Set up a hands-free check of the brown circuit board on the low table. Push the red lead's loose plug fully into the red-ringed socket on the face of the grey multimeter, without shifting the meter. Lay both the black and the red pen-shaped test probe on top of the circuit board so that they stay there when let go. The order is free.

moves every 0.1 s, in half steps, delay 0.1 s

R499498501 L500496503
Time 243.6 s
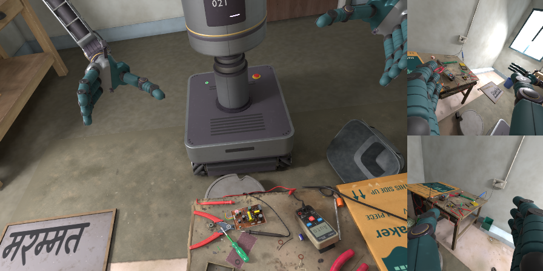C545 R418634424546507412415476454202t500381732i537616735m500616735r463616735e338531542 L593615429428508432435461565202t500620732i537383734m500383734r463383734e671503521

R500502500 L499502501
R501516501e501522499 L499518501e500522497
R501532501e501538499 L500534500e500540497
R500546503e501550499 L501546501e500550500
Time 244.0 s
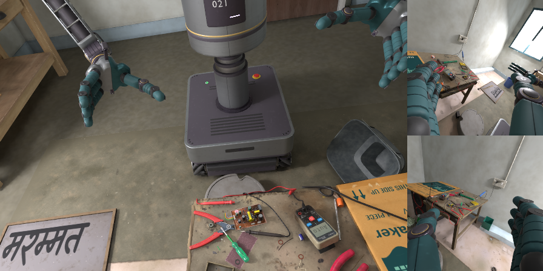C545 R418637424546507412415476454202t500381732i537616735m500616735r463616735e338533542 L593618429427508432435461565202t500620732i537383734m500383734r463383734e671504521

R499544501e501550499 L501542501e500550500
R499538501e500544500 L500536503e500542500
R500520500e499528501 L499522501e499528501
hold
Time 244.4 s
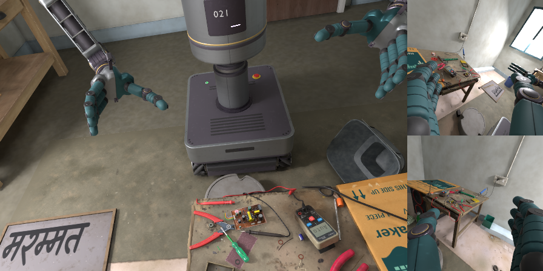C545 R418646424546507412415476454202t500381732i537616735m500616735r463616735e338542542 L593627429427508432435461565202t500620732i537383734m500383734r463383734e671514521

hold
R500496503
hold
hold
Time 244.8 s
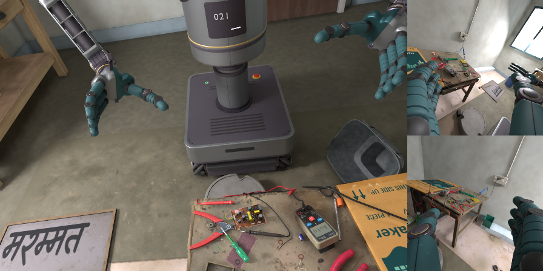C545 R418646424546507411415476454202t500381732i537616735m500616735r463616735e337543542 L593628429428508432435461565202t500620732i537383734m500383734r463383734e671515521

Li500498499r500498499
Li500486495r500486495
Li500472487r500472487
Li500462478r500462478
hold
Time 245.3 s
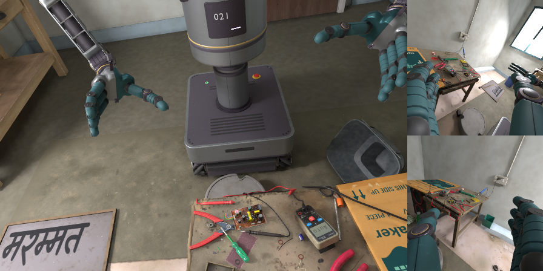C545 R418646424546507411415476454202t500381732i537616735m500616735r463616735e338544542 L593628429428508432435461565202t500620732i537368729m500383734r463368729e671515521

Li500481486r500481486
Li500491492r500491492
hold
Li500497497r500497497
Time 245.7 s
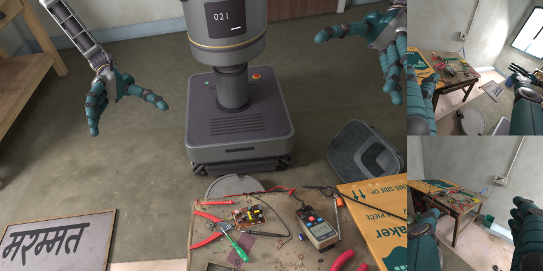C545 R418646424546507412415476454202t500381732i537616735m500616735r463616735e338544542 L593628429428508431435461565202t500620732i537338708m500383734r463338708e671515521

L499498499t500495500i500496496m500505500r500496496
L493502493500502497500t500489500m500511500
L486506483499502493500t500489500m500512500
L478512474497504491500t500490500m500511500
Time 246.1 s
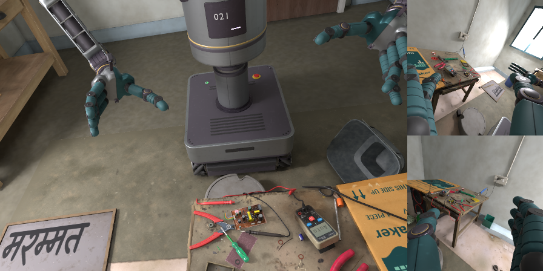C545 R418646424546507411415476454202t500381732i537616735m500616735r463616735e338544542 L593628428427508432435461565196t500614732i537340711m500389735r463340711e670515521

L472516466497504489500t500493500m500511500
L466522457496506484500t500494500m500511500
R499498501 L461522452497506483500t500494499m500511499
L457526447497506480500t500493499m500511500
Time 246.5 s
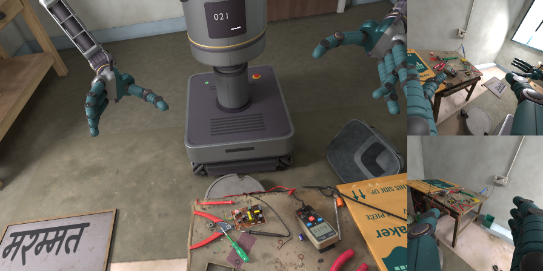C545 R418646424546507412415476454202t500381732i537616735m500616735r463616735e338544542 L587633421426512434434468568170t500603733i537341711m500405735r463341711e669518515

L458526446499506479500t500492499m500512500
L458526446499506479500t500492500m500513500
L459526447497506480500t500491500m500512500
L457526447497506480500t500491500m500512500
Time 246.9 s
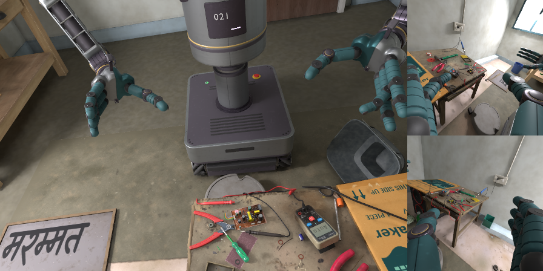C545 R417647424546507412415476454202t500381732i537616735m500616735r463616735e338544542 L578639409424520438435479573146t500594732i537341711m500420734r463341711e666520505

R501496501 L459526447497506480500t500490500m500512500
L458524446499504479500t500490500m500512500
L458526446499504479500t500490500m500512500
L457526447497506480500t500490500m500512500
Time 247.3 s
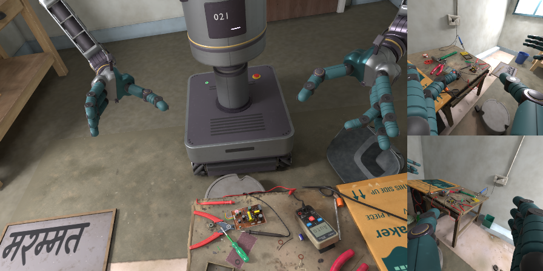C545 R418646424546507411415476454202t500381732i537616735m500616735r463616735e338544542 L569646398424528442437489577121t500584732i537341711m500434734r463341711e661522494

L459526447497506480500t500490500m500512500
L459528447497504480500t500490500m500512500
L459530450497504480500t500490500m500512500
L464534454497504480500t500488500m500512500
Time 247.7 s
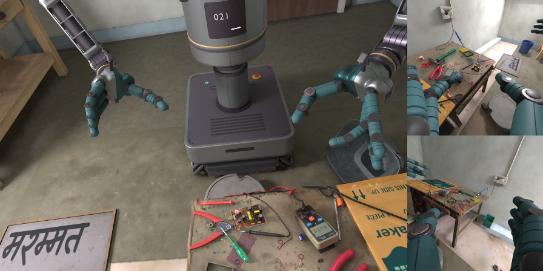C545 R418646424546507411415476454202t500381732i537616735m500616735r463616735e338544542 L559653386425536445441499581095t500572732i537341711m500449735r463341711e655525484

L466538460497504480500t500488500m500512500
L469546466497504483500t500488500m500512500
L472552471497502483500t500488500m500512500
L476558479499502484500t500488500m500512500
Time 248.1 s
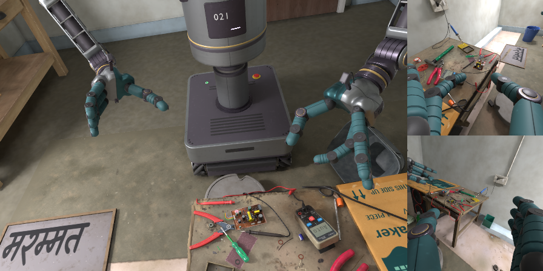C545 R418646424546507411415476454202t500381732i537616735m500616735r463616735e337544542 L552662377427544448445509583067t500559732i537341711m500464735r463341711e648530475

L480562483497502486500t500488500m500505500e472544471
L482564484497502486500t500488500m500505500e472546474
L483560489499502487500t500487500m500503500e476548481
L489546489499500490500t500487500e482540490
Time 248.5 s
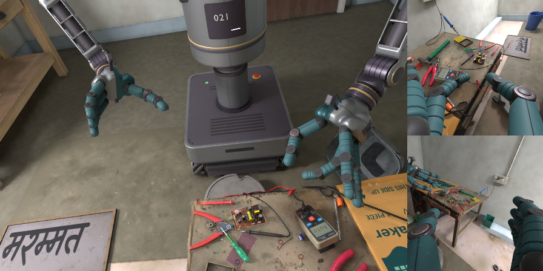C545 R418647424546507411415476454202t500381732i537616735m500616735r463616735e337544542 L547676373429550449450515585043t500545732i537341711m500474735r463341711e642539468

L493536493500500492500t500487500
L493524496t500497500m500501500
L496514499499498496500t500496498i500497497m500509497r500497497
Lt500498500i500495495m500501500r500495495
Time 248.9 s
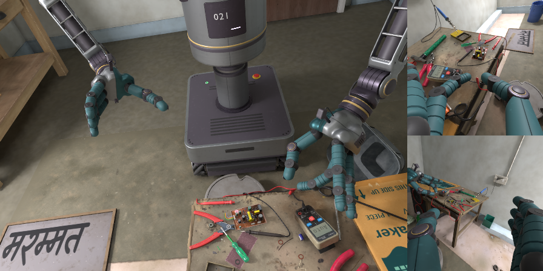C545 R417647424546507412415476454202t500381732i537616735m500616735r463616735e338544542 L544684371431553450452518586027t500531732i537341711m500477735r463341711e638545466

Lt500495500m500498500
hold
L501498501t500499500i500494495m500501500r500494495
L501498501t500494497i500498498m500512496r500498498
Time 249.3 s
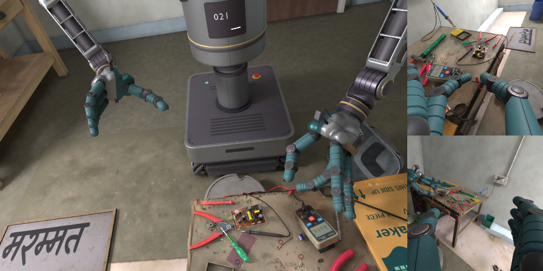C545 R418646424546507411415476454202t500381732i537616735m500616735r463616735e338544542 L544685371432553449451519585022t500528732i537342712m500477734r463342712e639546467

Lt500499500i500495495m500501500r500495495
L503494503t500499501i500494495m500496502r500494495
Li500494494r500494494
Li500494494m500496501r500494494
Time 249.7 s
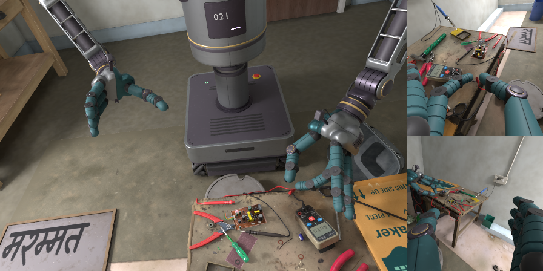C545 R418646424546507412415476454202t500381732i537616735m500616735r463616735e338544542 L544685371432553449451519585017t500526731i537342712m500481734r463342712e639546467

Li500494494r500494494
Li500494494r500494494
L500498500
L496508499503500497500i500494494r500494494
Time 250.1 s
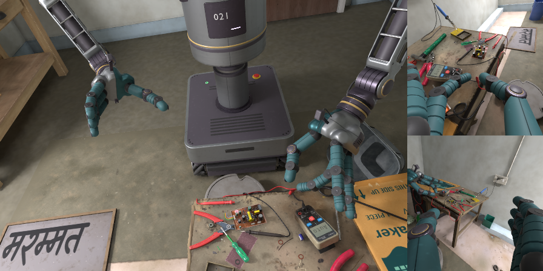C545 R418646424546507412415476454202t500381732i537616735m500616735r463616735e338544542 L544685371432553449451519585021t500526732i537341712m500477735r463341712e639546467

L490520496503500494500i500494494r500494494
L487524493503500494500
L490522493501498496500
L492516494i500493494r500493494
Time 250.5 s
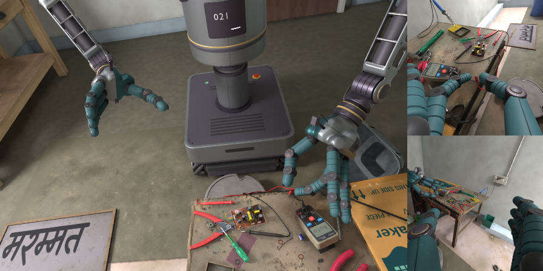C545 R418647424546507411415476454202t500381732i537616735m500616735r463616735e338544542 L542690369434556450452519586021t500526732i537342712m500477735r463342712e636548465

L494514497
L499506499
hold
hold
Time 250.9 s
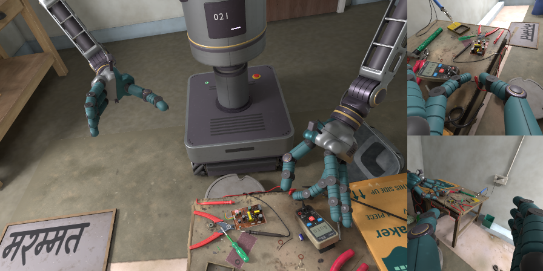C545 R418646424546507411415476454202t500381732i537616735m500616735r463616735e338544542 L541693369434556450452519585021t500526732i537336707m500477735r463336707e635551464

Lt500497500m500502500
Lt500495500m500505500
Lt500495500m500505500
Lt500495500m500505500
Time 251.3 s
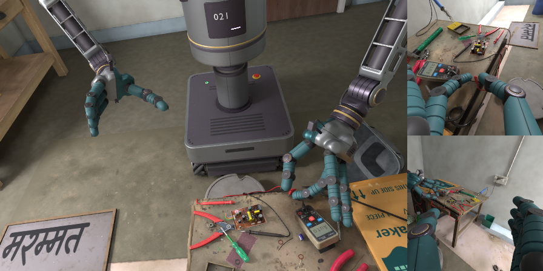C545 R417646424546507411415476454202t500381732i537616735m500616735r463616735e338544542 L541693369435557450451519585015t500523732i537336707m500480735r463336707e635551465

Lt500495500m500505500
Lt500495500m500505500
Lt500495500m500505500
Lt500498499i500501500m500504498r500501500
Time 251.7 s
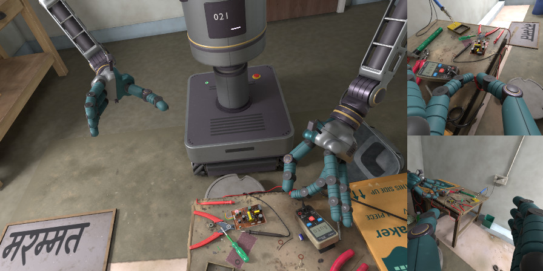C545 R417646424546507411415476454202t500381732i537616735m500616735r463616735e338544542 L541692369435557450451519585006t500518732i537336707m500484735r463336707e635551465

Lt500495497i500504504m500510495r500504504
Lt500491496i500509508m500515493r500509508
Lt500490495i500510508m500515493r500510508
Lt500490496i500510508m500515494r500510508
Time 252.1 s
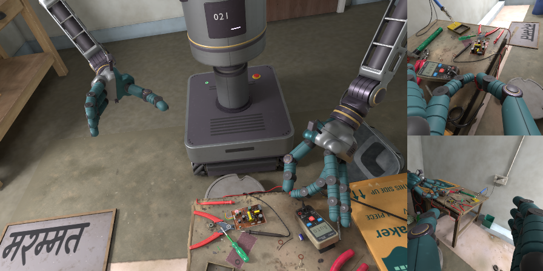C545 R418646424546507411415476454202t500381732i537616735m500616735r463616735e338544542 L541692369434557450451519585003t500517732i537342712m500486734r463342712e635551465

Li500510508r500510508
Li500511507r500511507
Li500511507r500511507
L500496500i500508505r500508505
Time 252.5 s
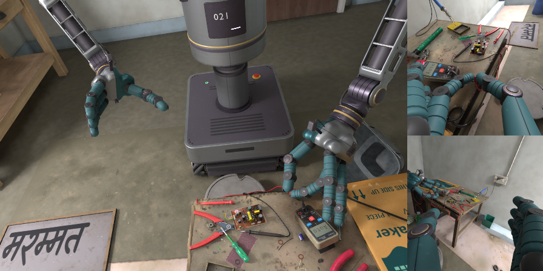C545 R417646424546507411415476454202t500381732i537616735m500616735r463616735e338544542 L541693369434557450451519585003t500517731i537356723m500486734r463356723e635551465

L501484501i500510506r500510506
L501468501
L501450499501498499500
L499442493501496499500i500504502r500504502
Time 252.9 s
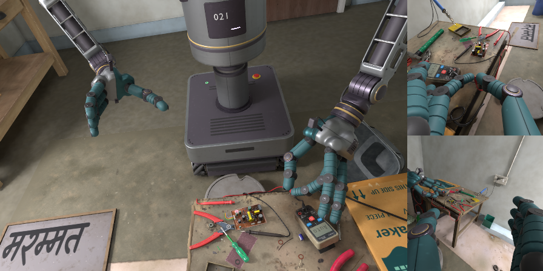C545 R418646424546507412415476454202t500381732i537616735m500616735r463616735e338544542 L541689369435557450451519585003t500517731i537367729m500486734r463367729e636549465

L500454489501494496500e517478511
L500472489501492496500e515500516
L496484493501492499500i500502501r500502501e515520521
L480494500501494499500e526572553
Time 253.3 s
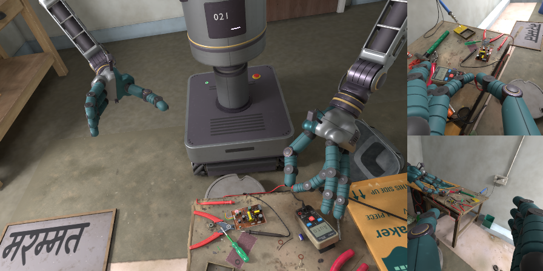C545 R418647424546507412415476454202t500381732i537616735m500616735r463616735e338544542 L541681366440560448447519583003t500517731i537369730m500486734r463369730e641545469

L480494497500494497500e536628597
L503480489499490496500e534658626
L519476485500486494500e512646615
L514482478500482494500e486622580
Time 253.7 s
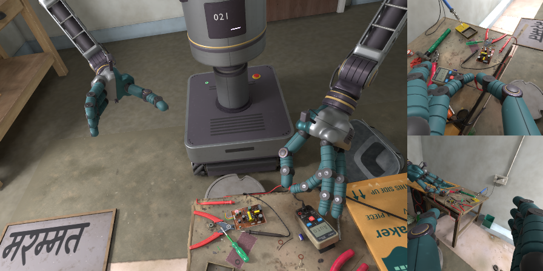C545 R417647424546507412415476454202t500381732i537616735m500616735r463616735e337544542 L540679365445563446443519580003t500517731i537371731m500486734r463371731e648566486

L503492472500480492500e467610555
R500498500 L502498470502474490500e453608538
L498494466503468486500e442594518
L496498465503466483500e439570490
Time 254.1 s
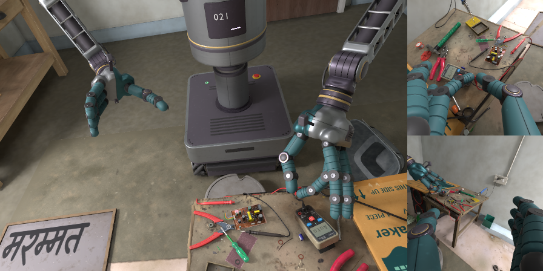C545 R417646424546507412415476454202t500381732i537616735m500616735r463616735e337544542 L541679359458569441433521572003t500517731i537371731m500486734r463371731e643586497

L493498462503466483500e442540464
R501498501 L493506470502474487500e452522457
L493512479500482492500e466508466
L497514491
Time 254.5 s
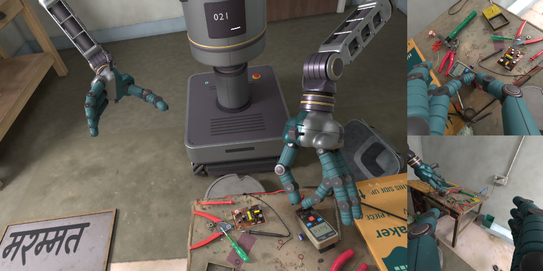C545 R417647424546507412415476454202t500381732i537616735m500616735r463616735e338544542 L541680352478574437422526557003t500517731i537371731m500486734r463371731e633595492

R501496501 L496506499499498499500
hold
hold
L499498501
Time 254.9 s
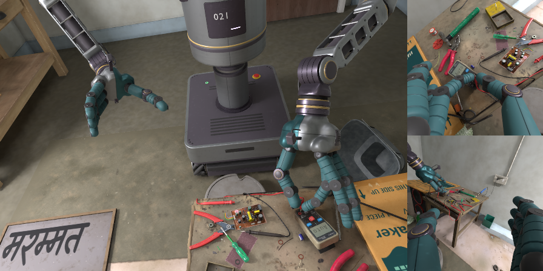C545 R417647424546507411415476454202t500381732i537616735m500616735r463616735e338544542 L541681351480574436421527556003t500517731i537371731m500486734r463371731e631595489

hold
R501496501
L500496500
hold
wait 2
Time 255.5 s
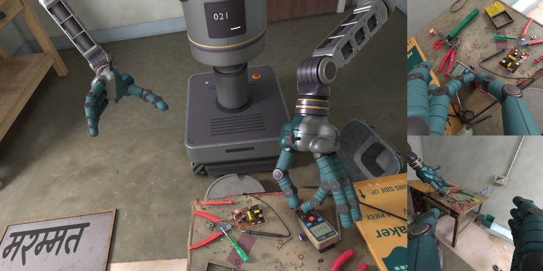C545 R417647424546507412415476454202t500381732i537616735m500616735r463616735e338544542 L540681351480574436421527556003t500517731i537371731m500486734r463371731e630595489

L499500501500494497500e492504491
L497500503500490494500e485506484
L494500503499488493500e480506483
L494500503497486491500e479504481
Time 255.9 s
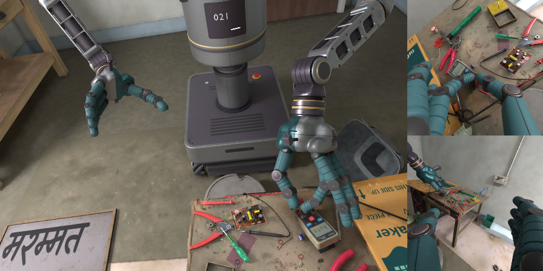C545 R417647424546507411415476454202t500381732i537616735m500616735r463616735e337544542 L540682351485575435420529552003t500517731i537371731m500486734r463371731e629596488

L494502503497486491500e478502477
L494502503499486493500
L496500501499488493500e479498476
L496500501499490496500e485490473
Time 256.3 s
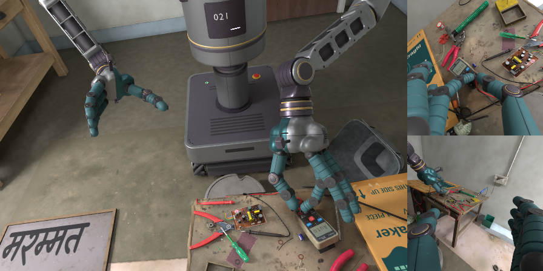C545 R417647424546507412415476454202t500381732i537616735m500616735r463616735e338544542 L539683351495574433416534543003t500517731i537371731m500486734r463371731e625597484

L497502500e490486476
L500504500501498499500e497484480
Le499488487
hold
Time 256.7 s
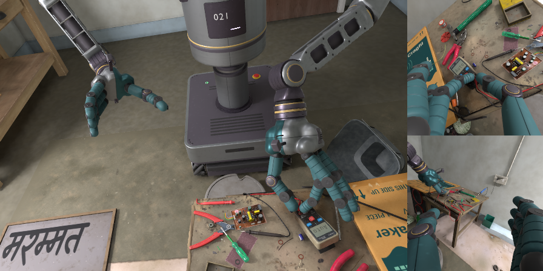C545 R417647424546507411415476454202t500381732i537616735m500616735r463616735e338544542 L539684351500574433416536540003t500517731i537371731m500486734r463371731e623594480

hold
hold
L500500500e500490492
L500502500e502482484
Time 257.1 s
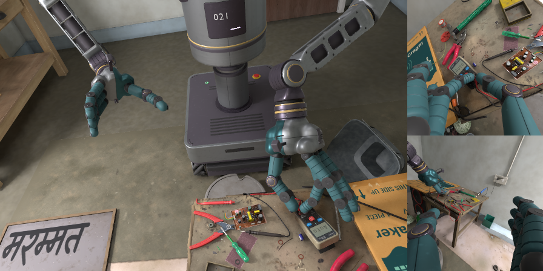C545 R417647424546507411415476454202t500381732i537616735m500616735r463616735e338544542 L539684351499574433416536540003t500517731i537371731m500486734r463371731e623594480

L501504501e503480483
L503504503e503480483
L503504503e503478483
L501504501e500480483
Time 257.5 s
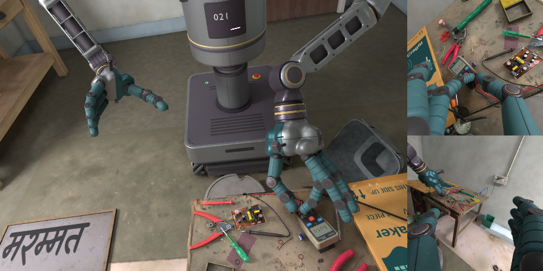C545 R417647424546507412415476454202t500381732i537616735m500616735r463616735e337544542 L539685351500574432416536540003t500517731i537371731m500486734r463371731e624590477

Le499488487
hold
hold
hold
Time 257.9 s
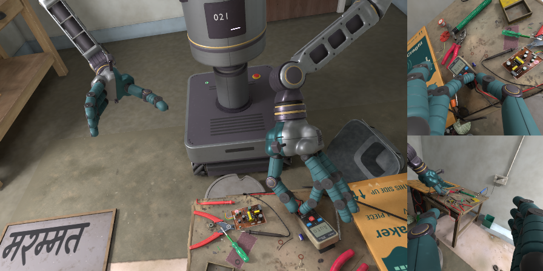C545 R417647424546507412415476454202t500381732i537616735m500616735r463616735e337544542 L539685351499574432416536540003t500516731i537371731m500485734r463371731e625587475

L501500501t500496498m500508497
L501498501t500499500m500501500
Lt500501500m500499500
Lt500502500m500499500
L501496501t500503500m500499500
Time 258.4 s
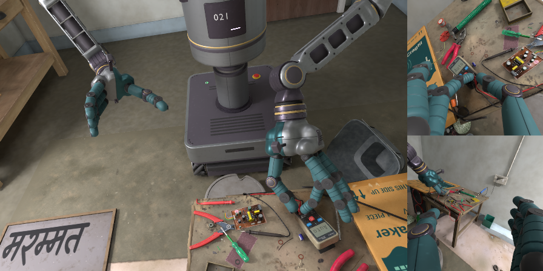C545 R417647424546507412415476454202t500381732i537616735m500616735r463616735e337544542 L539685351500574433416536540005t500517731i537371731m500483735r463371731e625587474

Lm500500499
L500494500m500500499
L500492500
hold
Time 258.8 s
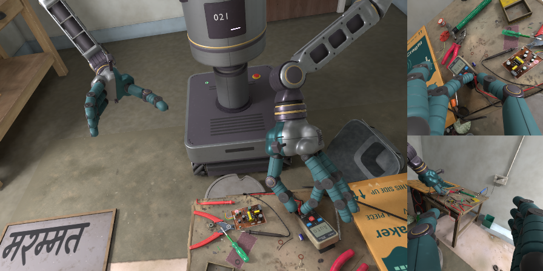C545 R417647424546507412415476454202t500381732i537616735m500616735r463616735e337544542 L539685351500574433416536540008t500519731i537371731m500483734r463371731e625587474

Li500486492r500486492
L501496501t500501500i500479487r500479487
Li500474482m500499500r500474482
Li500481486r500481486
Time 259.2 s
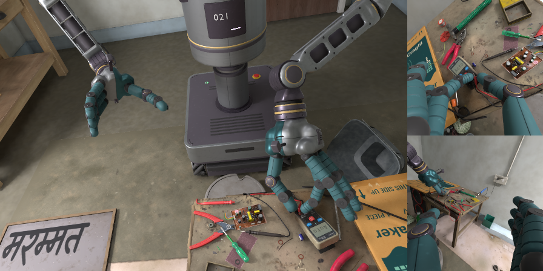C545 R417647424546507412415476454202t500381732i537616735m500616735r463616735e337544542 L539684351500574433416536540009t500520731i537359724m500483734r463359724e625586474

Li500486489r500486489
hold
Li500496496r500496496
L504496501t500496500i500498498m500504500r500498498
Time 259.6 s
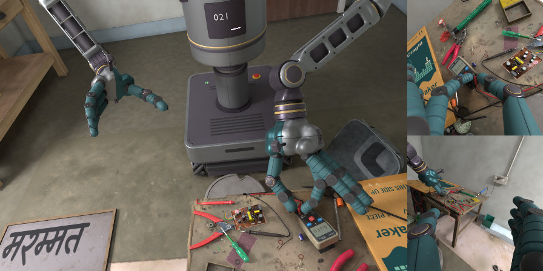C545 R417647424546507412415476454202t500381732i537616735m500616735r463616735e337544542 L539684351500574433416536540010t500520731i537338709m500482734r463338709e625586474

hold
Lt500496500i500499499r500499499
Lt500501500m500499500
Lt500497499i500502502m500505498r500502502
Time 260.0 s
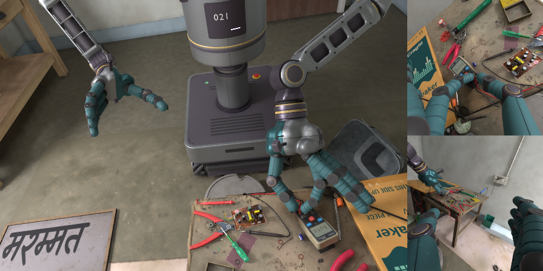C545 R417647424546507412415476454202t500381732i537616735m500616735r463616735e337544542 L540684351500574433416536540005t500518732i537336707m500484734r463336707e625586474

Lt500494497i500508507m500512495r500508507
Lt500490496i500510508m500516494r500510508
Li500510508m500514494r500510508
L500498500i500510508r500510508
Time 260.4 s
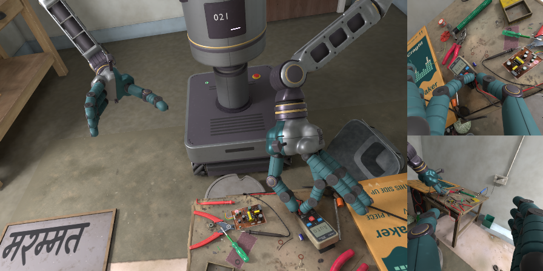C545 R417647424546507412415476454202t500381732i537616735m500616735r463616735e337544542 L540684351500574433416536540002t500517731i537343712m500486733r463343712e625586474

L500500500i500510507r500510507
L501502501i500511507r500511507
L501504501i500511507r500511507
L501504501i500511506r500511506
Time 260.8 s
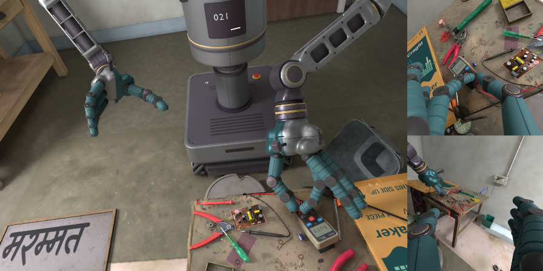C545 R417647424546507412415476454202t500381732i537616735m500616735r463616735e337544542 L540684351500574433416536540002t500517731i537356722m500487733r463356722e625586474

Li500511506r500511506
Li500510505r500510505
Li500510505r500510505
hold
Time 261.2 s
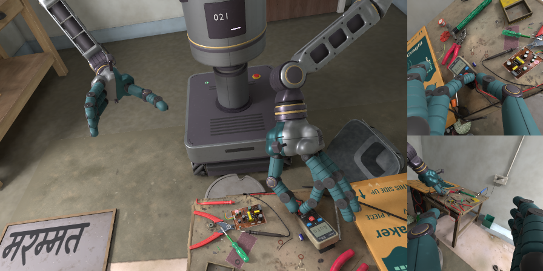C545 R417647424546507412415476454202t500381732i537616735m500616735r463616735e337544542 L540685351500574433416536540002t500516731i537369729m500487733r463369729e625586474

Rt500509504i500495502m500495502r500495502
Rt500545515i500476510m500476510r500476510
Rt500598514i500442516m500442516r500442516
Rt500638492i500413512m500413512r500413512
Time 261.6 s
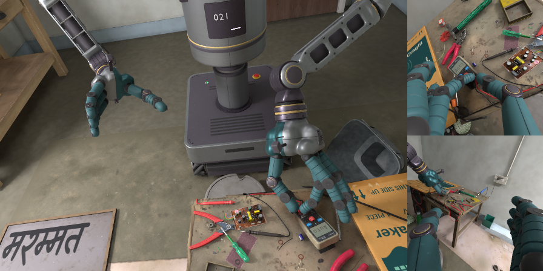C545 R417647424546507411415476454188t500393737i537609738m500609738r463609738e337544542 L540685351500574433416536540002t500516731i537375732m500487733r463376732e625586474

Rt500637465i500432505m500432505r500432505
Rt500592463i500463500m500463500r500463500
Rt500546474i500486499r500486499
Rt500523486i500492498m500485498r500492498
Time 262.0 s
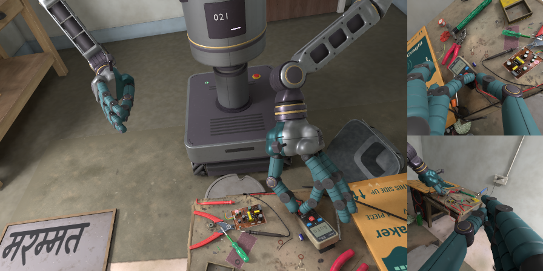C545 R417647424546507412415476454000t500526733i537528751m500545752r463528751e337544542 L540685351500574433416536540002t500516731i537376732m500487733r463376732e625586474

Rt500513491i500483487m500457483r500483487
Rt500491499i500481461m500453459r500481461
Rt500476501i500495435m500463431r500495435
Rt500474504i500512440m500470434r500512440
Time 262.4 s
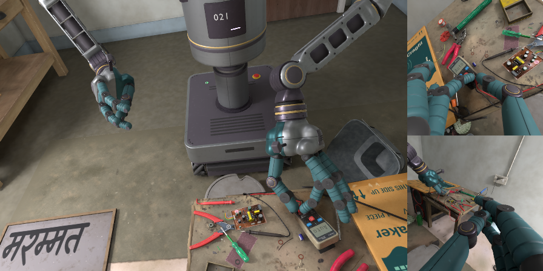C545 R417647424546507412415476454000t500531729i537504733m500546745r463504733e337544542 L540685351500574433416536540002t500516731i537376732m500487733r463376732e625586474

Rt500475509i500516470m500469445r500516470
Rt500484508m500472459
Rt500489502i500505496r500505496
Rm500499493
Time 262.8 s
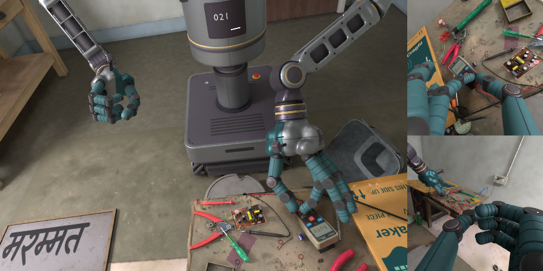C545 R417647424546507411415476454000t500509730i537514678m500518681r463514678e337544542 L540685351500574433416536540002t500516731i537376732m500487733r463376732e625586474

R509498497500498500500m500499493 Lt500495498m500507497
R521500490500494500500i500501499r500501499 L500498503t500501500m500501500
R541504479503488500500i500501500r500501500 Lm500499500
R558508468506482500500 L501496501t500502500m500499500
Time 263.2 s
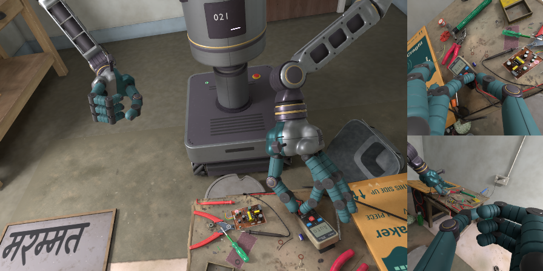C545 R419647423548507412415476452000t500501732i537517673m500518674r463517673e338544540 L540685351500574433416536540003t500517731i537376732m500486734r463376732e625586474

R574510458507476499500 L501488504t500502500m500498500
R584512451508474500500 L500476506501498501500t500503500m500498500
R590514451508472500500 L500466506503494503500t500506500i500484491m500494500r500484491e500492494
R591514450510474502500 L500462503507490504500i500478488r500478488e496492490
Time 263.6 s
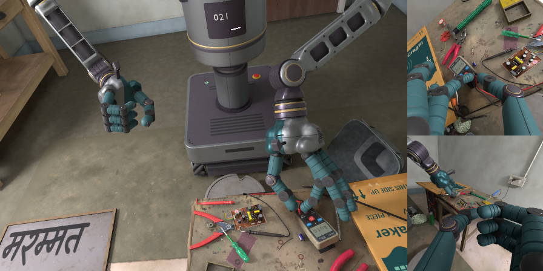C545 R434650415561509421424480438000t500500732i537518673m500518673r463518673e340545524 L539683351500574433415536540008t500520731i537376732m500484734r463376732e626585474

R570510462507480501500e525504428 L501470501507490504500i500474484r500474484e493494490
R537502483504490501500e504518496 Li500480486m500498501r500480486e493494490
R507498501e490530549 Li500484488r500484488
R499496504e487536566 Lt500501500i500489492r500489492
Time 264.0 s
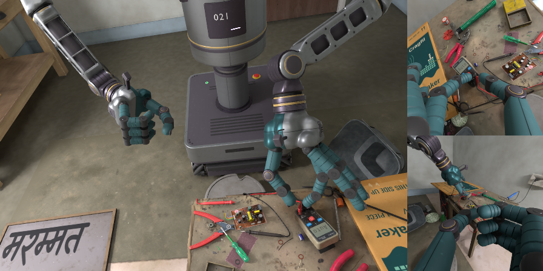C545 R449653407572512432434483427000t500500732i537518673m500518673r463518673e345547510 L539678352501577436412532536018t500524731i537348716m500478734r463348716e625584473

Re489540569 L501496501i500493495r500493495
R499496504e494544568 Li500497498r500497498
Re497542565
Re499540559
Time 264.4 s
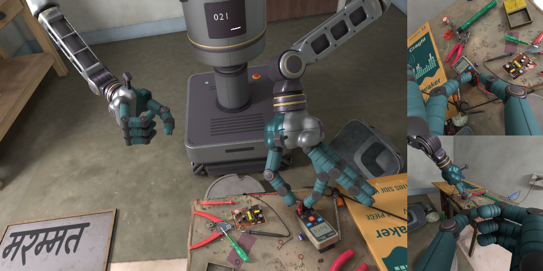C545 R449653407572513432434483427000t500500732i537518673m500518673r463518673e343555524 L540678352502577436412532536019t500525731i537336707m500478735r463336707e626584473

R500496503e504544555
R501496501500500500500e507544552
Re508542548
R500496503e509540544
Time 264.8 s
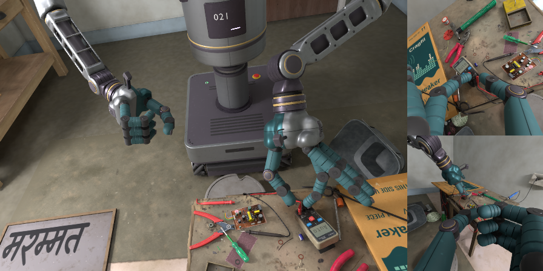C545 R449653407572513432434483427000t500500732i537518673m500518673r463518673e343563535 L539678352502577436412532536019t500525731i537336707m500478735r463336707e625584473

Re511540543
Re512538541
Re515540538
R501496501e515538536
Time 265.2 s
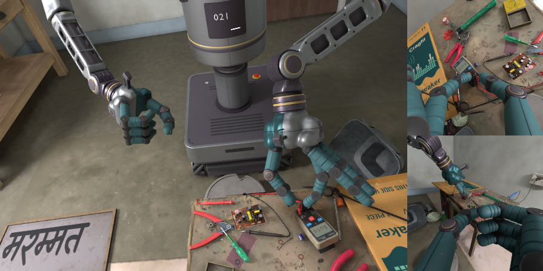C545 R449653407572513432434483427000t500500732i537518673m500518673r463518673e345571544 L539678352502577436412532536019t500525731i537336707m500478735r463336707e625584473

Re517538534
Re517536531
Re518536530
Re520534528
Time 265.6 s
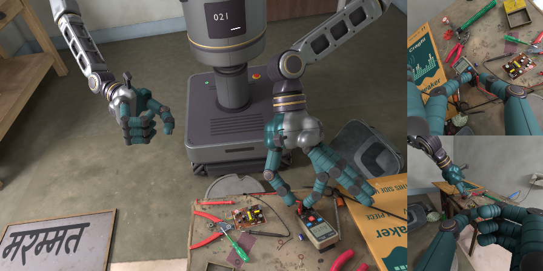C545 R448653407572513432434483427000t500500732i537518673m500518673r463518673e348578551 L539678352502577436412532536019t500525731i537336707m500478735r463336707e625584473

Re521534527
R503498503e521534527
Re521536524
Re524536524
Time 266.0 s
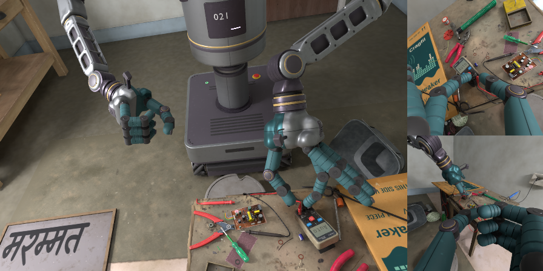C545 R448653407572513431434483427000t500500732i537518673m500518673r463518673e352584558 L539678352502577436412532536019t500525731i537336707m500478735r463336707e625584473

Re524534524
Re525534523
Re527536521
Re529538522
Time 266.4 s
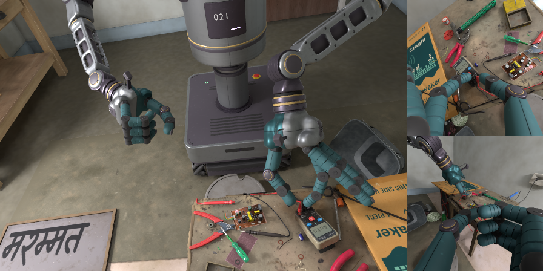C545 R448653407572513431433483427000t500500732i537518673m500518673r463518673e357591563 L539678352502577436412532536019t500525731i537336707m500478735r463336707e625584473

Re532538522
R504498499499498501500e531536514 L503496500500498500500t500502501m500497500
R536504482503494500500e514524472 L504494493504490504500t500508501m500492500
R570510462507490501500e497510422 L509492483511480509500t500513500m500487500
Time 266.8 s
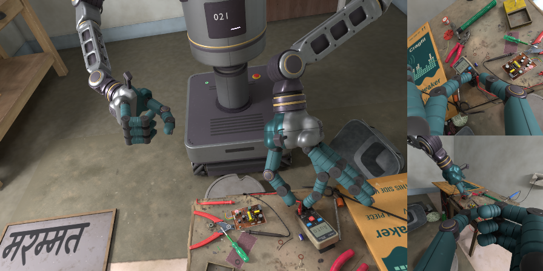C545 R449653407572513432434483427000t500500732i537518673m500518673r463518673e363598567 L540677352502577436412532536020t500525732i537336707m500477735r463336707e625584473

R592514451510488502500e490500395 L510492476515474510500t500517500m500484500
R594514450511492503500e490494395 L512492477515474510500t500518500m500482500e471480462
R594512453513500504500 L512492480514474509500t500519500m500482500e474464456
R594512456513506504500 L514490478513474510500t500517500m500484500e471470459
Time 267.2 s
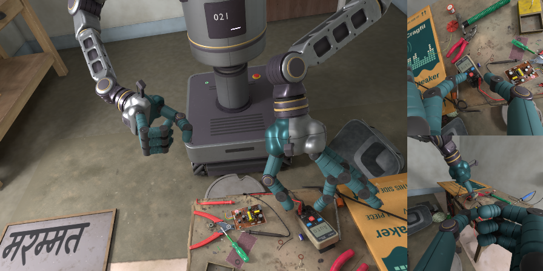C545 R465656398577517439440488421000t500500732i537518673m500518673r463518673e362600549 L541677348506583444405523523054t500542732i537336707m500460735r463336707e620582467

R594512456514512506500 L512490477514474511500e466484466
R595514454515518507500 L512494477515474510500e465492470
R597512456514522509500 L512492477515474510500e461496471
R597512459515526510500 L512492477514476509500e461498474
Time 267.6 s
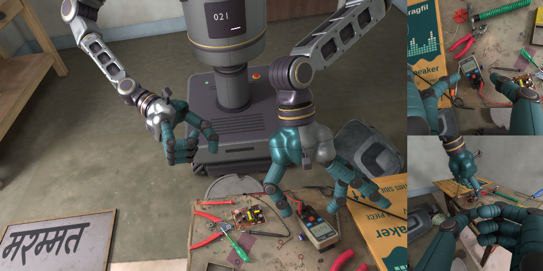C545 R485660387573524436435494424000t500500732i537518673m500518673r463518673e363599530 L544676343509589455401513505085t500558732i537336707m500444735r463336707e614578460

R598510457515530510500 L513492479513476510500m500499500
R597512456517532511500 L514492478513474510500
R594514456515530510500 L513492476514474509500
R591516456515528510500 L513494476514474509500
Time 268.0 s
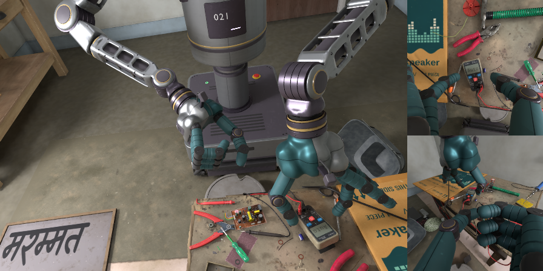C545 R505663377558535426422498438000t500500732i537518673m500518673r463518673e370595504 L547676339509594467401505487087t500559732i537336707m500444735r463336707e607577455

R581520460514524509500e589500385 L512500477511476509500
R568518464510518507500e583482390 L513508479510480507500
R555520465507514507500e575464393 L509516483507486504500
R551520464506510506500e576454395 L506522486501492501500
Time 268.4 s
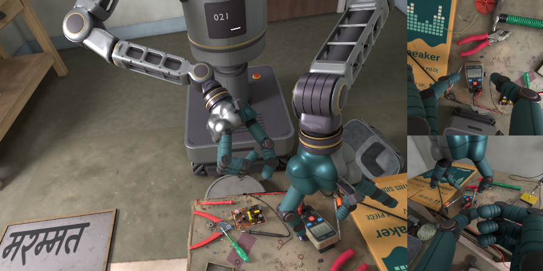C545 R522668368543544421412500452000t500500732i537518673m500518673r463518673e387595481 L549677334507598479405501470087t500559732i537336707m500444735r463336707e597574449

R548522464507510504500e577458407 L506528486500496500500
R546522464506508503500e579464420 L504530487499498499500
R544522462504508504500e580464427 L504528490497498500500
R543524464504506504500e581468434 L504524493
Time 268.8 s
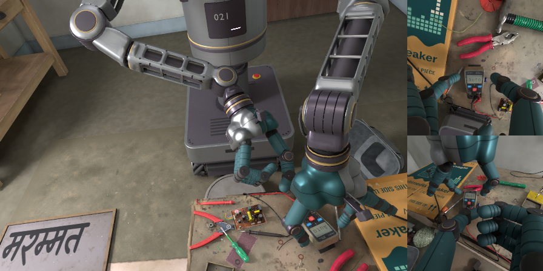C545 R532674360537548420409500458000t500500732i537518673m500518673r463518673e402588463 L550683331506598483406500466087t500559732i537336707m500444735r463336707e590575446

R537518469504506504500e573466446 L504512496
R526512478e556476462 L500502500499500499500
R513504490503502503500
hold
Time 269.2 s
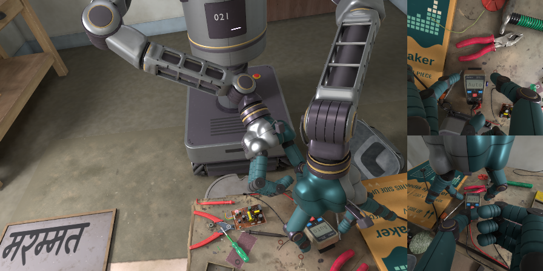C545 R540679353533550420408499462000t500500732i537518673m500518673r463518673e416583452 L551687330506598482406500465087t500559732i537336707m500444735r463336707e588576446

hold
L499494501
hold
hold
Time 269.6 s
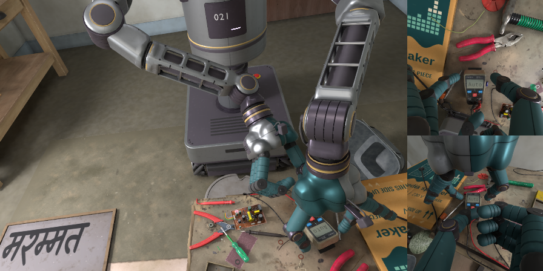C545 R541679353532551420408499462000t500500732i537518673m500518673r463518673e418582451 L551687330507598482406500465087t500559732i537336707m500444735r463336707e588576446

R499494501
R499492501 L497494503
hold
R499496501
hold
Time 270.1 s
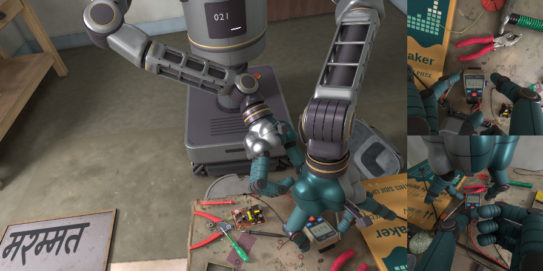C545 R540679353532551420408499462000t500500732i537518673m500518673r463518673e417581451 L551687330507598482406500465087t500559732i537336707m500444735r463336707e588576446

L499496501
R499498501 Lt500495500m500505500
R497502500 L500494503
R494508497 L503494503t500499500m500501500
R496508496 L504494504t500496499i500502501m500505499r500502501
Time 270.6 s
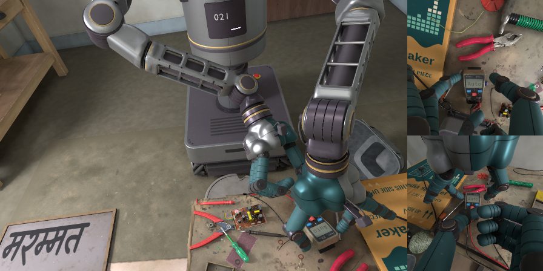C545 R540680353532551420408499462000t500500732i537518673m500518673r463518673e417582451 L551687330507598482406500465080t500555732i537336707m500447735r463336707e588576446

R494506497 Lt500498500i500500499m500502500r500500499
R497502500 Lt500496499i500501501m500506499r500501501
R497500500 Lt500499500i500498499m500500501r500498499
Lm500499500
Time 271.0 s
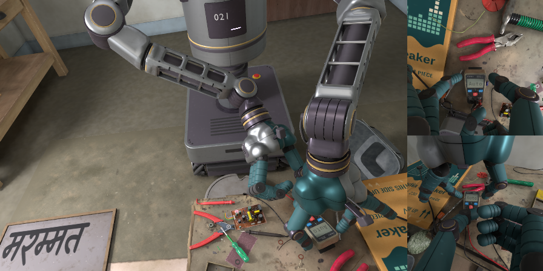C545 R539682352532551420408499462000t500500732i537518673m500518673r463518673e418583452 L551687330507598482406500465073t500553732i537337707m500451734r463337707e589576447

hold
hold
Lt500495500m500505500
Lm500505500
Lm500505500
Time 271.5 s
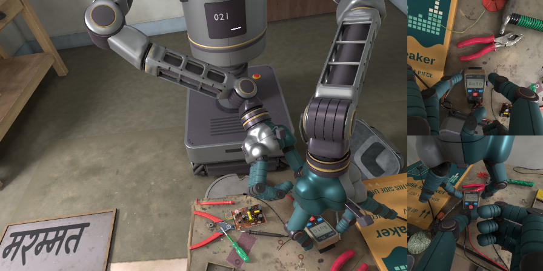C545 R539682352532551420408499462000t500500732i537518673m500518673r463518673e418583452 L551687330507598482406500465071t500551732i537336707m500452734r463336707e589576447

Lt500495500m500505500
Lt500495500m500505500
Lt500495500m500505500
Lt500500501m500501500
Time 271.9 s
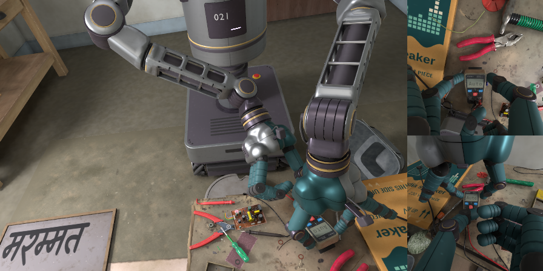C545 R539682352532551420408499462000t500500732i537518673m500518673r463518673e418583452 L551687330507598482406500465060t500546732i537336707m500457735r463336707e589576447

Lt500497499i500501501m500506498r500501501
Lt500493498i500506505m500512497r500506505
Lt500489497i500512510m500516496r500512510
Li500511509r500511509
Lt500489497i500510508m500516496r500510508
L500494503i500510507r500510507
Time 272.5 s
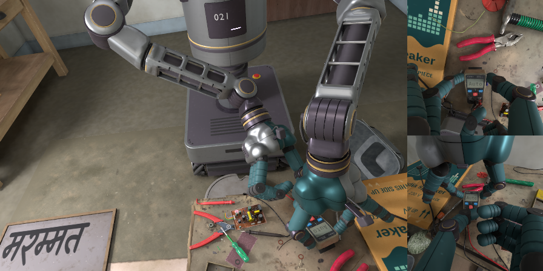C545 R539682352532551420408499462000t500500732i537518673m500518673r463518673e418583452 L551687330507598482406500465058t500545732i537346715m500459734r463346715e589576447

Lt500489498i500511507r500511507
Li500509506r500509506
L499494501i500510506r500510506
hold
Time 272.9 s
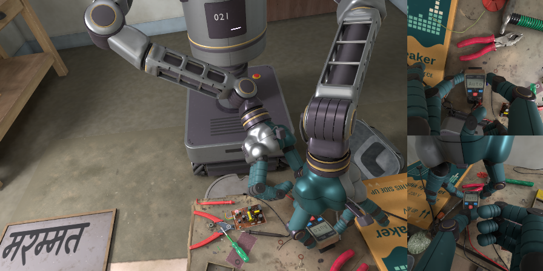C545 R539682352532551420408499462000t500500732i537518673m500518673r463518673e418583452 L551687330507598482406500465057t500545732i537358724m500459734r463358724e589576447

hold
R501500501 Li500504502r500504502
R501502501
R501502501 Li500504502r500504502
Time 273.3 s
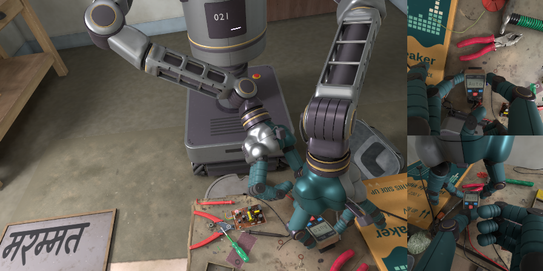C545 R539682352532551420408499462000t500500732i537518673m500518673r463518673e418583452 L551686330507598482406500465057t500545732i537366728m500459734r463366728e589576447

R499502501
R499504501 Li500503501r500503501
R499506501t500499501
R499506501t500498501 Li500503501r500503501
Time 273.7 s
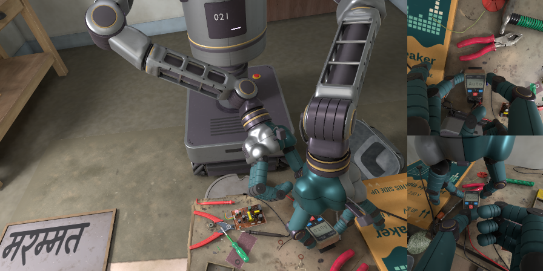C545 R540682352532551420408499462000t500501731i537518673m500518673r463518673e418583452 L551686330507598482406500465057t500545732i537370730m500459734r463370730e589576447

R499506501 Li500504501r500504501
Rt500497502
hold
Rt500496502
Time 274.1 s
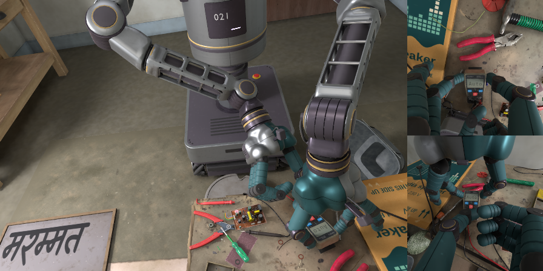C545 R540683352532550420408499462000t500502731i537518673m500518673r463518673e418584452 L551686330507598482406500465057t500545732i537375732m500459734r463375732e589576447

Rt500496502
R500506503
R501506501t500495503
R503508500
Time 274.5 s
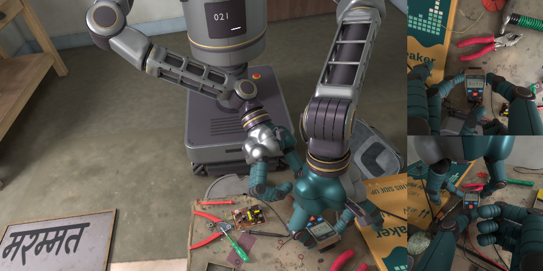C545 R540683352532550420408499462000t500501731i537518673m500518673r463518673e418584452 L551686330507598482406500465057t500545732i537375732m500459734r463375732e589576447

R503510500e513498493
R503510503e516490487
R503510503t500495503e517486486
R503508503e517490489
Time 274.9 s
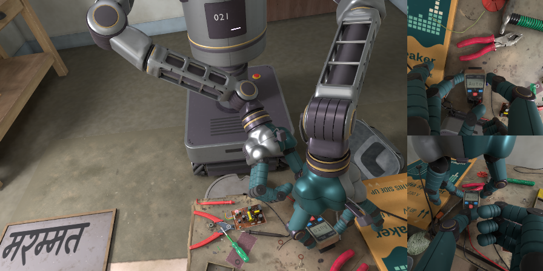C545 R540684351532550420408499462000t500501732i537518673m500518673r463518673e419583451 L551687330507598482406500465057t500544732i537375732m500459734r463375732e589576447

R503510503e514496494
R503510503503500500500t500494503
hold
Rt500493503
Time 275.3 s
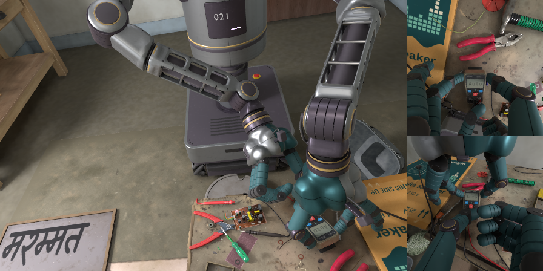C545 R540684351532550420407499462000t500502731i537518673m500518673r463518673e421581449 L551686330507598482406500465057t500544732i537375732m500459734r463375732e589576447

hold
Rt500492504
hold
R501512504
Rt500492504
R503514503t500491504
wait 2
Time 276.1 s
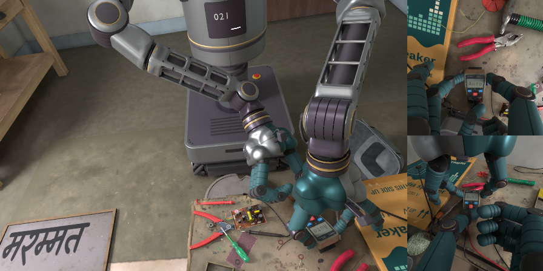C545 R540684351532550420407499462000t500502731i537518673m500518673r463518673e421581449 L551686330507598482406500465057t500545732i537375732m500459734r463375732e589576447

R501508504t500490505
R499504504
R499498504
R500494506
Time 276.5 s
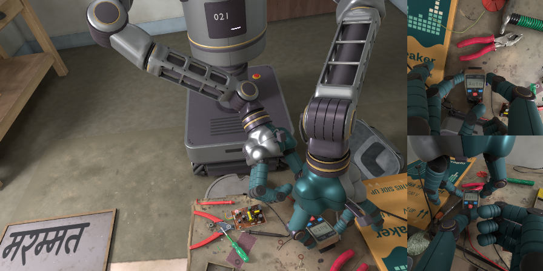C545 R539684351532551420407499462000t500499732i537518673m500518673r463518673e421580449 L551687330507598482406500465057t500544732i537375732m500459734r463375732e589576447

R497484511 L499496501
R489474517 Lt500492498m500512497
R476466521501496504500t500504498 Lt500497499m500504499
R463466522506492509500t500507497 Lt500501500m500499500
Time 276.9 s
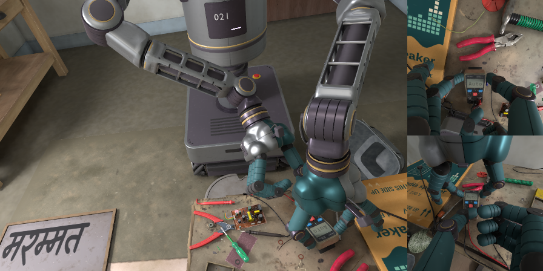C545 R538680354532551420408499462000t500492736i537518673m500518673r463518673e418578449 L551687330507598482406500465058t500544732i537375732m500458734r463375732e589576446

R450470518510486516500t500507497 Lt500501500m500499500
R443474514513480521500 Lt500502500m500499500
R439476512515478524500 Lt500503500m500498500
R438478514517478526500e489370469 Lt500506500i500493497m500495500r500493497
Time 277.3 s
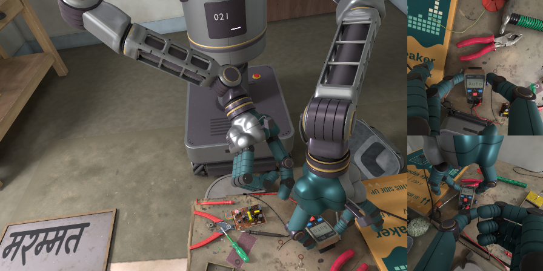C545 R528675358534559427413491451000t500499733i537518673m500518673r463518673e410562445 L551687330507598482406500465062t500547732i537375732m500456734r463375732e588576446

R439478512517478526500 Lt500511500i500477488m500489500r500477488
R438478514518478527500 Li500473485r500473485
R439474512517478528500 L501496501i500476484r500476485
R439474512517478528500 Li500484487r500484487
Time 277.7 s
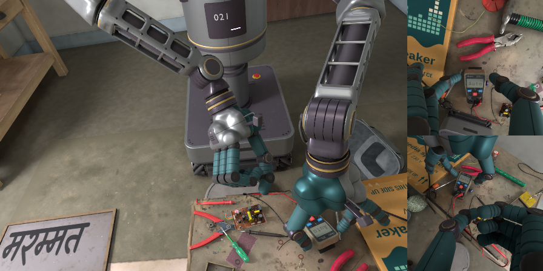C545 R516672361533572439425482437000t500499733i537518673m500518673r463518673e407536440 L551687330507598482406500465081t500556732i537351719m500446734r463351719e589576446

R439476512518478527500 Li500489491r500490492
R439476512518480527500 Li500493494
R440476514517480528500
R443476514517480528500 Li500499499r500495495
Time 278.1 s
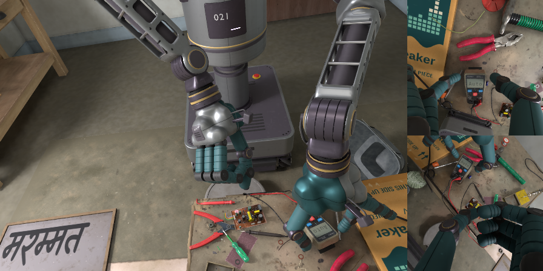C545 R503669364529583452439476424000t500499733i537518673m500518673r463518673e415510438 L551687330507598482406500465084t500557732i537337708m500445734r463340711e589576446

R453478509515484524500
R463480505513488519500 Li500499499r500496496
Lr500494494
R491494503 Lr500494494
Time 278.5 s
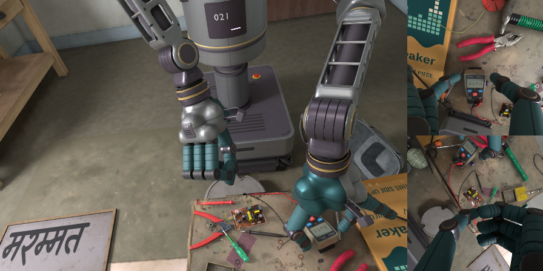C545 R494666366523589461452476416000t500500732i537518673m500518673r463518673e431491437 L551687330507598482406500465084t500557732i537336707m500445734r463341711e589576446

L499496501r500494494
hold
R501496501500500503500i500500501m500500501r500500501
Rt500483506i500510521m500505517r500510521
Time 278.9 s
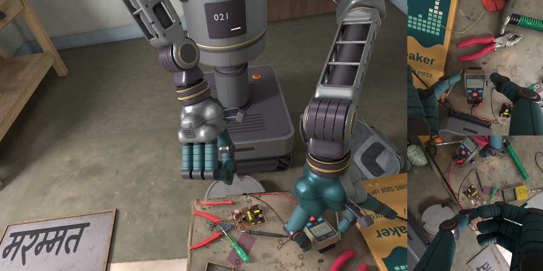C545 R494666366521590462452476416000t500499732i537518673m500518673r463518673e436488437 L551687330507598482406500465084t500557732i537336706m500445734r463341711e589576446

Rt500445512i500553553m500531548r500553553 L500496503
Rt500417508i500604550m500572558r500604550
Rt500406495i500620514m500588538r500620514
Rt500431489i500584484m500563511r500584484
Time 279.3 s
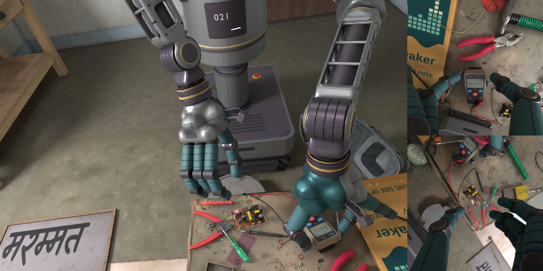C545 R494666366521590462452476416103t500438745i537597733m500570733r463597733e437488437 L551687330507598482406500465084t500557732i537336706m500445734r463341711e589576447

Rt500458489i500538481r500538481
Rt500480493i500516488m500509498r500516488
Ri500510492r500510492
Rt500501499i500507495m500498500r500507495 L499494501
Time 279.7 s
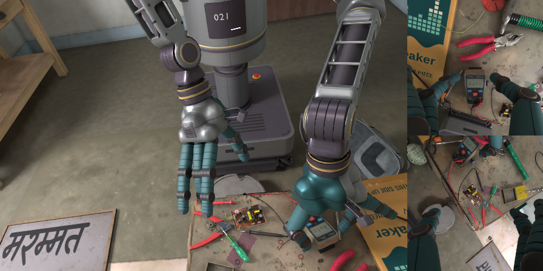C545 R494665366521590462452475416202t500382733i537659710m500615735r463659710e437487437 L551687330507598482406500465084t500557732i537336706m500445734r463341711e589576447

R497498503501498501500t500508499m500491500 L499486504
R496496501503496503500t500512500m500488500 L499476507
R493496501503494506500t500510499m500489499 L498464510
R492496500504492507500t500508500m500489500 L498456513
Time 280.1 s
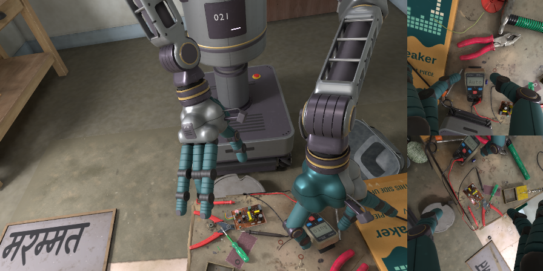C545 R493666366520591464455476414185t500392732i537664706m500605735r463664706e439487437 L551684331507598481406500465084t500557732i537336706m500445734r463341711e590575447

R490496501506492509500t500506500m500489500 L500452514499502501500e523496506
R489494500504492510500t500506500m500488500 L504452516497506500500e531500514
R490494501504490510500t500507500m500489500 L514454523493512501500
R490496501506490511500t500508500m500489500 L518456527490516501500
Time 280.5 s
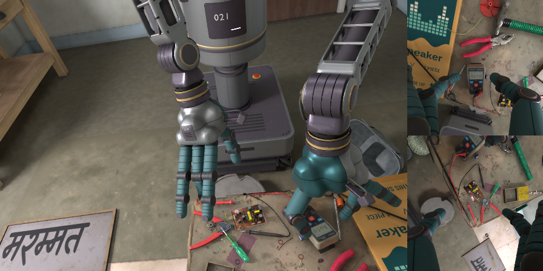C545 R491666366518593468462476411162t500400732i537664707m500590735r463664707e450483437 L551674333507597478405499468084t500558732i537336706m500445734r463341711e598574449

R490496501506492511500t500508499m500488500 L527464530487518501500
R492496500504492510500t500508499m500488500 L525466529487520501500
R489498503504492510500t500508500m500488500 L527468530487520501500
R489498500506492511500t500509500m500488500 L525468529487520501500
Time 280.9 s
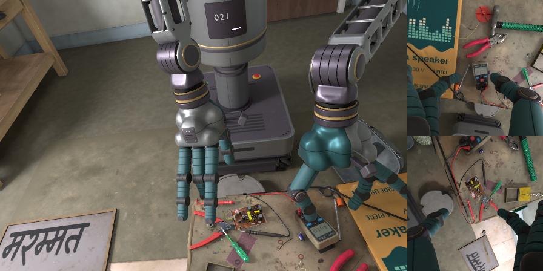C545 R488666366514595473470478407138t500410732i537664707m500576735r463664707e463481438 L556667339503594467402496481084t500558732i537336706m500445734r463341711e615575458

R489496500506490511500t500510500m500488500 L528468529486522503500
R490498501506490511500t500510500m500488500e573516506 L528468529486522503500e560508559
R487500501504492510500t500510500m500488500e566520505 L528468529486520503500e556510560
R489502500504492510500t500510500m500488500 L525468529486520503500
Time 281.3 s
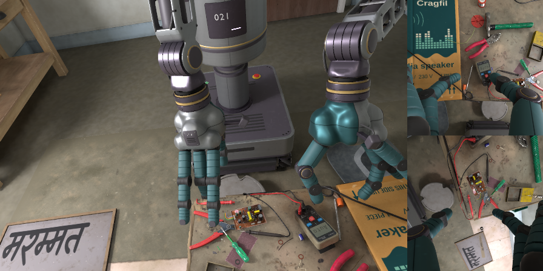C545 R486666366509597478478480404113t500420732i537664707m500561735r463664707e476482439 L561661344496590456400495497084t500558732i537336706m500445734r463341711e630575471

R489506500504490510500t500510500m500488497 L525468529484520501500
R489508500504490510500t500510500m500488489 L524470527487518501500
R486514503504492510500t500511500m500489484 L518476521490514501500
R489516500503492509500t500512500m500488481 L511482514493512501500
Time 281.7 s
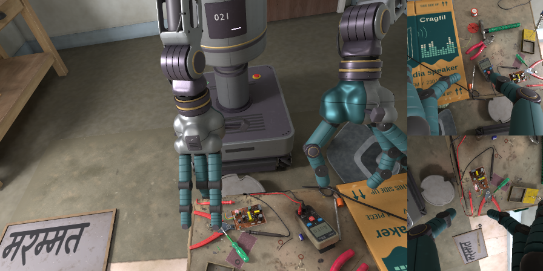C545 R484668366505598482486483402084t500431732i537664707m500544727r463664707e485485440 L567655349490585448401495512084t500558732i537336706m500445734r463341711e641575484

R487524501504492507500t500512500m500489487 L504490507
R489528500503494506500t500512499m500490493
R489534503t500512492m500492498
R492536500500498503500t500512485m500494499
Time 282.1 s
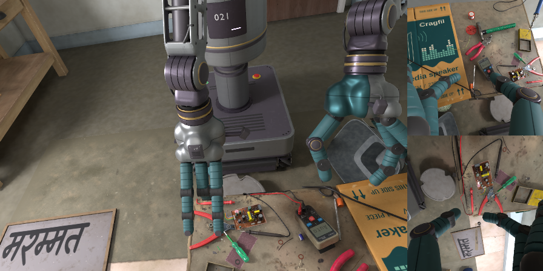C545 R482674366501599486492486401057t500446731i537664707m500530711r463664707e490492439 L568654350487583446401495516084t500558732i537336706m500445734r463341711e645574488

R493536501t500511482m500495500
R494532500499498501500t500511483 L500496503
R493530501499498501500t500510489m500498500 Le496510501
R494526500t500508495
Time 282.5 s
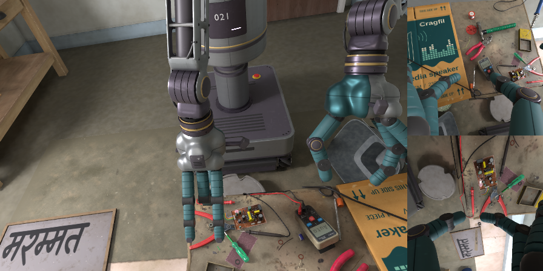C545 R480682366500599487493487401034t500462710i537664707m500525711r463664707e490499437 L568653350487584447401495516084t500558732i537336706m500445734r463341711e645574488

R494522503499500501500t500505499
R494518503t500504501
R496514501t500504501
R496512501500498500500t500502500m500498499
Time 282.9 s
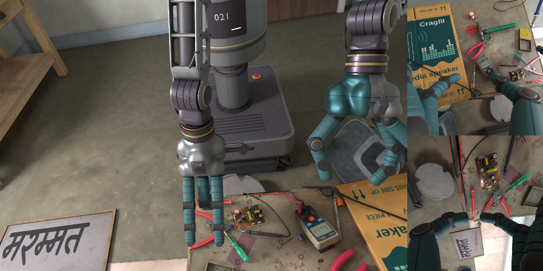C545 R479687366499599486494486401027t500469707i537664707m500524711r463664707e490504436 L568653350487584447401495516084t500558732i537336706m500445734r463341711e645575488

R497508500t500504499i500497503m500494497r500497503
R499504501t500500501i500499500m500499500r500499500
R499500501t500503499i500498501m500496499r500498501
Rt500502501i500502498m500503502r500502498
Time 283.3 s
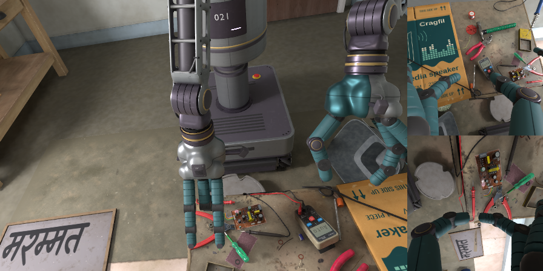C545 R479689366499599487495487401021t500472708i537662709m500521709r463662709e490507436 L568654350487584447401495516084t500558732i537336706m500445734r463341711e645575488

Rm500503501
hold
R499498501
R500508500
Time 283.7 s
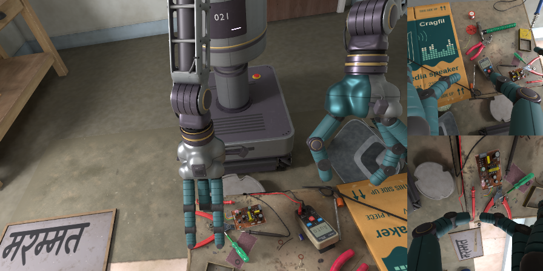C545 R479689366499599486495486401022t500473708i537664706m500524710r463664706e490507436 L568653350487584447401495516084t500558732i537336706m500445734r463341711e645575488

R501520499
R501530499
R503534497
R501528499
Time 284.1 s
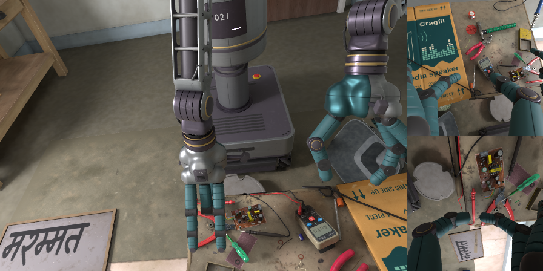C545 R480695365499599487494487401022t500474708i537664706m500524711r463664706e490511435 L568654350487584447401495516084t500558732i537336706m500445734r463341711e645575488

R500518500
R499510499
R499508501
R499504501
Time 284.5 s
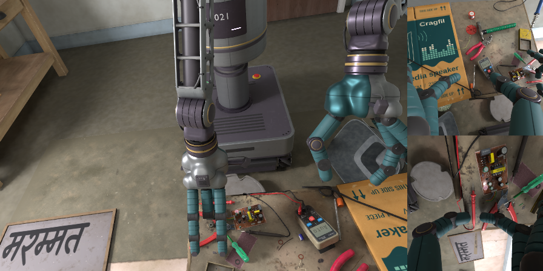C545 R480699365499599487494487401022t500474708i537664706m500524711r463664706e490516435 L568653350487584447401495516084t500558732i537336706m500445734r463341711e645575488

R499500501
hold
Rt500504500m500495500
hold
Rm500495500
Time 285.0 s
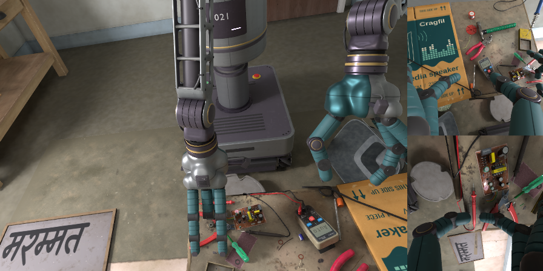C545 R480699365499599487494487401018t500475707i537664706m500522711r463664706e490517435 L568653350487584447401495516084t500558732i537336706m500445734r463341711e645575488

Rt500503501m500495500
Rt500503501m500495500
Rt500503501m500495500
Rt500503501m500495500
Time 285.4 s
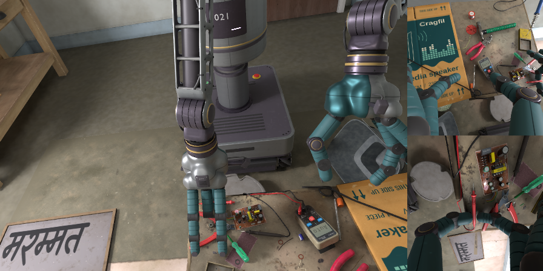C545 R480699365499599487494487401008t500479707i537664706m500515711r463664706e490517435 L568653350487584447401495516084t500558732i537336706m500445734r463341711e645575488

Rt500504500m500495500
Rt500504500m500496500
Rt500499500m500499500
Rt500500499i500498502m500496498r500498502
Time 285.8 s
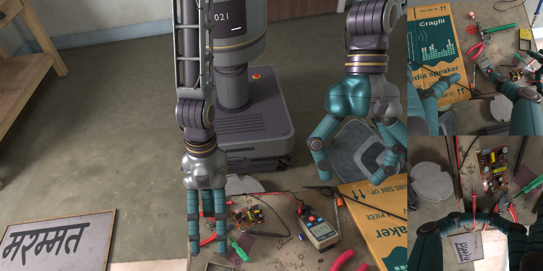C545 R480699365499599487494487401001t500482708i537664706m500512711r463664706e490517435 L568653350487584447401495516084t500558732i537336706m500445734r463341711e645575488

Rt500501499i500491507m500495497r500491507
Rt500502499i500490508r500490508
Ri500490508r500490508
Ri500492506r500492506
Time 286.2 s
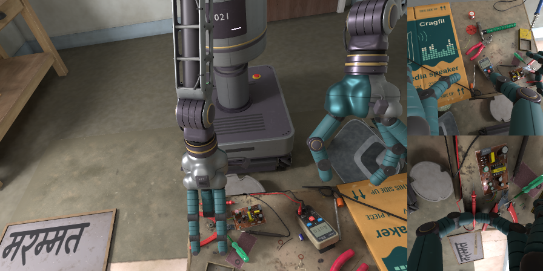C545 R480699365499599487494487401001t500482707i537656713m500511710r463656713e490517435 L568653350487584447401495516084t500558732i537336706m500445734r463341711e645575488

Rt500503499i500491506r500491506
Ri500491506m500495498r500491506
R499494501t500504499i500490506m500494497r500490506
R500488500i500491506m500493497r500491506
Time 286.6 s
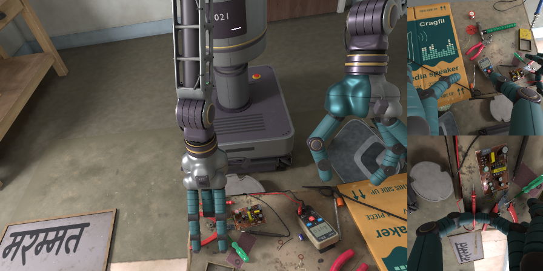C545 R480699365499599487494487401000t500482707i537645721m500511710r463645721e490517435 L568653350487584447401495516084t500558732i537336706m500445734r463341711e645575488

R503480500497500500500t500505498i500490506m500492496r500490506
R506472500494500500500i500491505m500491495r500491505
R507464499493498499500t500506497i500491505r500491505
R513456496493496499500i500492504r500492504
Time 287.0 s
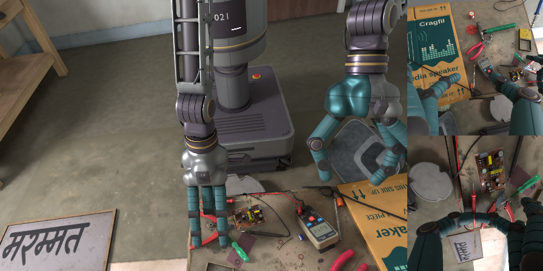C545 R481696365499599484495484401000t500482708i537633728m500510711r463633728e489513435 L568654350487584447401494516084t500558732i537336706m500445734r463341711e645575488

R523460489493492499500
R538472479493484499500 L499496501
R546486472496476499500i500497501r500497501
R553496471496472499500
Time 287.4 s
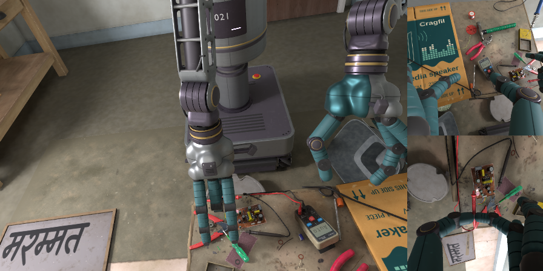C545 R487689361502598478503478402000t500482708i537627731m500511711r463627731e488506435 L568653350487584447401494516084t500558732i537336706m500445734r463341711e645575488

R550500471496474499500e511526500
R546502472496478499500e513532499
R537506478499484499500e506534497
R526512486499490499500e503534497
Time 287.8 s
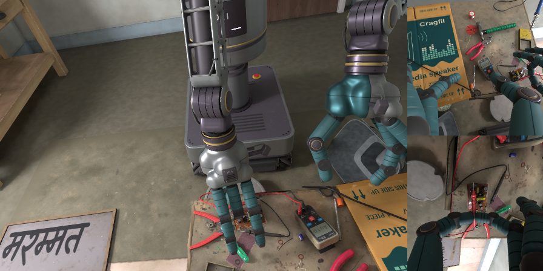C545 R498690355506597478521477405000t500482708i537624732m500511711r463624732e490510436 L568653350487584447401495516084t500558732i537336706m500445734r463341711e645575488

R514510492499494499500
L497496503
R500496500
hold
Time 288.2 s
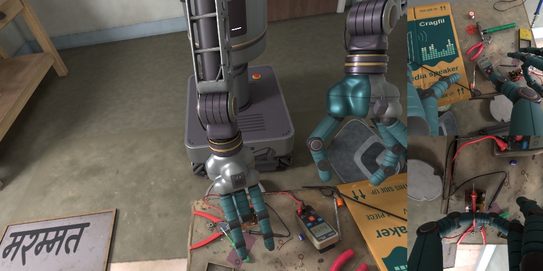C545 R500692353507597478525477406000t500482708i537624732m500511711r463624732e492514435 L568654350487584447401494516084t500558732i537336706m500445734r463341711e645575488

hold
R500496500499500499500
R499500501
R499506501
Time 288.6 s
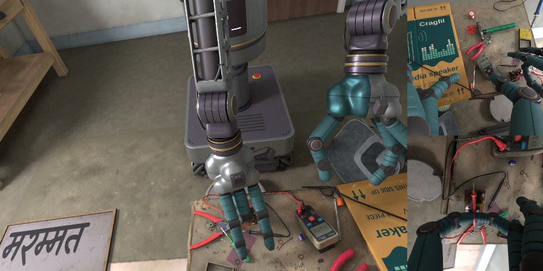C545 R501692353507597477524476406000t500482708i537624732m500511711r463624732e491513435 L568654351487584447401495516084t500558732i537336706m500445734r463341711e645575488

R500512503
R500510500
R499506501499502499500
R497504503
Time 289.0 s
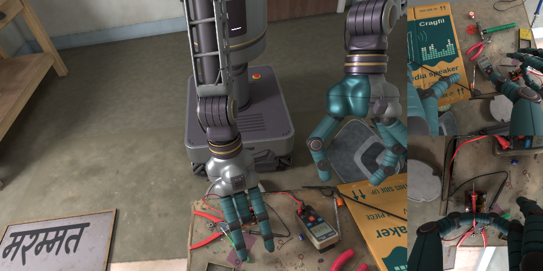C545 R501695353507597477524476406000t500482708i537624732m500511711r463624732e490516435 L568654351487584447401495516084t500558732i537336706m500445734r463341711e645575488

R499502504t500503499m500495498
Rt500499500m500499500
Rm500501500 L500496500
R499500501t500498500m500502500
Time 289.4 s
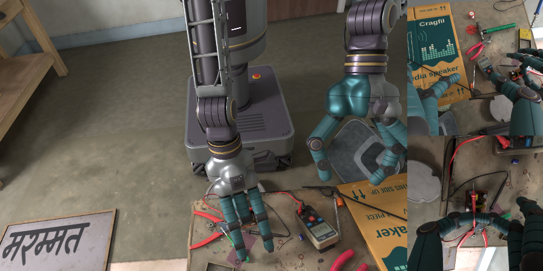C545 R501695353508597477523476406000t500482708i537624732m500511711r463624732e490516435 L568654351487584447401495516084t500558732i537336706m500445734r463341711e645575488

Rt500497500m500503500
Rt500496500m500504500
Rt500494500i500516492m500509500r500517492
Rt500494501i500526485m500510501r500526485
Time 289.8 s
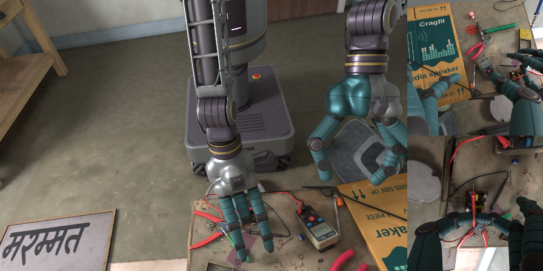C545 R501695353508597477523476406005t500479707i537625732m500513710r463625732e490516435 L568653350487584447401495516084t500558732i537336706m500445734r463341711e645575488

Rt500495501i500526484m500508501r500526485
Rt500496501i500522485m500503500r500521485
Rm500498500r500514489
Rt500498502i500509493r500506494
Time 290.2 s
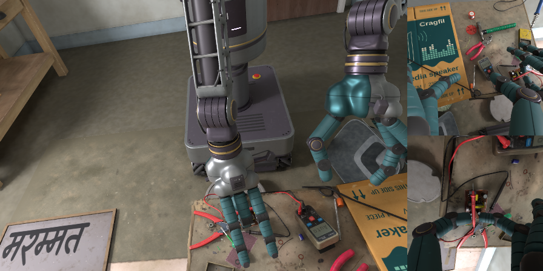C545 R501695353508597477523476406018t500475707i537657712m500522711r463656714e490516435 L568653350487584447401495516084t500558732i537336706m500445734r463341711e645575488

Ri500504496r500506494
Rt500500501i500503497r500507494
Rt500503499i500499501m500496498r500506495
R499494501t500505498i500491508m500493496r500500499
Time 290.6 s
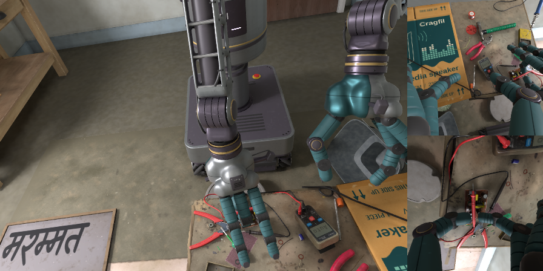C545 R501695353508597477523476406016t500475707i537663707m500519711r463659711e490516435 L568653350487584447401495516084t500558732i537336706m500445734r463341711e645575488

R499488501t500506498i500490508m500492496r500491508
R500474500i500490508r500490508
R500462500t500500502i500508493m500506503r500508493
R500454500m500507504
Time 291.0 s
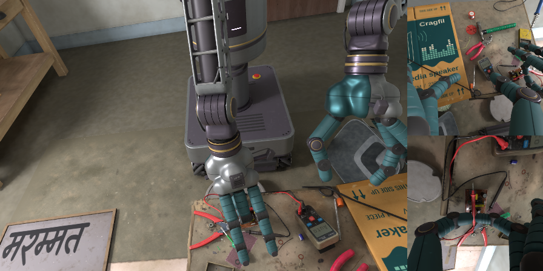C545 R501693353508597477523476406003t500480706i537653716m500512707r463653716e490514435 L568654350487584447401494516084t500558732i537336706m500445734r463341711e645575488

R500458503t500498502
R499470501
R497486503
Ri500501499
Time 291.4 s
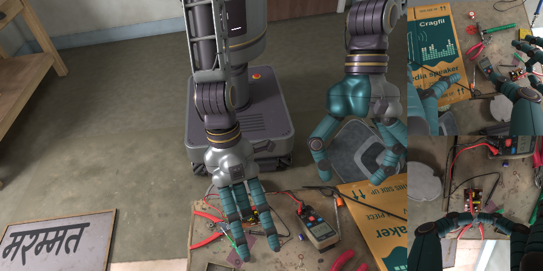C545 R501686353508597476523475406011t500479708i537663707m500518711r463664706e490507436 L568653350487584447401494516084t500558732i537336706m500445734r463341711e645575488

hold
hold
R499480504
R497464508500504497500
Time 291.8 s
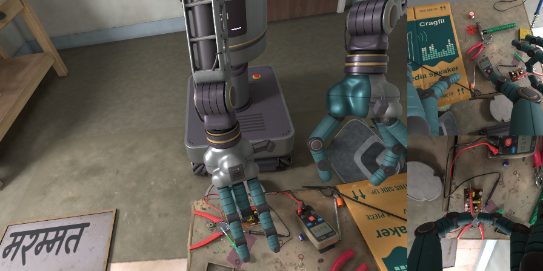C545 R501686353507597477523476406012t500478708i537664706m500518711r463664706e490507436 L568653350487584447401495516084t500558732i537336706m500445734r463341711e645575488

R493440513497508494500
R487428518497510494500
R473420518497514491500
R455422517497518489500
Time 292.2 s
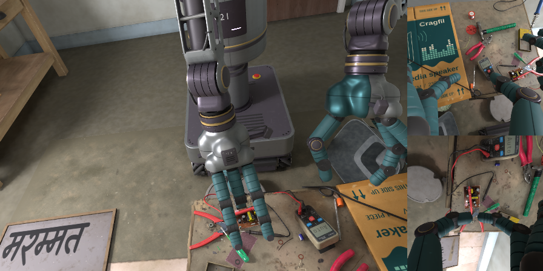C545 R499673355509596473517472405012t500478708i537664706m500518711r463664706e486495437 L568653350487584447401494516084t500558732i537336706m500445734r463341711e645575488

R428434515496522484500
R414444512496524482500 L496496501
R405450512496526482500
R405450512495528480500
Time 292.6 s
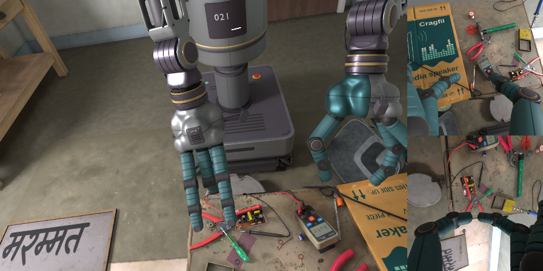C545 R485660358513593466498466406012t500478708i537664706m500518711r463664706e463480439 L568653350487584447401494516084t500558732i537336706m500445734r463341711e645575488

R405450512495528480500
R404450510493526482500 L500496503
R407450510493526482500
R408452512492526480500
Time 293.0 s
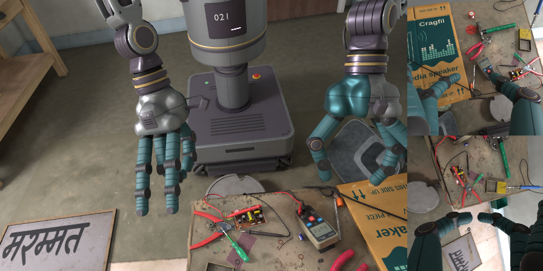C545 R466649359516589458475463411012t500478708i537664706m500518711r463664706e430473444 L568654351487584447401494516084t500558732i537336706m500445734r463341711e645575488

R409452510492526480500
R409454508492524480500
R416456506493522482500
R424460508495520483500
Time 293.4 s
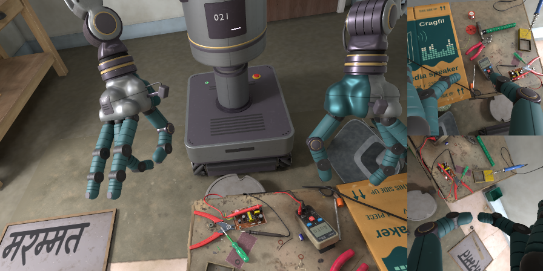C545 R447639361518585450454462420012t500478708i537664706m500518711r463664706e401472457 L568653351487584447401494516084t500558732i537336706m500445734r463341711e645575488

R442468507494516486500
R459476507494512491500
R479488504497506494500
hold
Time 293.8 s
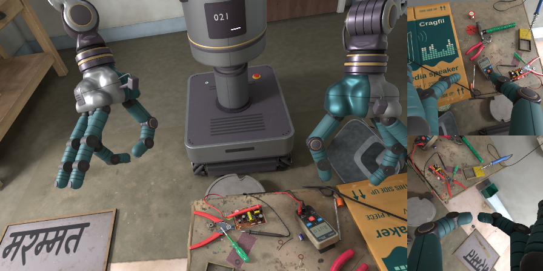C545 R437633362518581445442463427012t500478708i537664706m500518711r463664706e386472468 L568653351487584447401495516084t500558732i537336706m500445734r463341711e645575488

R499498499499500499500
R499498501
hold
hold
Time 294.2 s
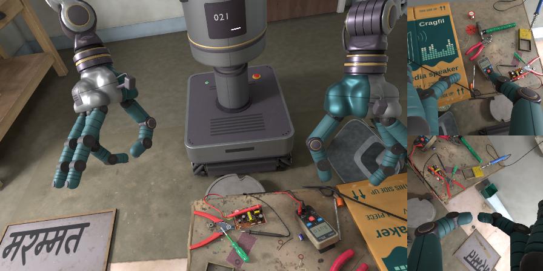C545 R436633362519581444442464427012t500478708i537664706m500518711r463664706e384473469 L567654350487584447401495516084t500558732i537336706m500445734r463341711e645575488

L500496500
hold
R504498501
L500496503
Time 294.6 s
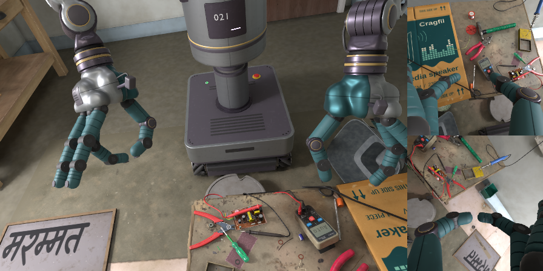C545 R436633362519581444442463427012t500478708i537664706m500518711r463664706e384473469 L568653350487584447401495516084t500558732i537336706m500445734r463341711e645575488

hold
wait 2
Lt500502501m500498501
Lt500515504m500485503
Lt500538505m500469504
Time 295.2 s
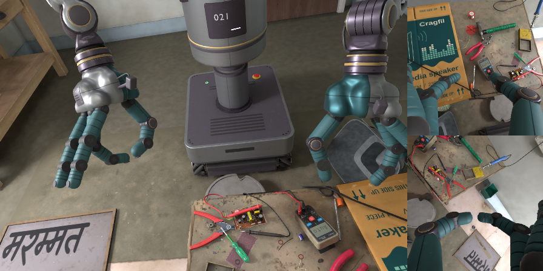C545 R437633362519581444442464427012t500478708i537664706m500518711r463664706e384473469 L568653350487584447401495516087t500559732i537336706m500444735r463341711e645574488

Lt500550502m500450501r500496496
Lt500543497m500461498
Lm500471495r500496496
Lt500514496r500496496
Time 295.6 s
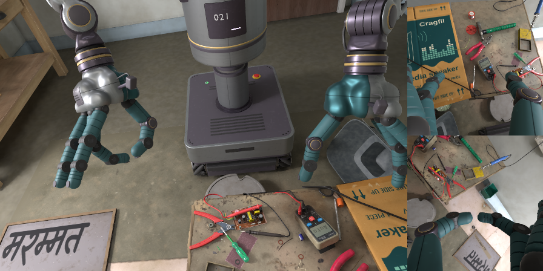C545 R437633362519581444442464427012t500478708i537664706m500518711r463664706e384473469 L568653350487584447401495516187t500609735i537336706m500393737r463342712e645574488

Lr500496496
Lt500507498m500498500r500496496
Lt500504499r500492493
L497496500499504499500t500493499m500506500
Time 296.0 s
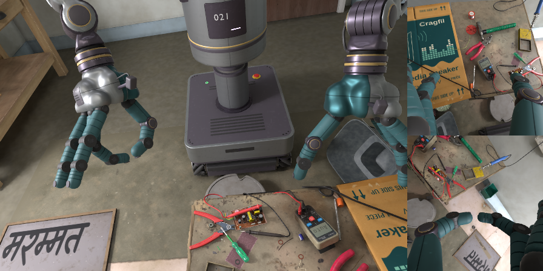C545 R437633362519581444442464427012t500478708i537664706m500518711r463664706e384473469 L568653350487584447401495516202t500620732i537336706m500383734r463345714e645574488

L489498497500512494500t500487500m500511500
L480500494503522492500m500511500e489478469
L473500490504528487500t500491500m500511500e485470459
L473500490504532487500t500493500m500511500e483468457
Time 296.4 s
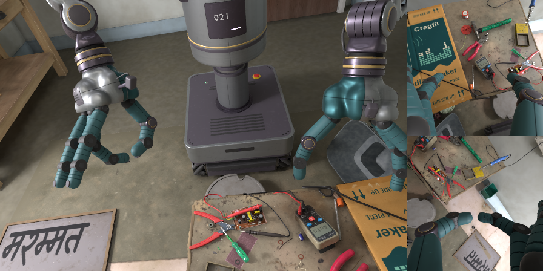C545 R437633362519581444442463427012t500478708i537664706m500518711r463664706e384473469 L565654349485585449404499527184t500608732i537336706m500395735r463338709e644572485

L472500491504532487500t500494500m500511500e481468455
L475500491506532486500t500494499m500511499e479470456
L472500491506532486500t500493500m500511500
L470500493503532486500t500492500m500512500
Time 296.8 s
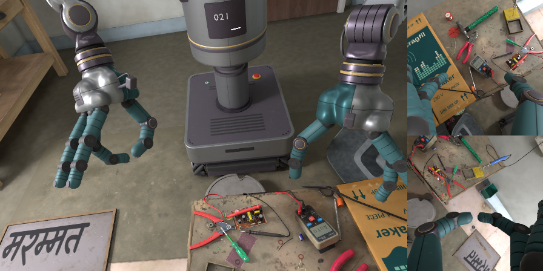C545 R437633362519581444442463427012t500478708i537664706m500518711r463664706e384473469 L559655347482588456414507550161t500600732i537336706m500410734r463338709e641565477

L472500491503530486500t500492500m500513500
L472502491504530487500t500491500m500512500
L470500490504532487500t500491499m500512500e462484456
L473500490503532486500t500491499m500512500e461486457
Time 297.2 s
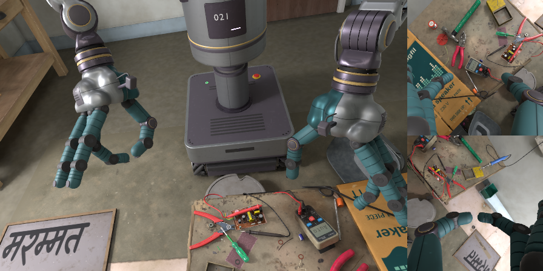C545 R436633362519581444442463427012t500478708i537664706m500518711r463664706e384473469 L553657345481591463429513569137t500590732i537336706m500425734r463338709e636559468

L472500491503530486500t500491500m500512500e458486457
L472502491504530484500t500490500m500512500e455486457
L470502493504530484500t500489500m500512500e452488457
L472502491503530486500t500489500m500512500
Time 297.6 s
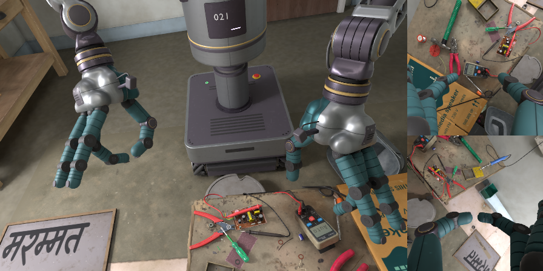C545 R436633362519581444442463427012t500478708i537664706m500518711r463664706e383473469 L547658343483594470449517584111t500579732i537336706m500440735r463338709e628555460

L470500490503530486500t500490500m500512495
L470502490503530486500t500489500m500512487
L469506491503532486500t500488500m500511481
L469512491503532486500t500488500m500511482
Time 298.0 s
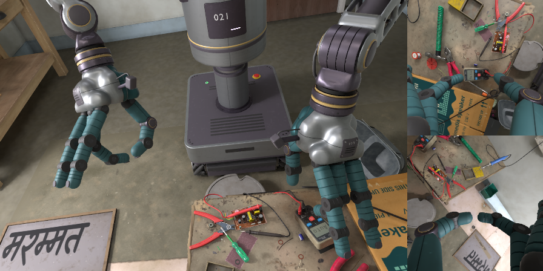C545 R436633362519581444442463427012t500478708i537664706m500518711r463664706e384473469 L541659341486596477472519594081t500567732i537336706m500457725r463338709e619552452

L466516488503530486500t500488500m500511489e432506463
L463526488503530486500t500488496m500510496e425514464
L461540488502530484500t500488489e418518465
L458556488502528484500t500489484m500505500e411526469
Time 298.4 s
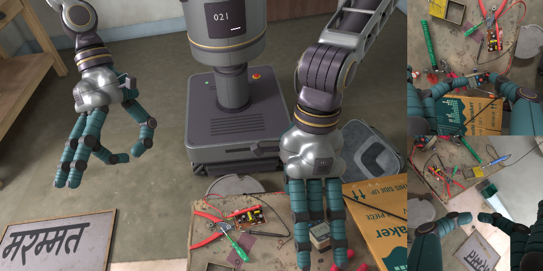C545 R436633362519581444442463427012t500478708i537664706m500518711r463664706e384473469 L533664339490598484498516599053t500552730i537336706m500470711r463338709e606552445

L456574487499524487500t500488480m500505500
L461584488499518490500t500489486
L466582491497512491500t500492493
L472568491497508494500t500494498
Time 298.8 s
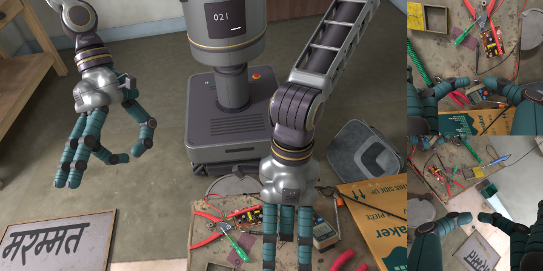C545 R436633362519581444442463427012t500478708i537664706m500518711r463664706e383473469 L525681336495599488517513598032t500536708i537336706m500476711r463338709e587559439

L480548494494506497500t500495501
L489528497494504497500t500496501
L499510499t500498501
Lt500498499i500502502m500503498r500499499
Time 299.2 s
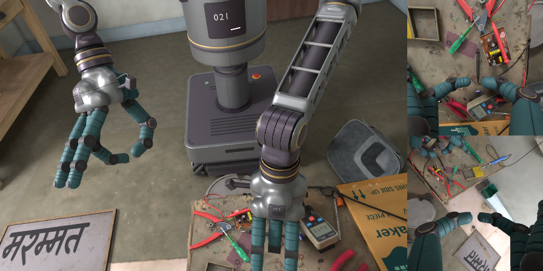C545 R436633362519581444442464427012t500478708i537664706m500518711r463664706e383473469 L521690335497599488522512597026t500530708i537336706m500476711r463338709e575564438

L501496501t500499500i500500501m500500499r500498498
Lt500499499m500501499
Lt500497499i500505504m500504499r500500499
Lt500495498i500509508m500508497r500505504
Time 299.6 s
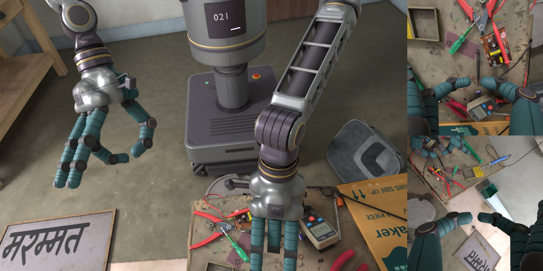C545 R436633362519581444442464427012t500478708i537664706m500518711r463664706e383473469 L521690335498599487521514597024t500529708i537337707m500477710r463340710e575564438

L504498501t500498500i500499499m500498501r500496497
L506498503t500499501r500496496
Lr500493494
Li500494494r500494494
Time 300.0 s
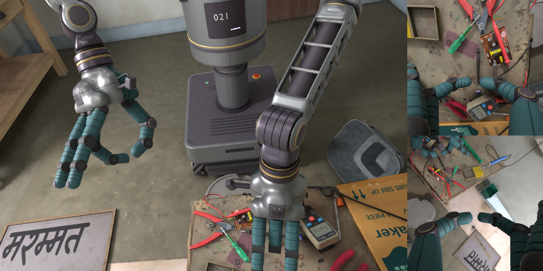C545 R436633362519581444442464427012t500478708i537664706m500518711r463664706e384473469 L521691335498599487521514597021t500527707i537341712m500478710r463345714e576565438

Li500494494r500493494
Li500494494
L497506503r500496496
L494520506500498500500r500494494
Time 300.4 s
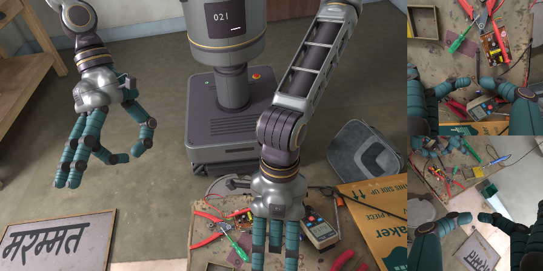C545 R436633362519581444442464427012t500478708i537664706m500518711r463664706e384473469 L521691335497599486521514597022t500527708i537341711m500477710r463342712e576565438

L494528508r500494494
L497526506r500496496
L499520504
L499514504r500492493
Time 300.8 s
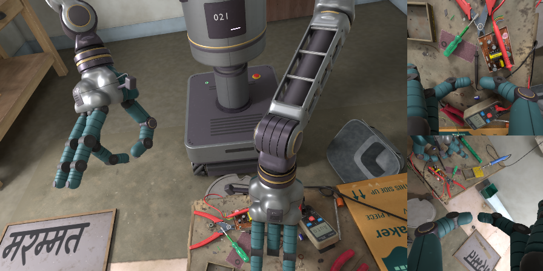C545 R436633362519581444442464427012t500478708i537664706m500518711r463664706e384473469 L520697336498599487520513597022t500527708i537341711m500477710r463345714e572568439

L499506501
hold
Lr500494494
Lt500500501i500495495m500501500r500497497
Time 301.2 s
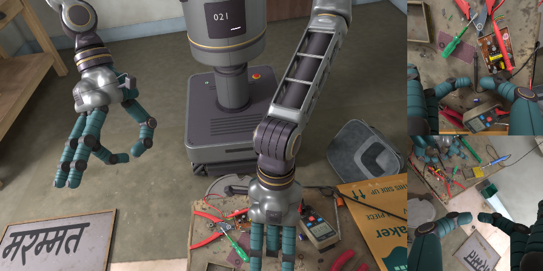C545 R436633362519581444442464427012t500478708i537664706m500518711r463664706e384473469 L520699336498599487520513597021t500526707i537341711m500477710r463339709e571569439

Lt500496501m500505500r500497497
hold
Lt500496500m500505500
Lt500497500m500505500
Lt500497500m500505500
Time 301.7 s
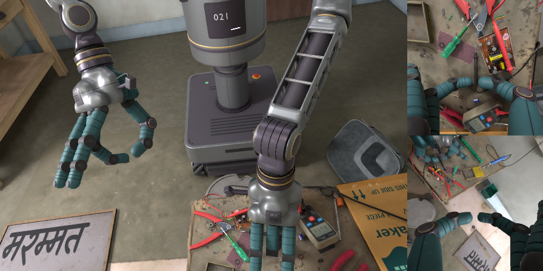C545 R436633362519581444442464427012t500478708i537664706m500518711r463664706e384473469 L520699336498599487520513597013t500522707i537342712m500481710r463340710e571569439

Lt500497501m500505500
Lt500497501m500505500
Lt500497501m500505500
Lt500496500m500504500
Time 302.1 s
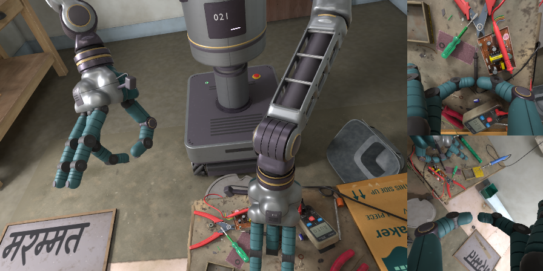C545 R436633362519581444442464427012t500478708i537664706m500518711r463664706e384473469 L520699336498599487520513597003t500519707i537342713m500487710r463340710e571569439

Lt500501500m500501499
Lt500499498i500496496m500504497r500498498
Li500499499r500502501
Lt500497499i500501500m500504498r500503503
L503496503i500501501m500505498r500503502
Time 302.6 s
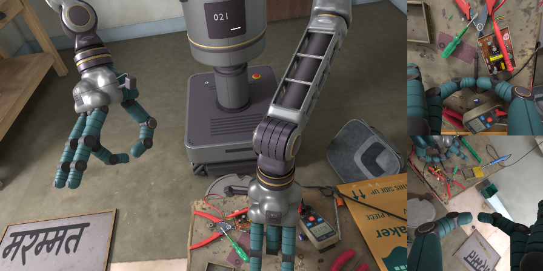C545 R436633362519581444442464427012t500478708i537664706m500518711r463664706e384473469 L520699336498599487520513597001t500518707i537344714m500489710r463343713e571569439

Li500501501r500501501
Lt500496499i500501501m500506497r500502502
Lt500496498i500504502m500507496r500502501
L501492501i500505504m500508496r500504503
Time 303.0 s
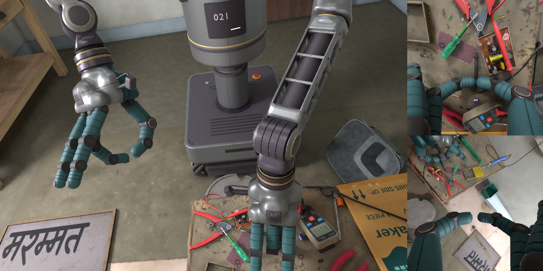C545 R436633362519581444442464427012t500478708i537664706m500518711r463664706e384473469 L520699336498599487520514597000t500518707i537348717m500489710r463349718e571569439

L501484501t500495497i500506504m500509495r500506504
L500472503501500501500i500510506r500508505
L499460504504500501500i500507504r500505503
L497452508508496500500i500507504r500506504
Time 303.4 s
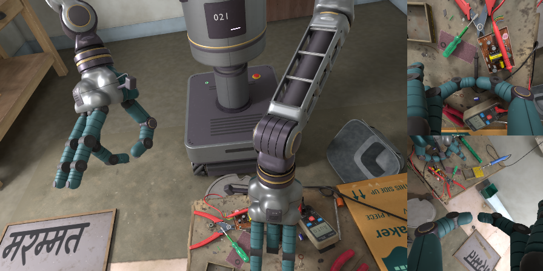C545 R436633362519581444442464427012t500478708i537664706m500518711r463664706e384473469 L520696336498599487520513597000t500518707i537357723m500489710r463357723e573567439

L493448513511492497500i500508504r500507504e475484491
L490456518510484496500
L486474525509474494500i500507503r500503501
L484488530507468493500i500507503r500503501
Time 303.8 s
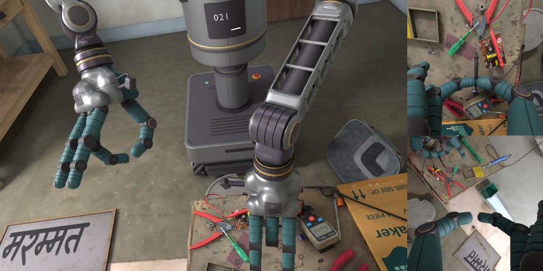C545 R436633362519581444442464427012t500478708i537664706m500518711r463664706e384473469 L519687338500600492514508599000t500518707i537367728m500489710r463365728e573563437

L484494530507464493500i500507503r500504502
L486496531506464492500r500506502
L484496530504466493500
L484498530504466493500r500505502
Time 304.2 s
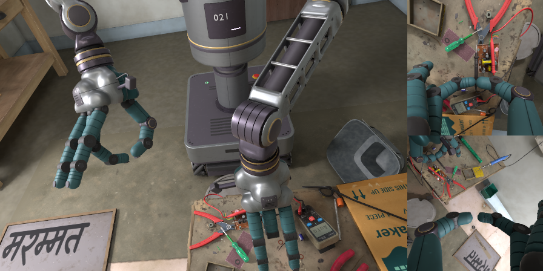C545 R436633362519581444442464427012t500478708i537664706m500518711r463664706e384473469 L516686344506600496488504599000t500518707i537375732m500489710r463370730e569562436

L487500530504466493500
L487508527504472493500
L490514524503480494500
L494512517
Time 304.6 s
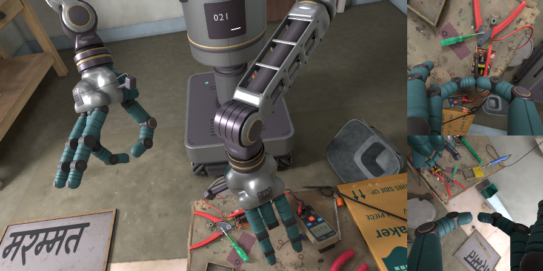C545 R436633362519581444442464427012t500478708i537664706m500518711r463664706e384473469 L513687350512599501464504593000t500518707i537375732m500489710r463374732e564562436

L499502507500498500500
hold
L501496501
hold
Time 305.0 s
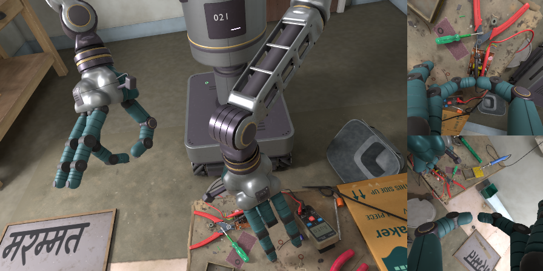C545 R436633362519581444442464427012t500478708i537664706m500518711r463664706e384473469 L512689352513599502460504592000t500518707i537375732m500489710r463375732e562563436

L501500501503500497500
L504504501504498493500
L503506503506498492500
L504506501504500493500
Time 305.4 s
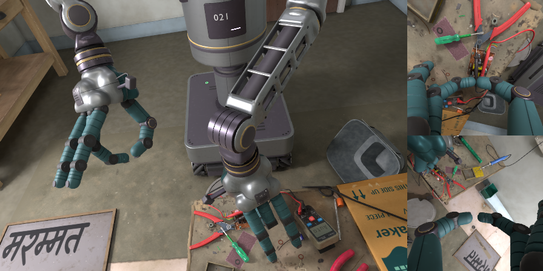C545 R436633362519581444442464427012t500478708i537664706m500518711r463664706e384473469 L512690352515599504460503592000t500518707i537375732m500489710r463375732e557564436

L504504501501500496500
L503504503
L503502503
L501498501499500499500
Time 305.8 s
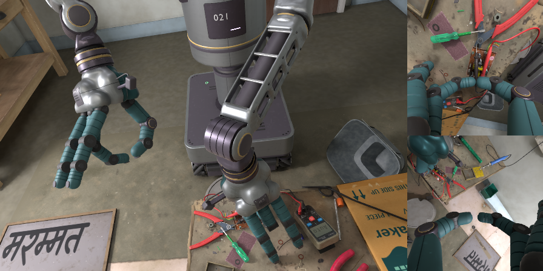C545 R436633362519581444442464427012t500478708i537664706m500518711r463664706e384473469 L513692352518598507459501591000t500518707i537375732m500489710r463375732e550565436

L501496501499500499500
hold
Lt500495498m500508496r500501500
Lt500498499m500504498
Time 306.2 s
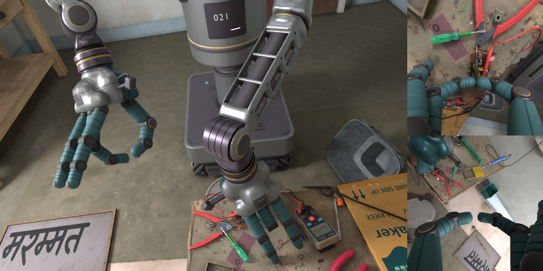C545 R436633362519581444442464427012t500478708i537664706m500518711r463664706e384473469 L513692352519598506459502591000t500518707i537375732m500489710r463375732e550565436

Lt500501500m500499500r500499500
Lr500499500
Lt500502500m500498500
Li500491496m500496500r500491496
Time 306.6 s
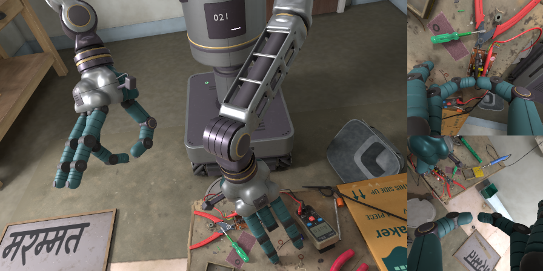C545 R436633362519581444442464427012t500478708i537664706m500518711r463664706e384473469 L513692352519598506459502591002t500518708i537375732m500488710r463374732e550565436

Lt500499500i500478488m500497500r500478488
Lt500502500i500478487m500495500r500478487
Li500479486r500479486
Li500482487r500482486
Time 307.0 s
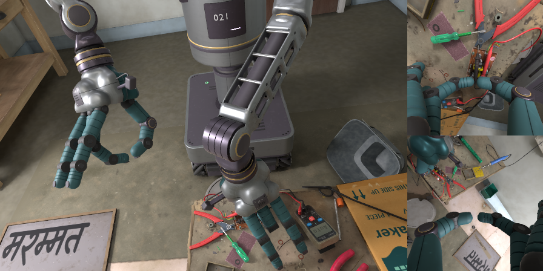C545 R436633362519581444442464427012t500478708i537664706m500518711r463664706e384473469 L513692352519598506459502591007t500519708i537354720m500484711r463353720e550565436

Li500486490r500487489
Li500491493r500492493
hold
hold
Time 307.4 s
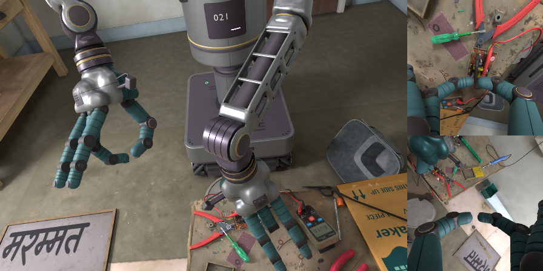C545 R436633362519581444442464427012t500478708i537664706m500518711r463664706e384473469 L513692352519598506459502591010t500521707i537336707m500482711r463337707e550565436

hold
hold
L501494504
Lr500499500
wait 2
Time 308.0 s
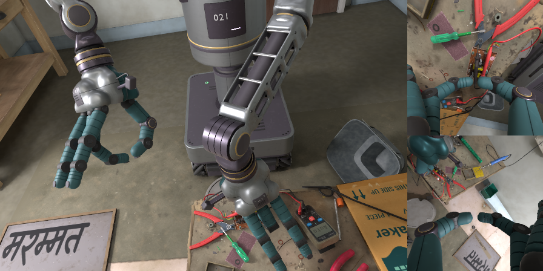C545 R436633362519581444442464427012t500478708i537664706m500518711r463664706e384473469 L513692352519598506459502591011t500521708i537336707m500482711r463335706e550565436

L501488504
L501478504
L501462501497496503500
L503452503497494506500
L504450504497494508500
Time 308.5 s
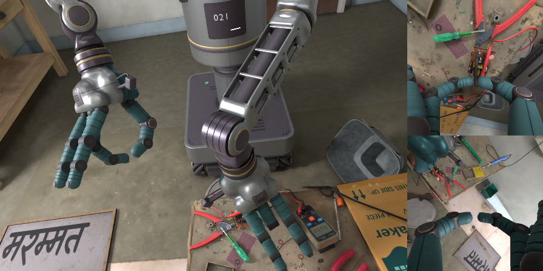C545 R436633362519581444442464427012t500478708i537664706m500518711r463664706e384473469 L513688352519598505458503591011t500521708i537336707m500482711r463336706e555563436

L503458506499496507500
L503474503
L501488501503498503500
hold
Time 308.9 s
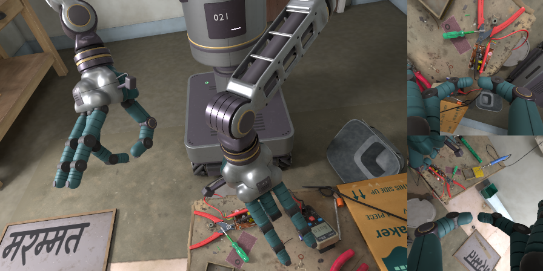C545 R436633362519581444442464427012t500478708i537664706m500518711r463664706e384473469 L513680352515599502456505590011t500521708i537336707m500482711r463336706e565558435

hold
L501480507500498500500e503502503
L503458511496496501500e527492499
L507432516494494503500
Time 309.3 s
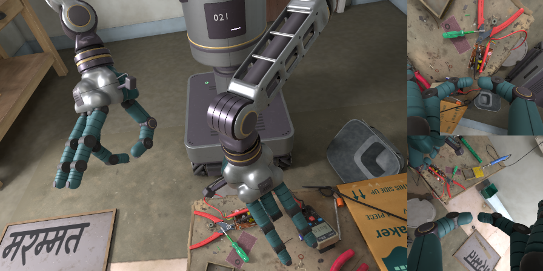C545 R436633362519581444442464427012t500478708i537664706m500518711r463664706e384473469 L513680353514599504455503589011t500521708i537336707m500482711r463336706e565558435

L515420524493490504500
L534422534493488504500
L556436546493486504500
L580452553494486506500e620482537
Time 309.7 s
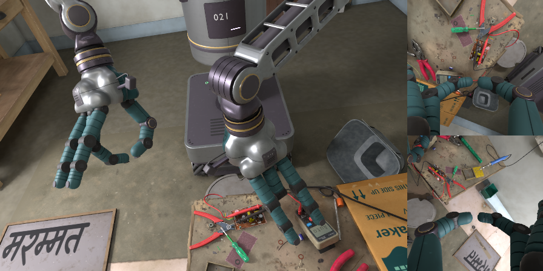C545 R436633362519581444442464427012t500478708i537664706m500518711r463664706e384473469 L516665357513599496449510585011t500521708i537336707m500482711r463336706e583550436

L596464557493486507500e624492546
L601472560493484507500e621490555
L600474562494484506500e613488560
L598474560496484507500e607486566
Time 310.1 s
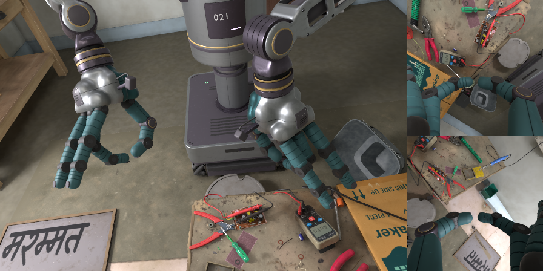C545 R436633362519581444442464427012t500478708i537664706m500518711r463664706e384473469 L533657368510599487440516578011t500521708i537336707m500482711r463336706e611545446

L600474559494484506500e600484570
L600474559493484504500e594486576
L600474562493484504500e590486583
L600474562493484504500e585482587
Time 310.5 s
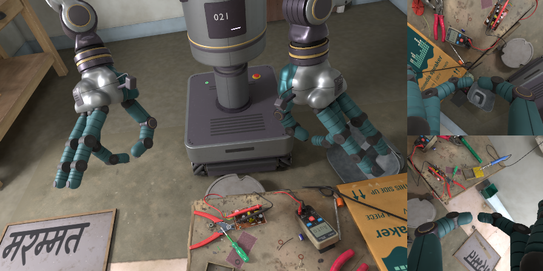C545 R437633362519581444442464427012t500478708i537664706m500518711r463664706e384473469 L554651379508598480431519570011t500521708i537336707m500482711r463336706e635541462

L598474560493484504500e581476591
L598474560493484504500e574478595
L597472559491484506500e570484605
L597474562491484506500e564484611
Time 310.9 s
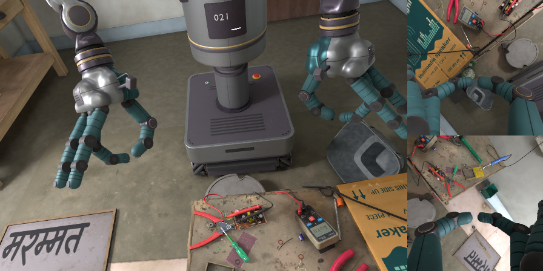C545 R437633362519581444442464427012t500478708i537664706m500518711r463664706e384473469 L574646391507596473423522559011t500521708i537336707m500482711r463336706e654536483

L598476560490484504500e557478612
L598474560490484504500e550476616
L597472559490484504500e543480621
L596472560489484503500e536482625
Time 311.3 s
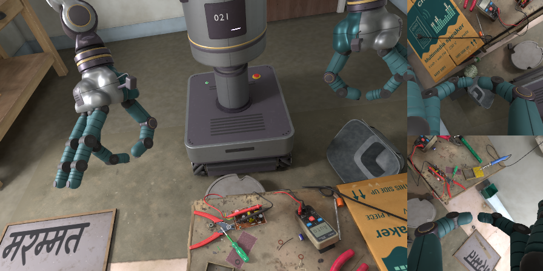C545 R437634362519581445442464427012t500478708i537664706m500518711r463664706e384473469 L594641403507594466416524548011t500521708i537336707m500482711r463336706e667532509

L596476560489484503500e530482630
Re501504496 L589476556490486504500e520480623
L580478550490488504500e512482612
L559482537493490501500e506488581
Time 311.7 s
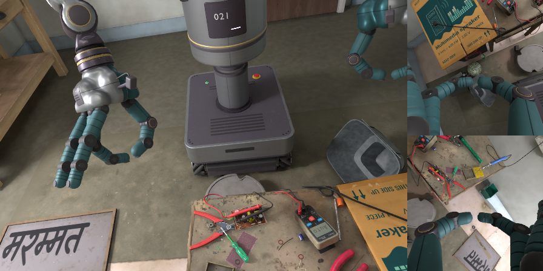C545 R437633362519581444442464427012t500478708i537664706m500518711r463664706e384473469 L614635415508591459410524537011t500521708i537336707m500482711r463336706e674527537

L539486526496492501500e502492548
L520492512
R499498501
hold
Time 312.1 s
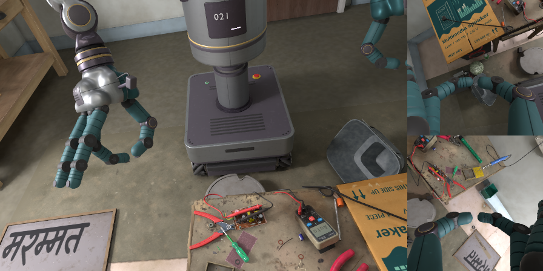C545 R437633362519581444442464427012t500478708i537664706m500518711r463664706e384473468 L623633420508589456408524531011t500521708i537336707m500482711r463336706e674524550

hold
L500496503
R499496501 L500496503499500499500
hold
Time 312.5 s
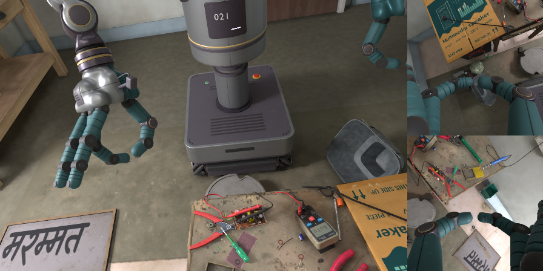C545 R437633362519581444442463427012t500478708i537664706m500518711r463664706e384473468 L624633420508589456408524531011t500521708i537336707m500482711r463336706e674524550

hold
hold
hold
hold
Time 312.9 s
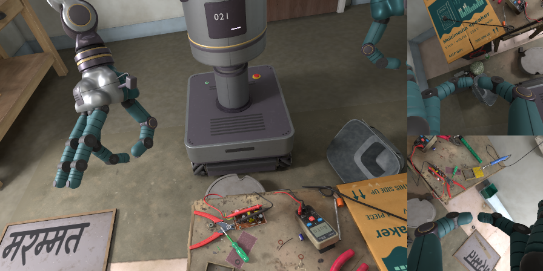C545 R437633362519581444442463427012t500478708i537664706m500518711r463664706e384473468 L624633420509589455408525531011t500521708i537336707m500482711r463336706e674524550

hold
hold
hold
hold
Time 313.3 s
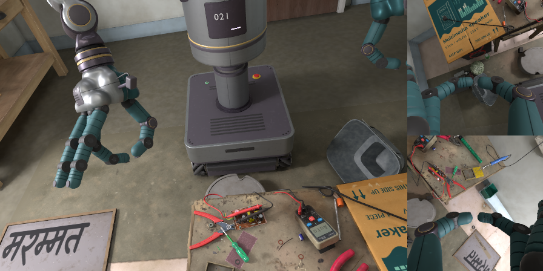C545 R437633362519581444442463427012t500478708i537664706m500518711r463664706e384473468 L624633420509589455408525531011t500521708i537336707m500482711r463336706e674524550

hold
hold
hold
hold
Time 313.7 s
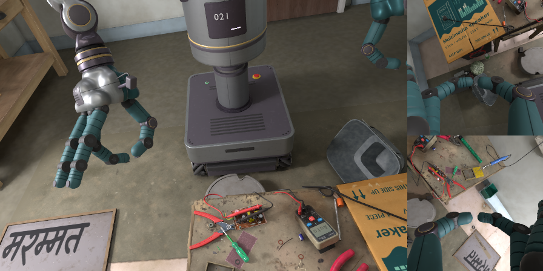C545 R437633362519581444442463427012t500478708i537664706m500518711r463664706e384473468 L624633420509589455408525531011t500521708i537336707m500482711r463336706e674524550

done
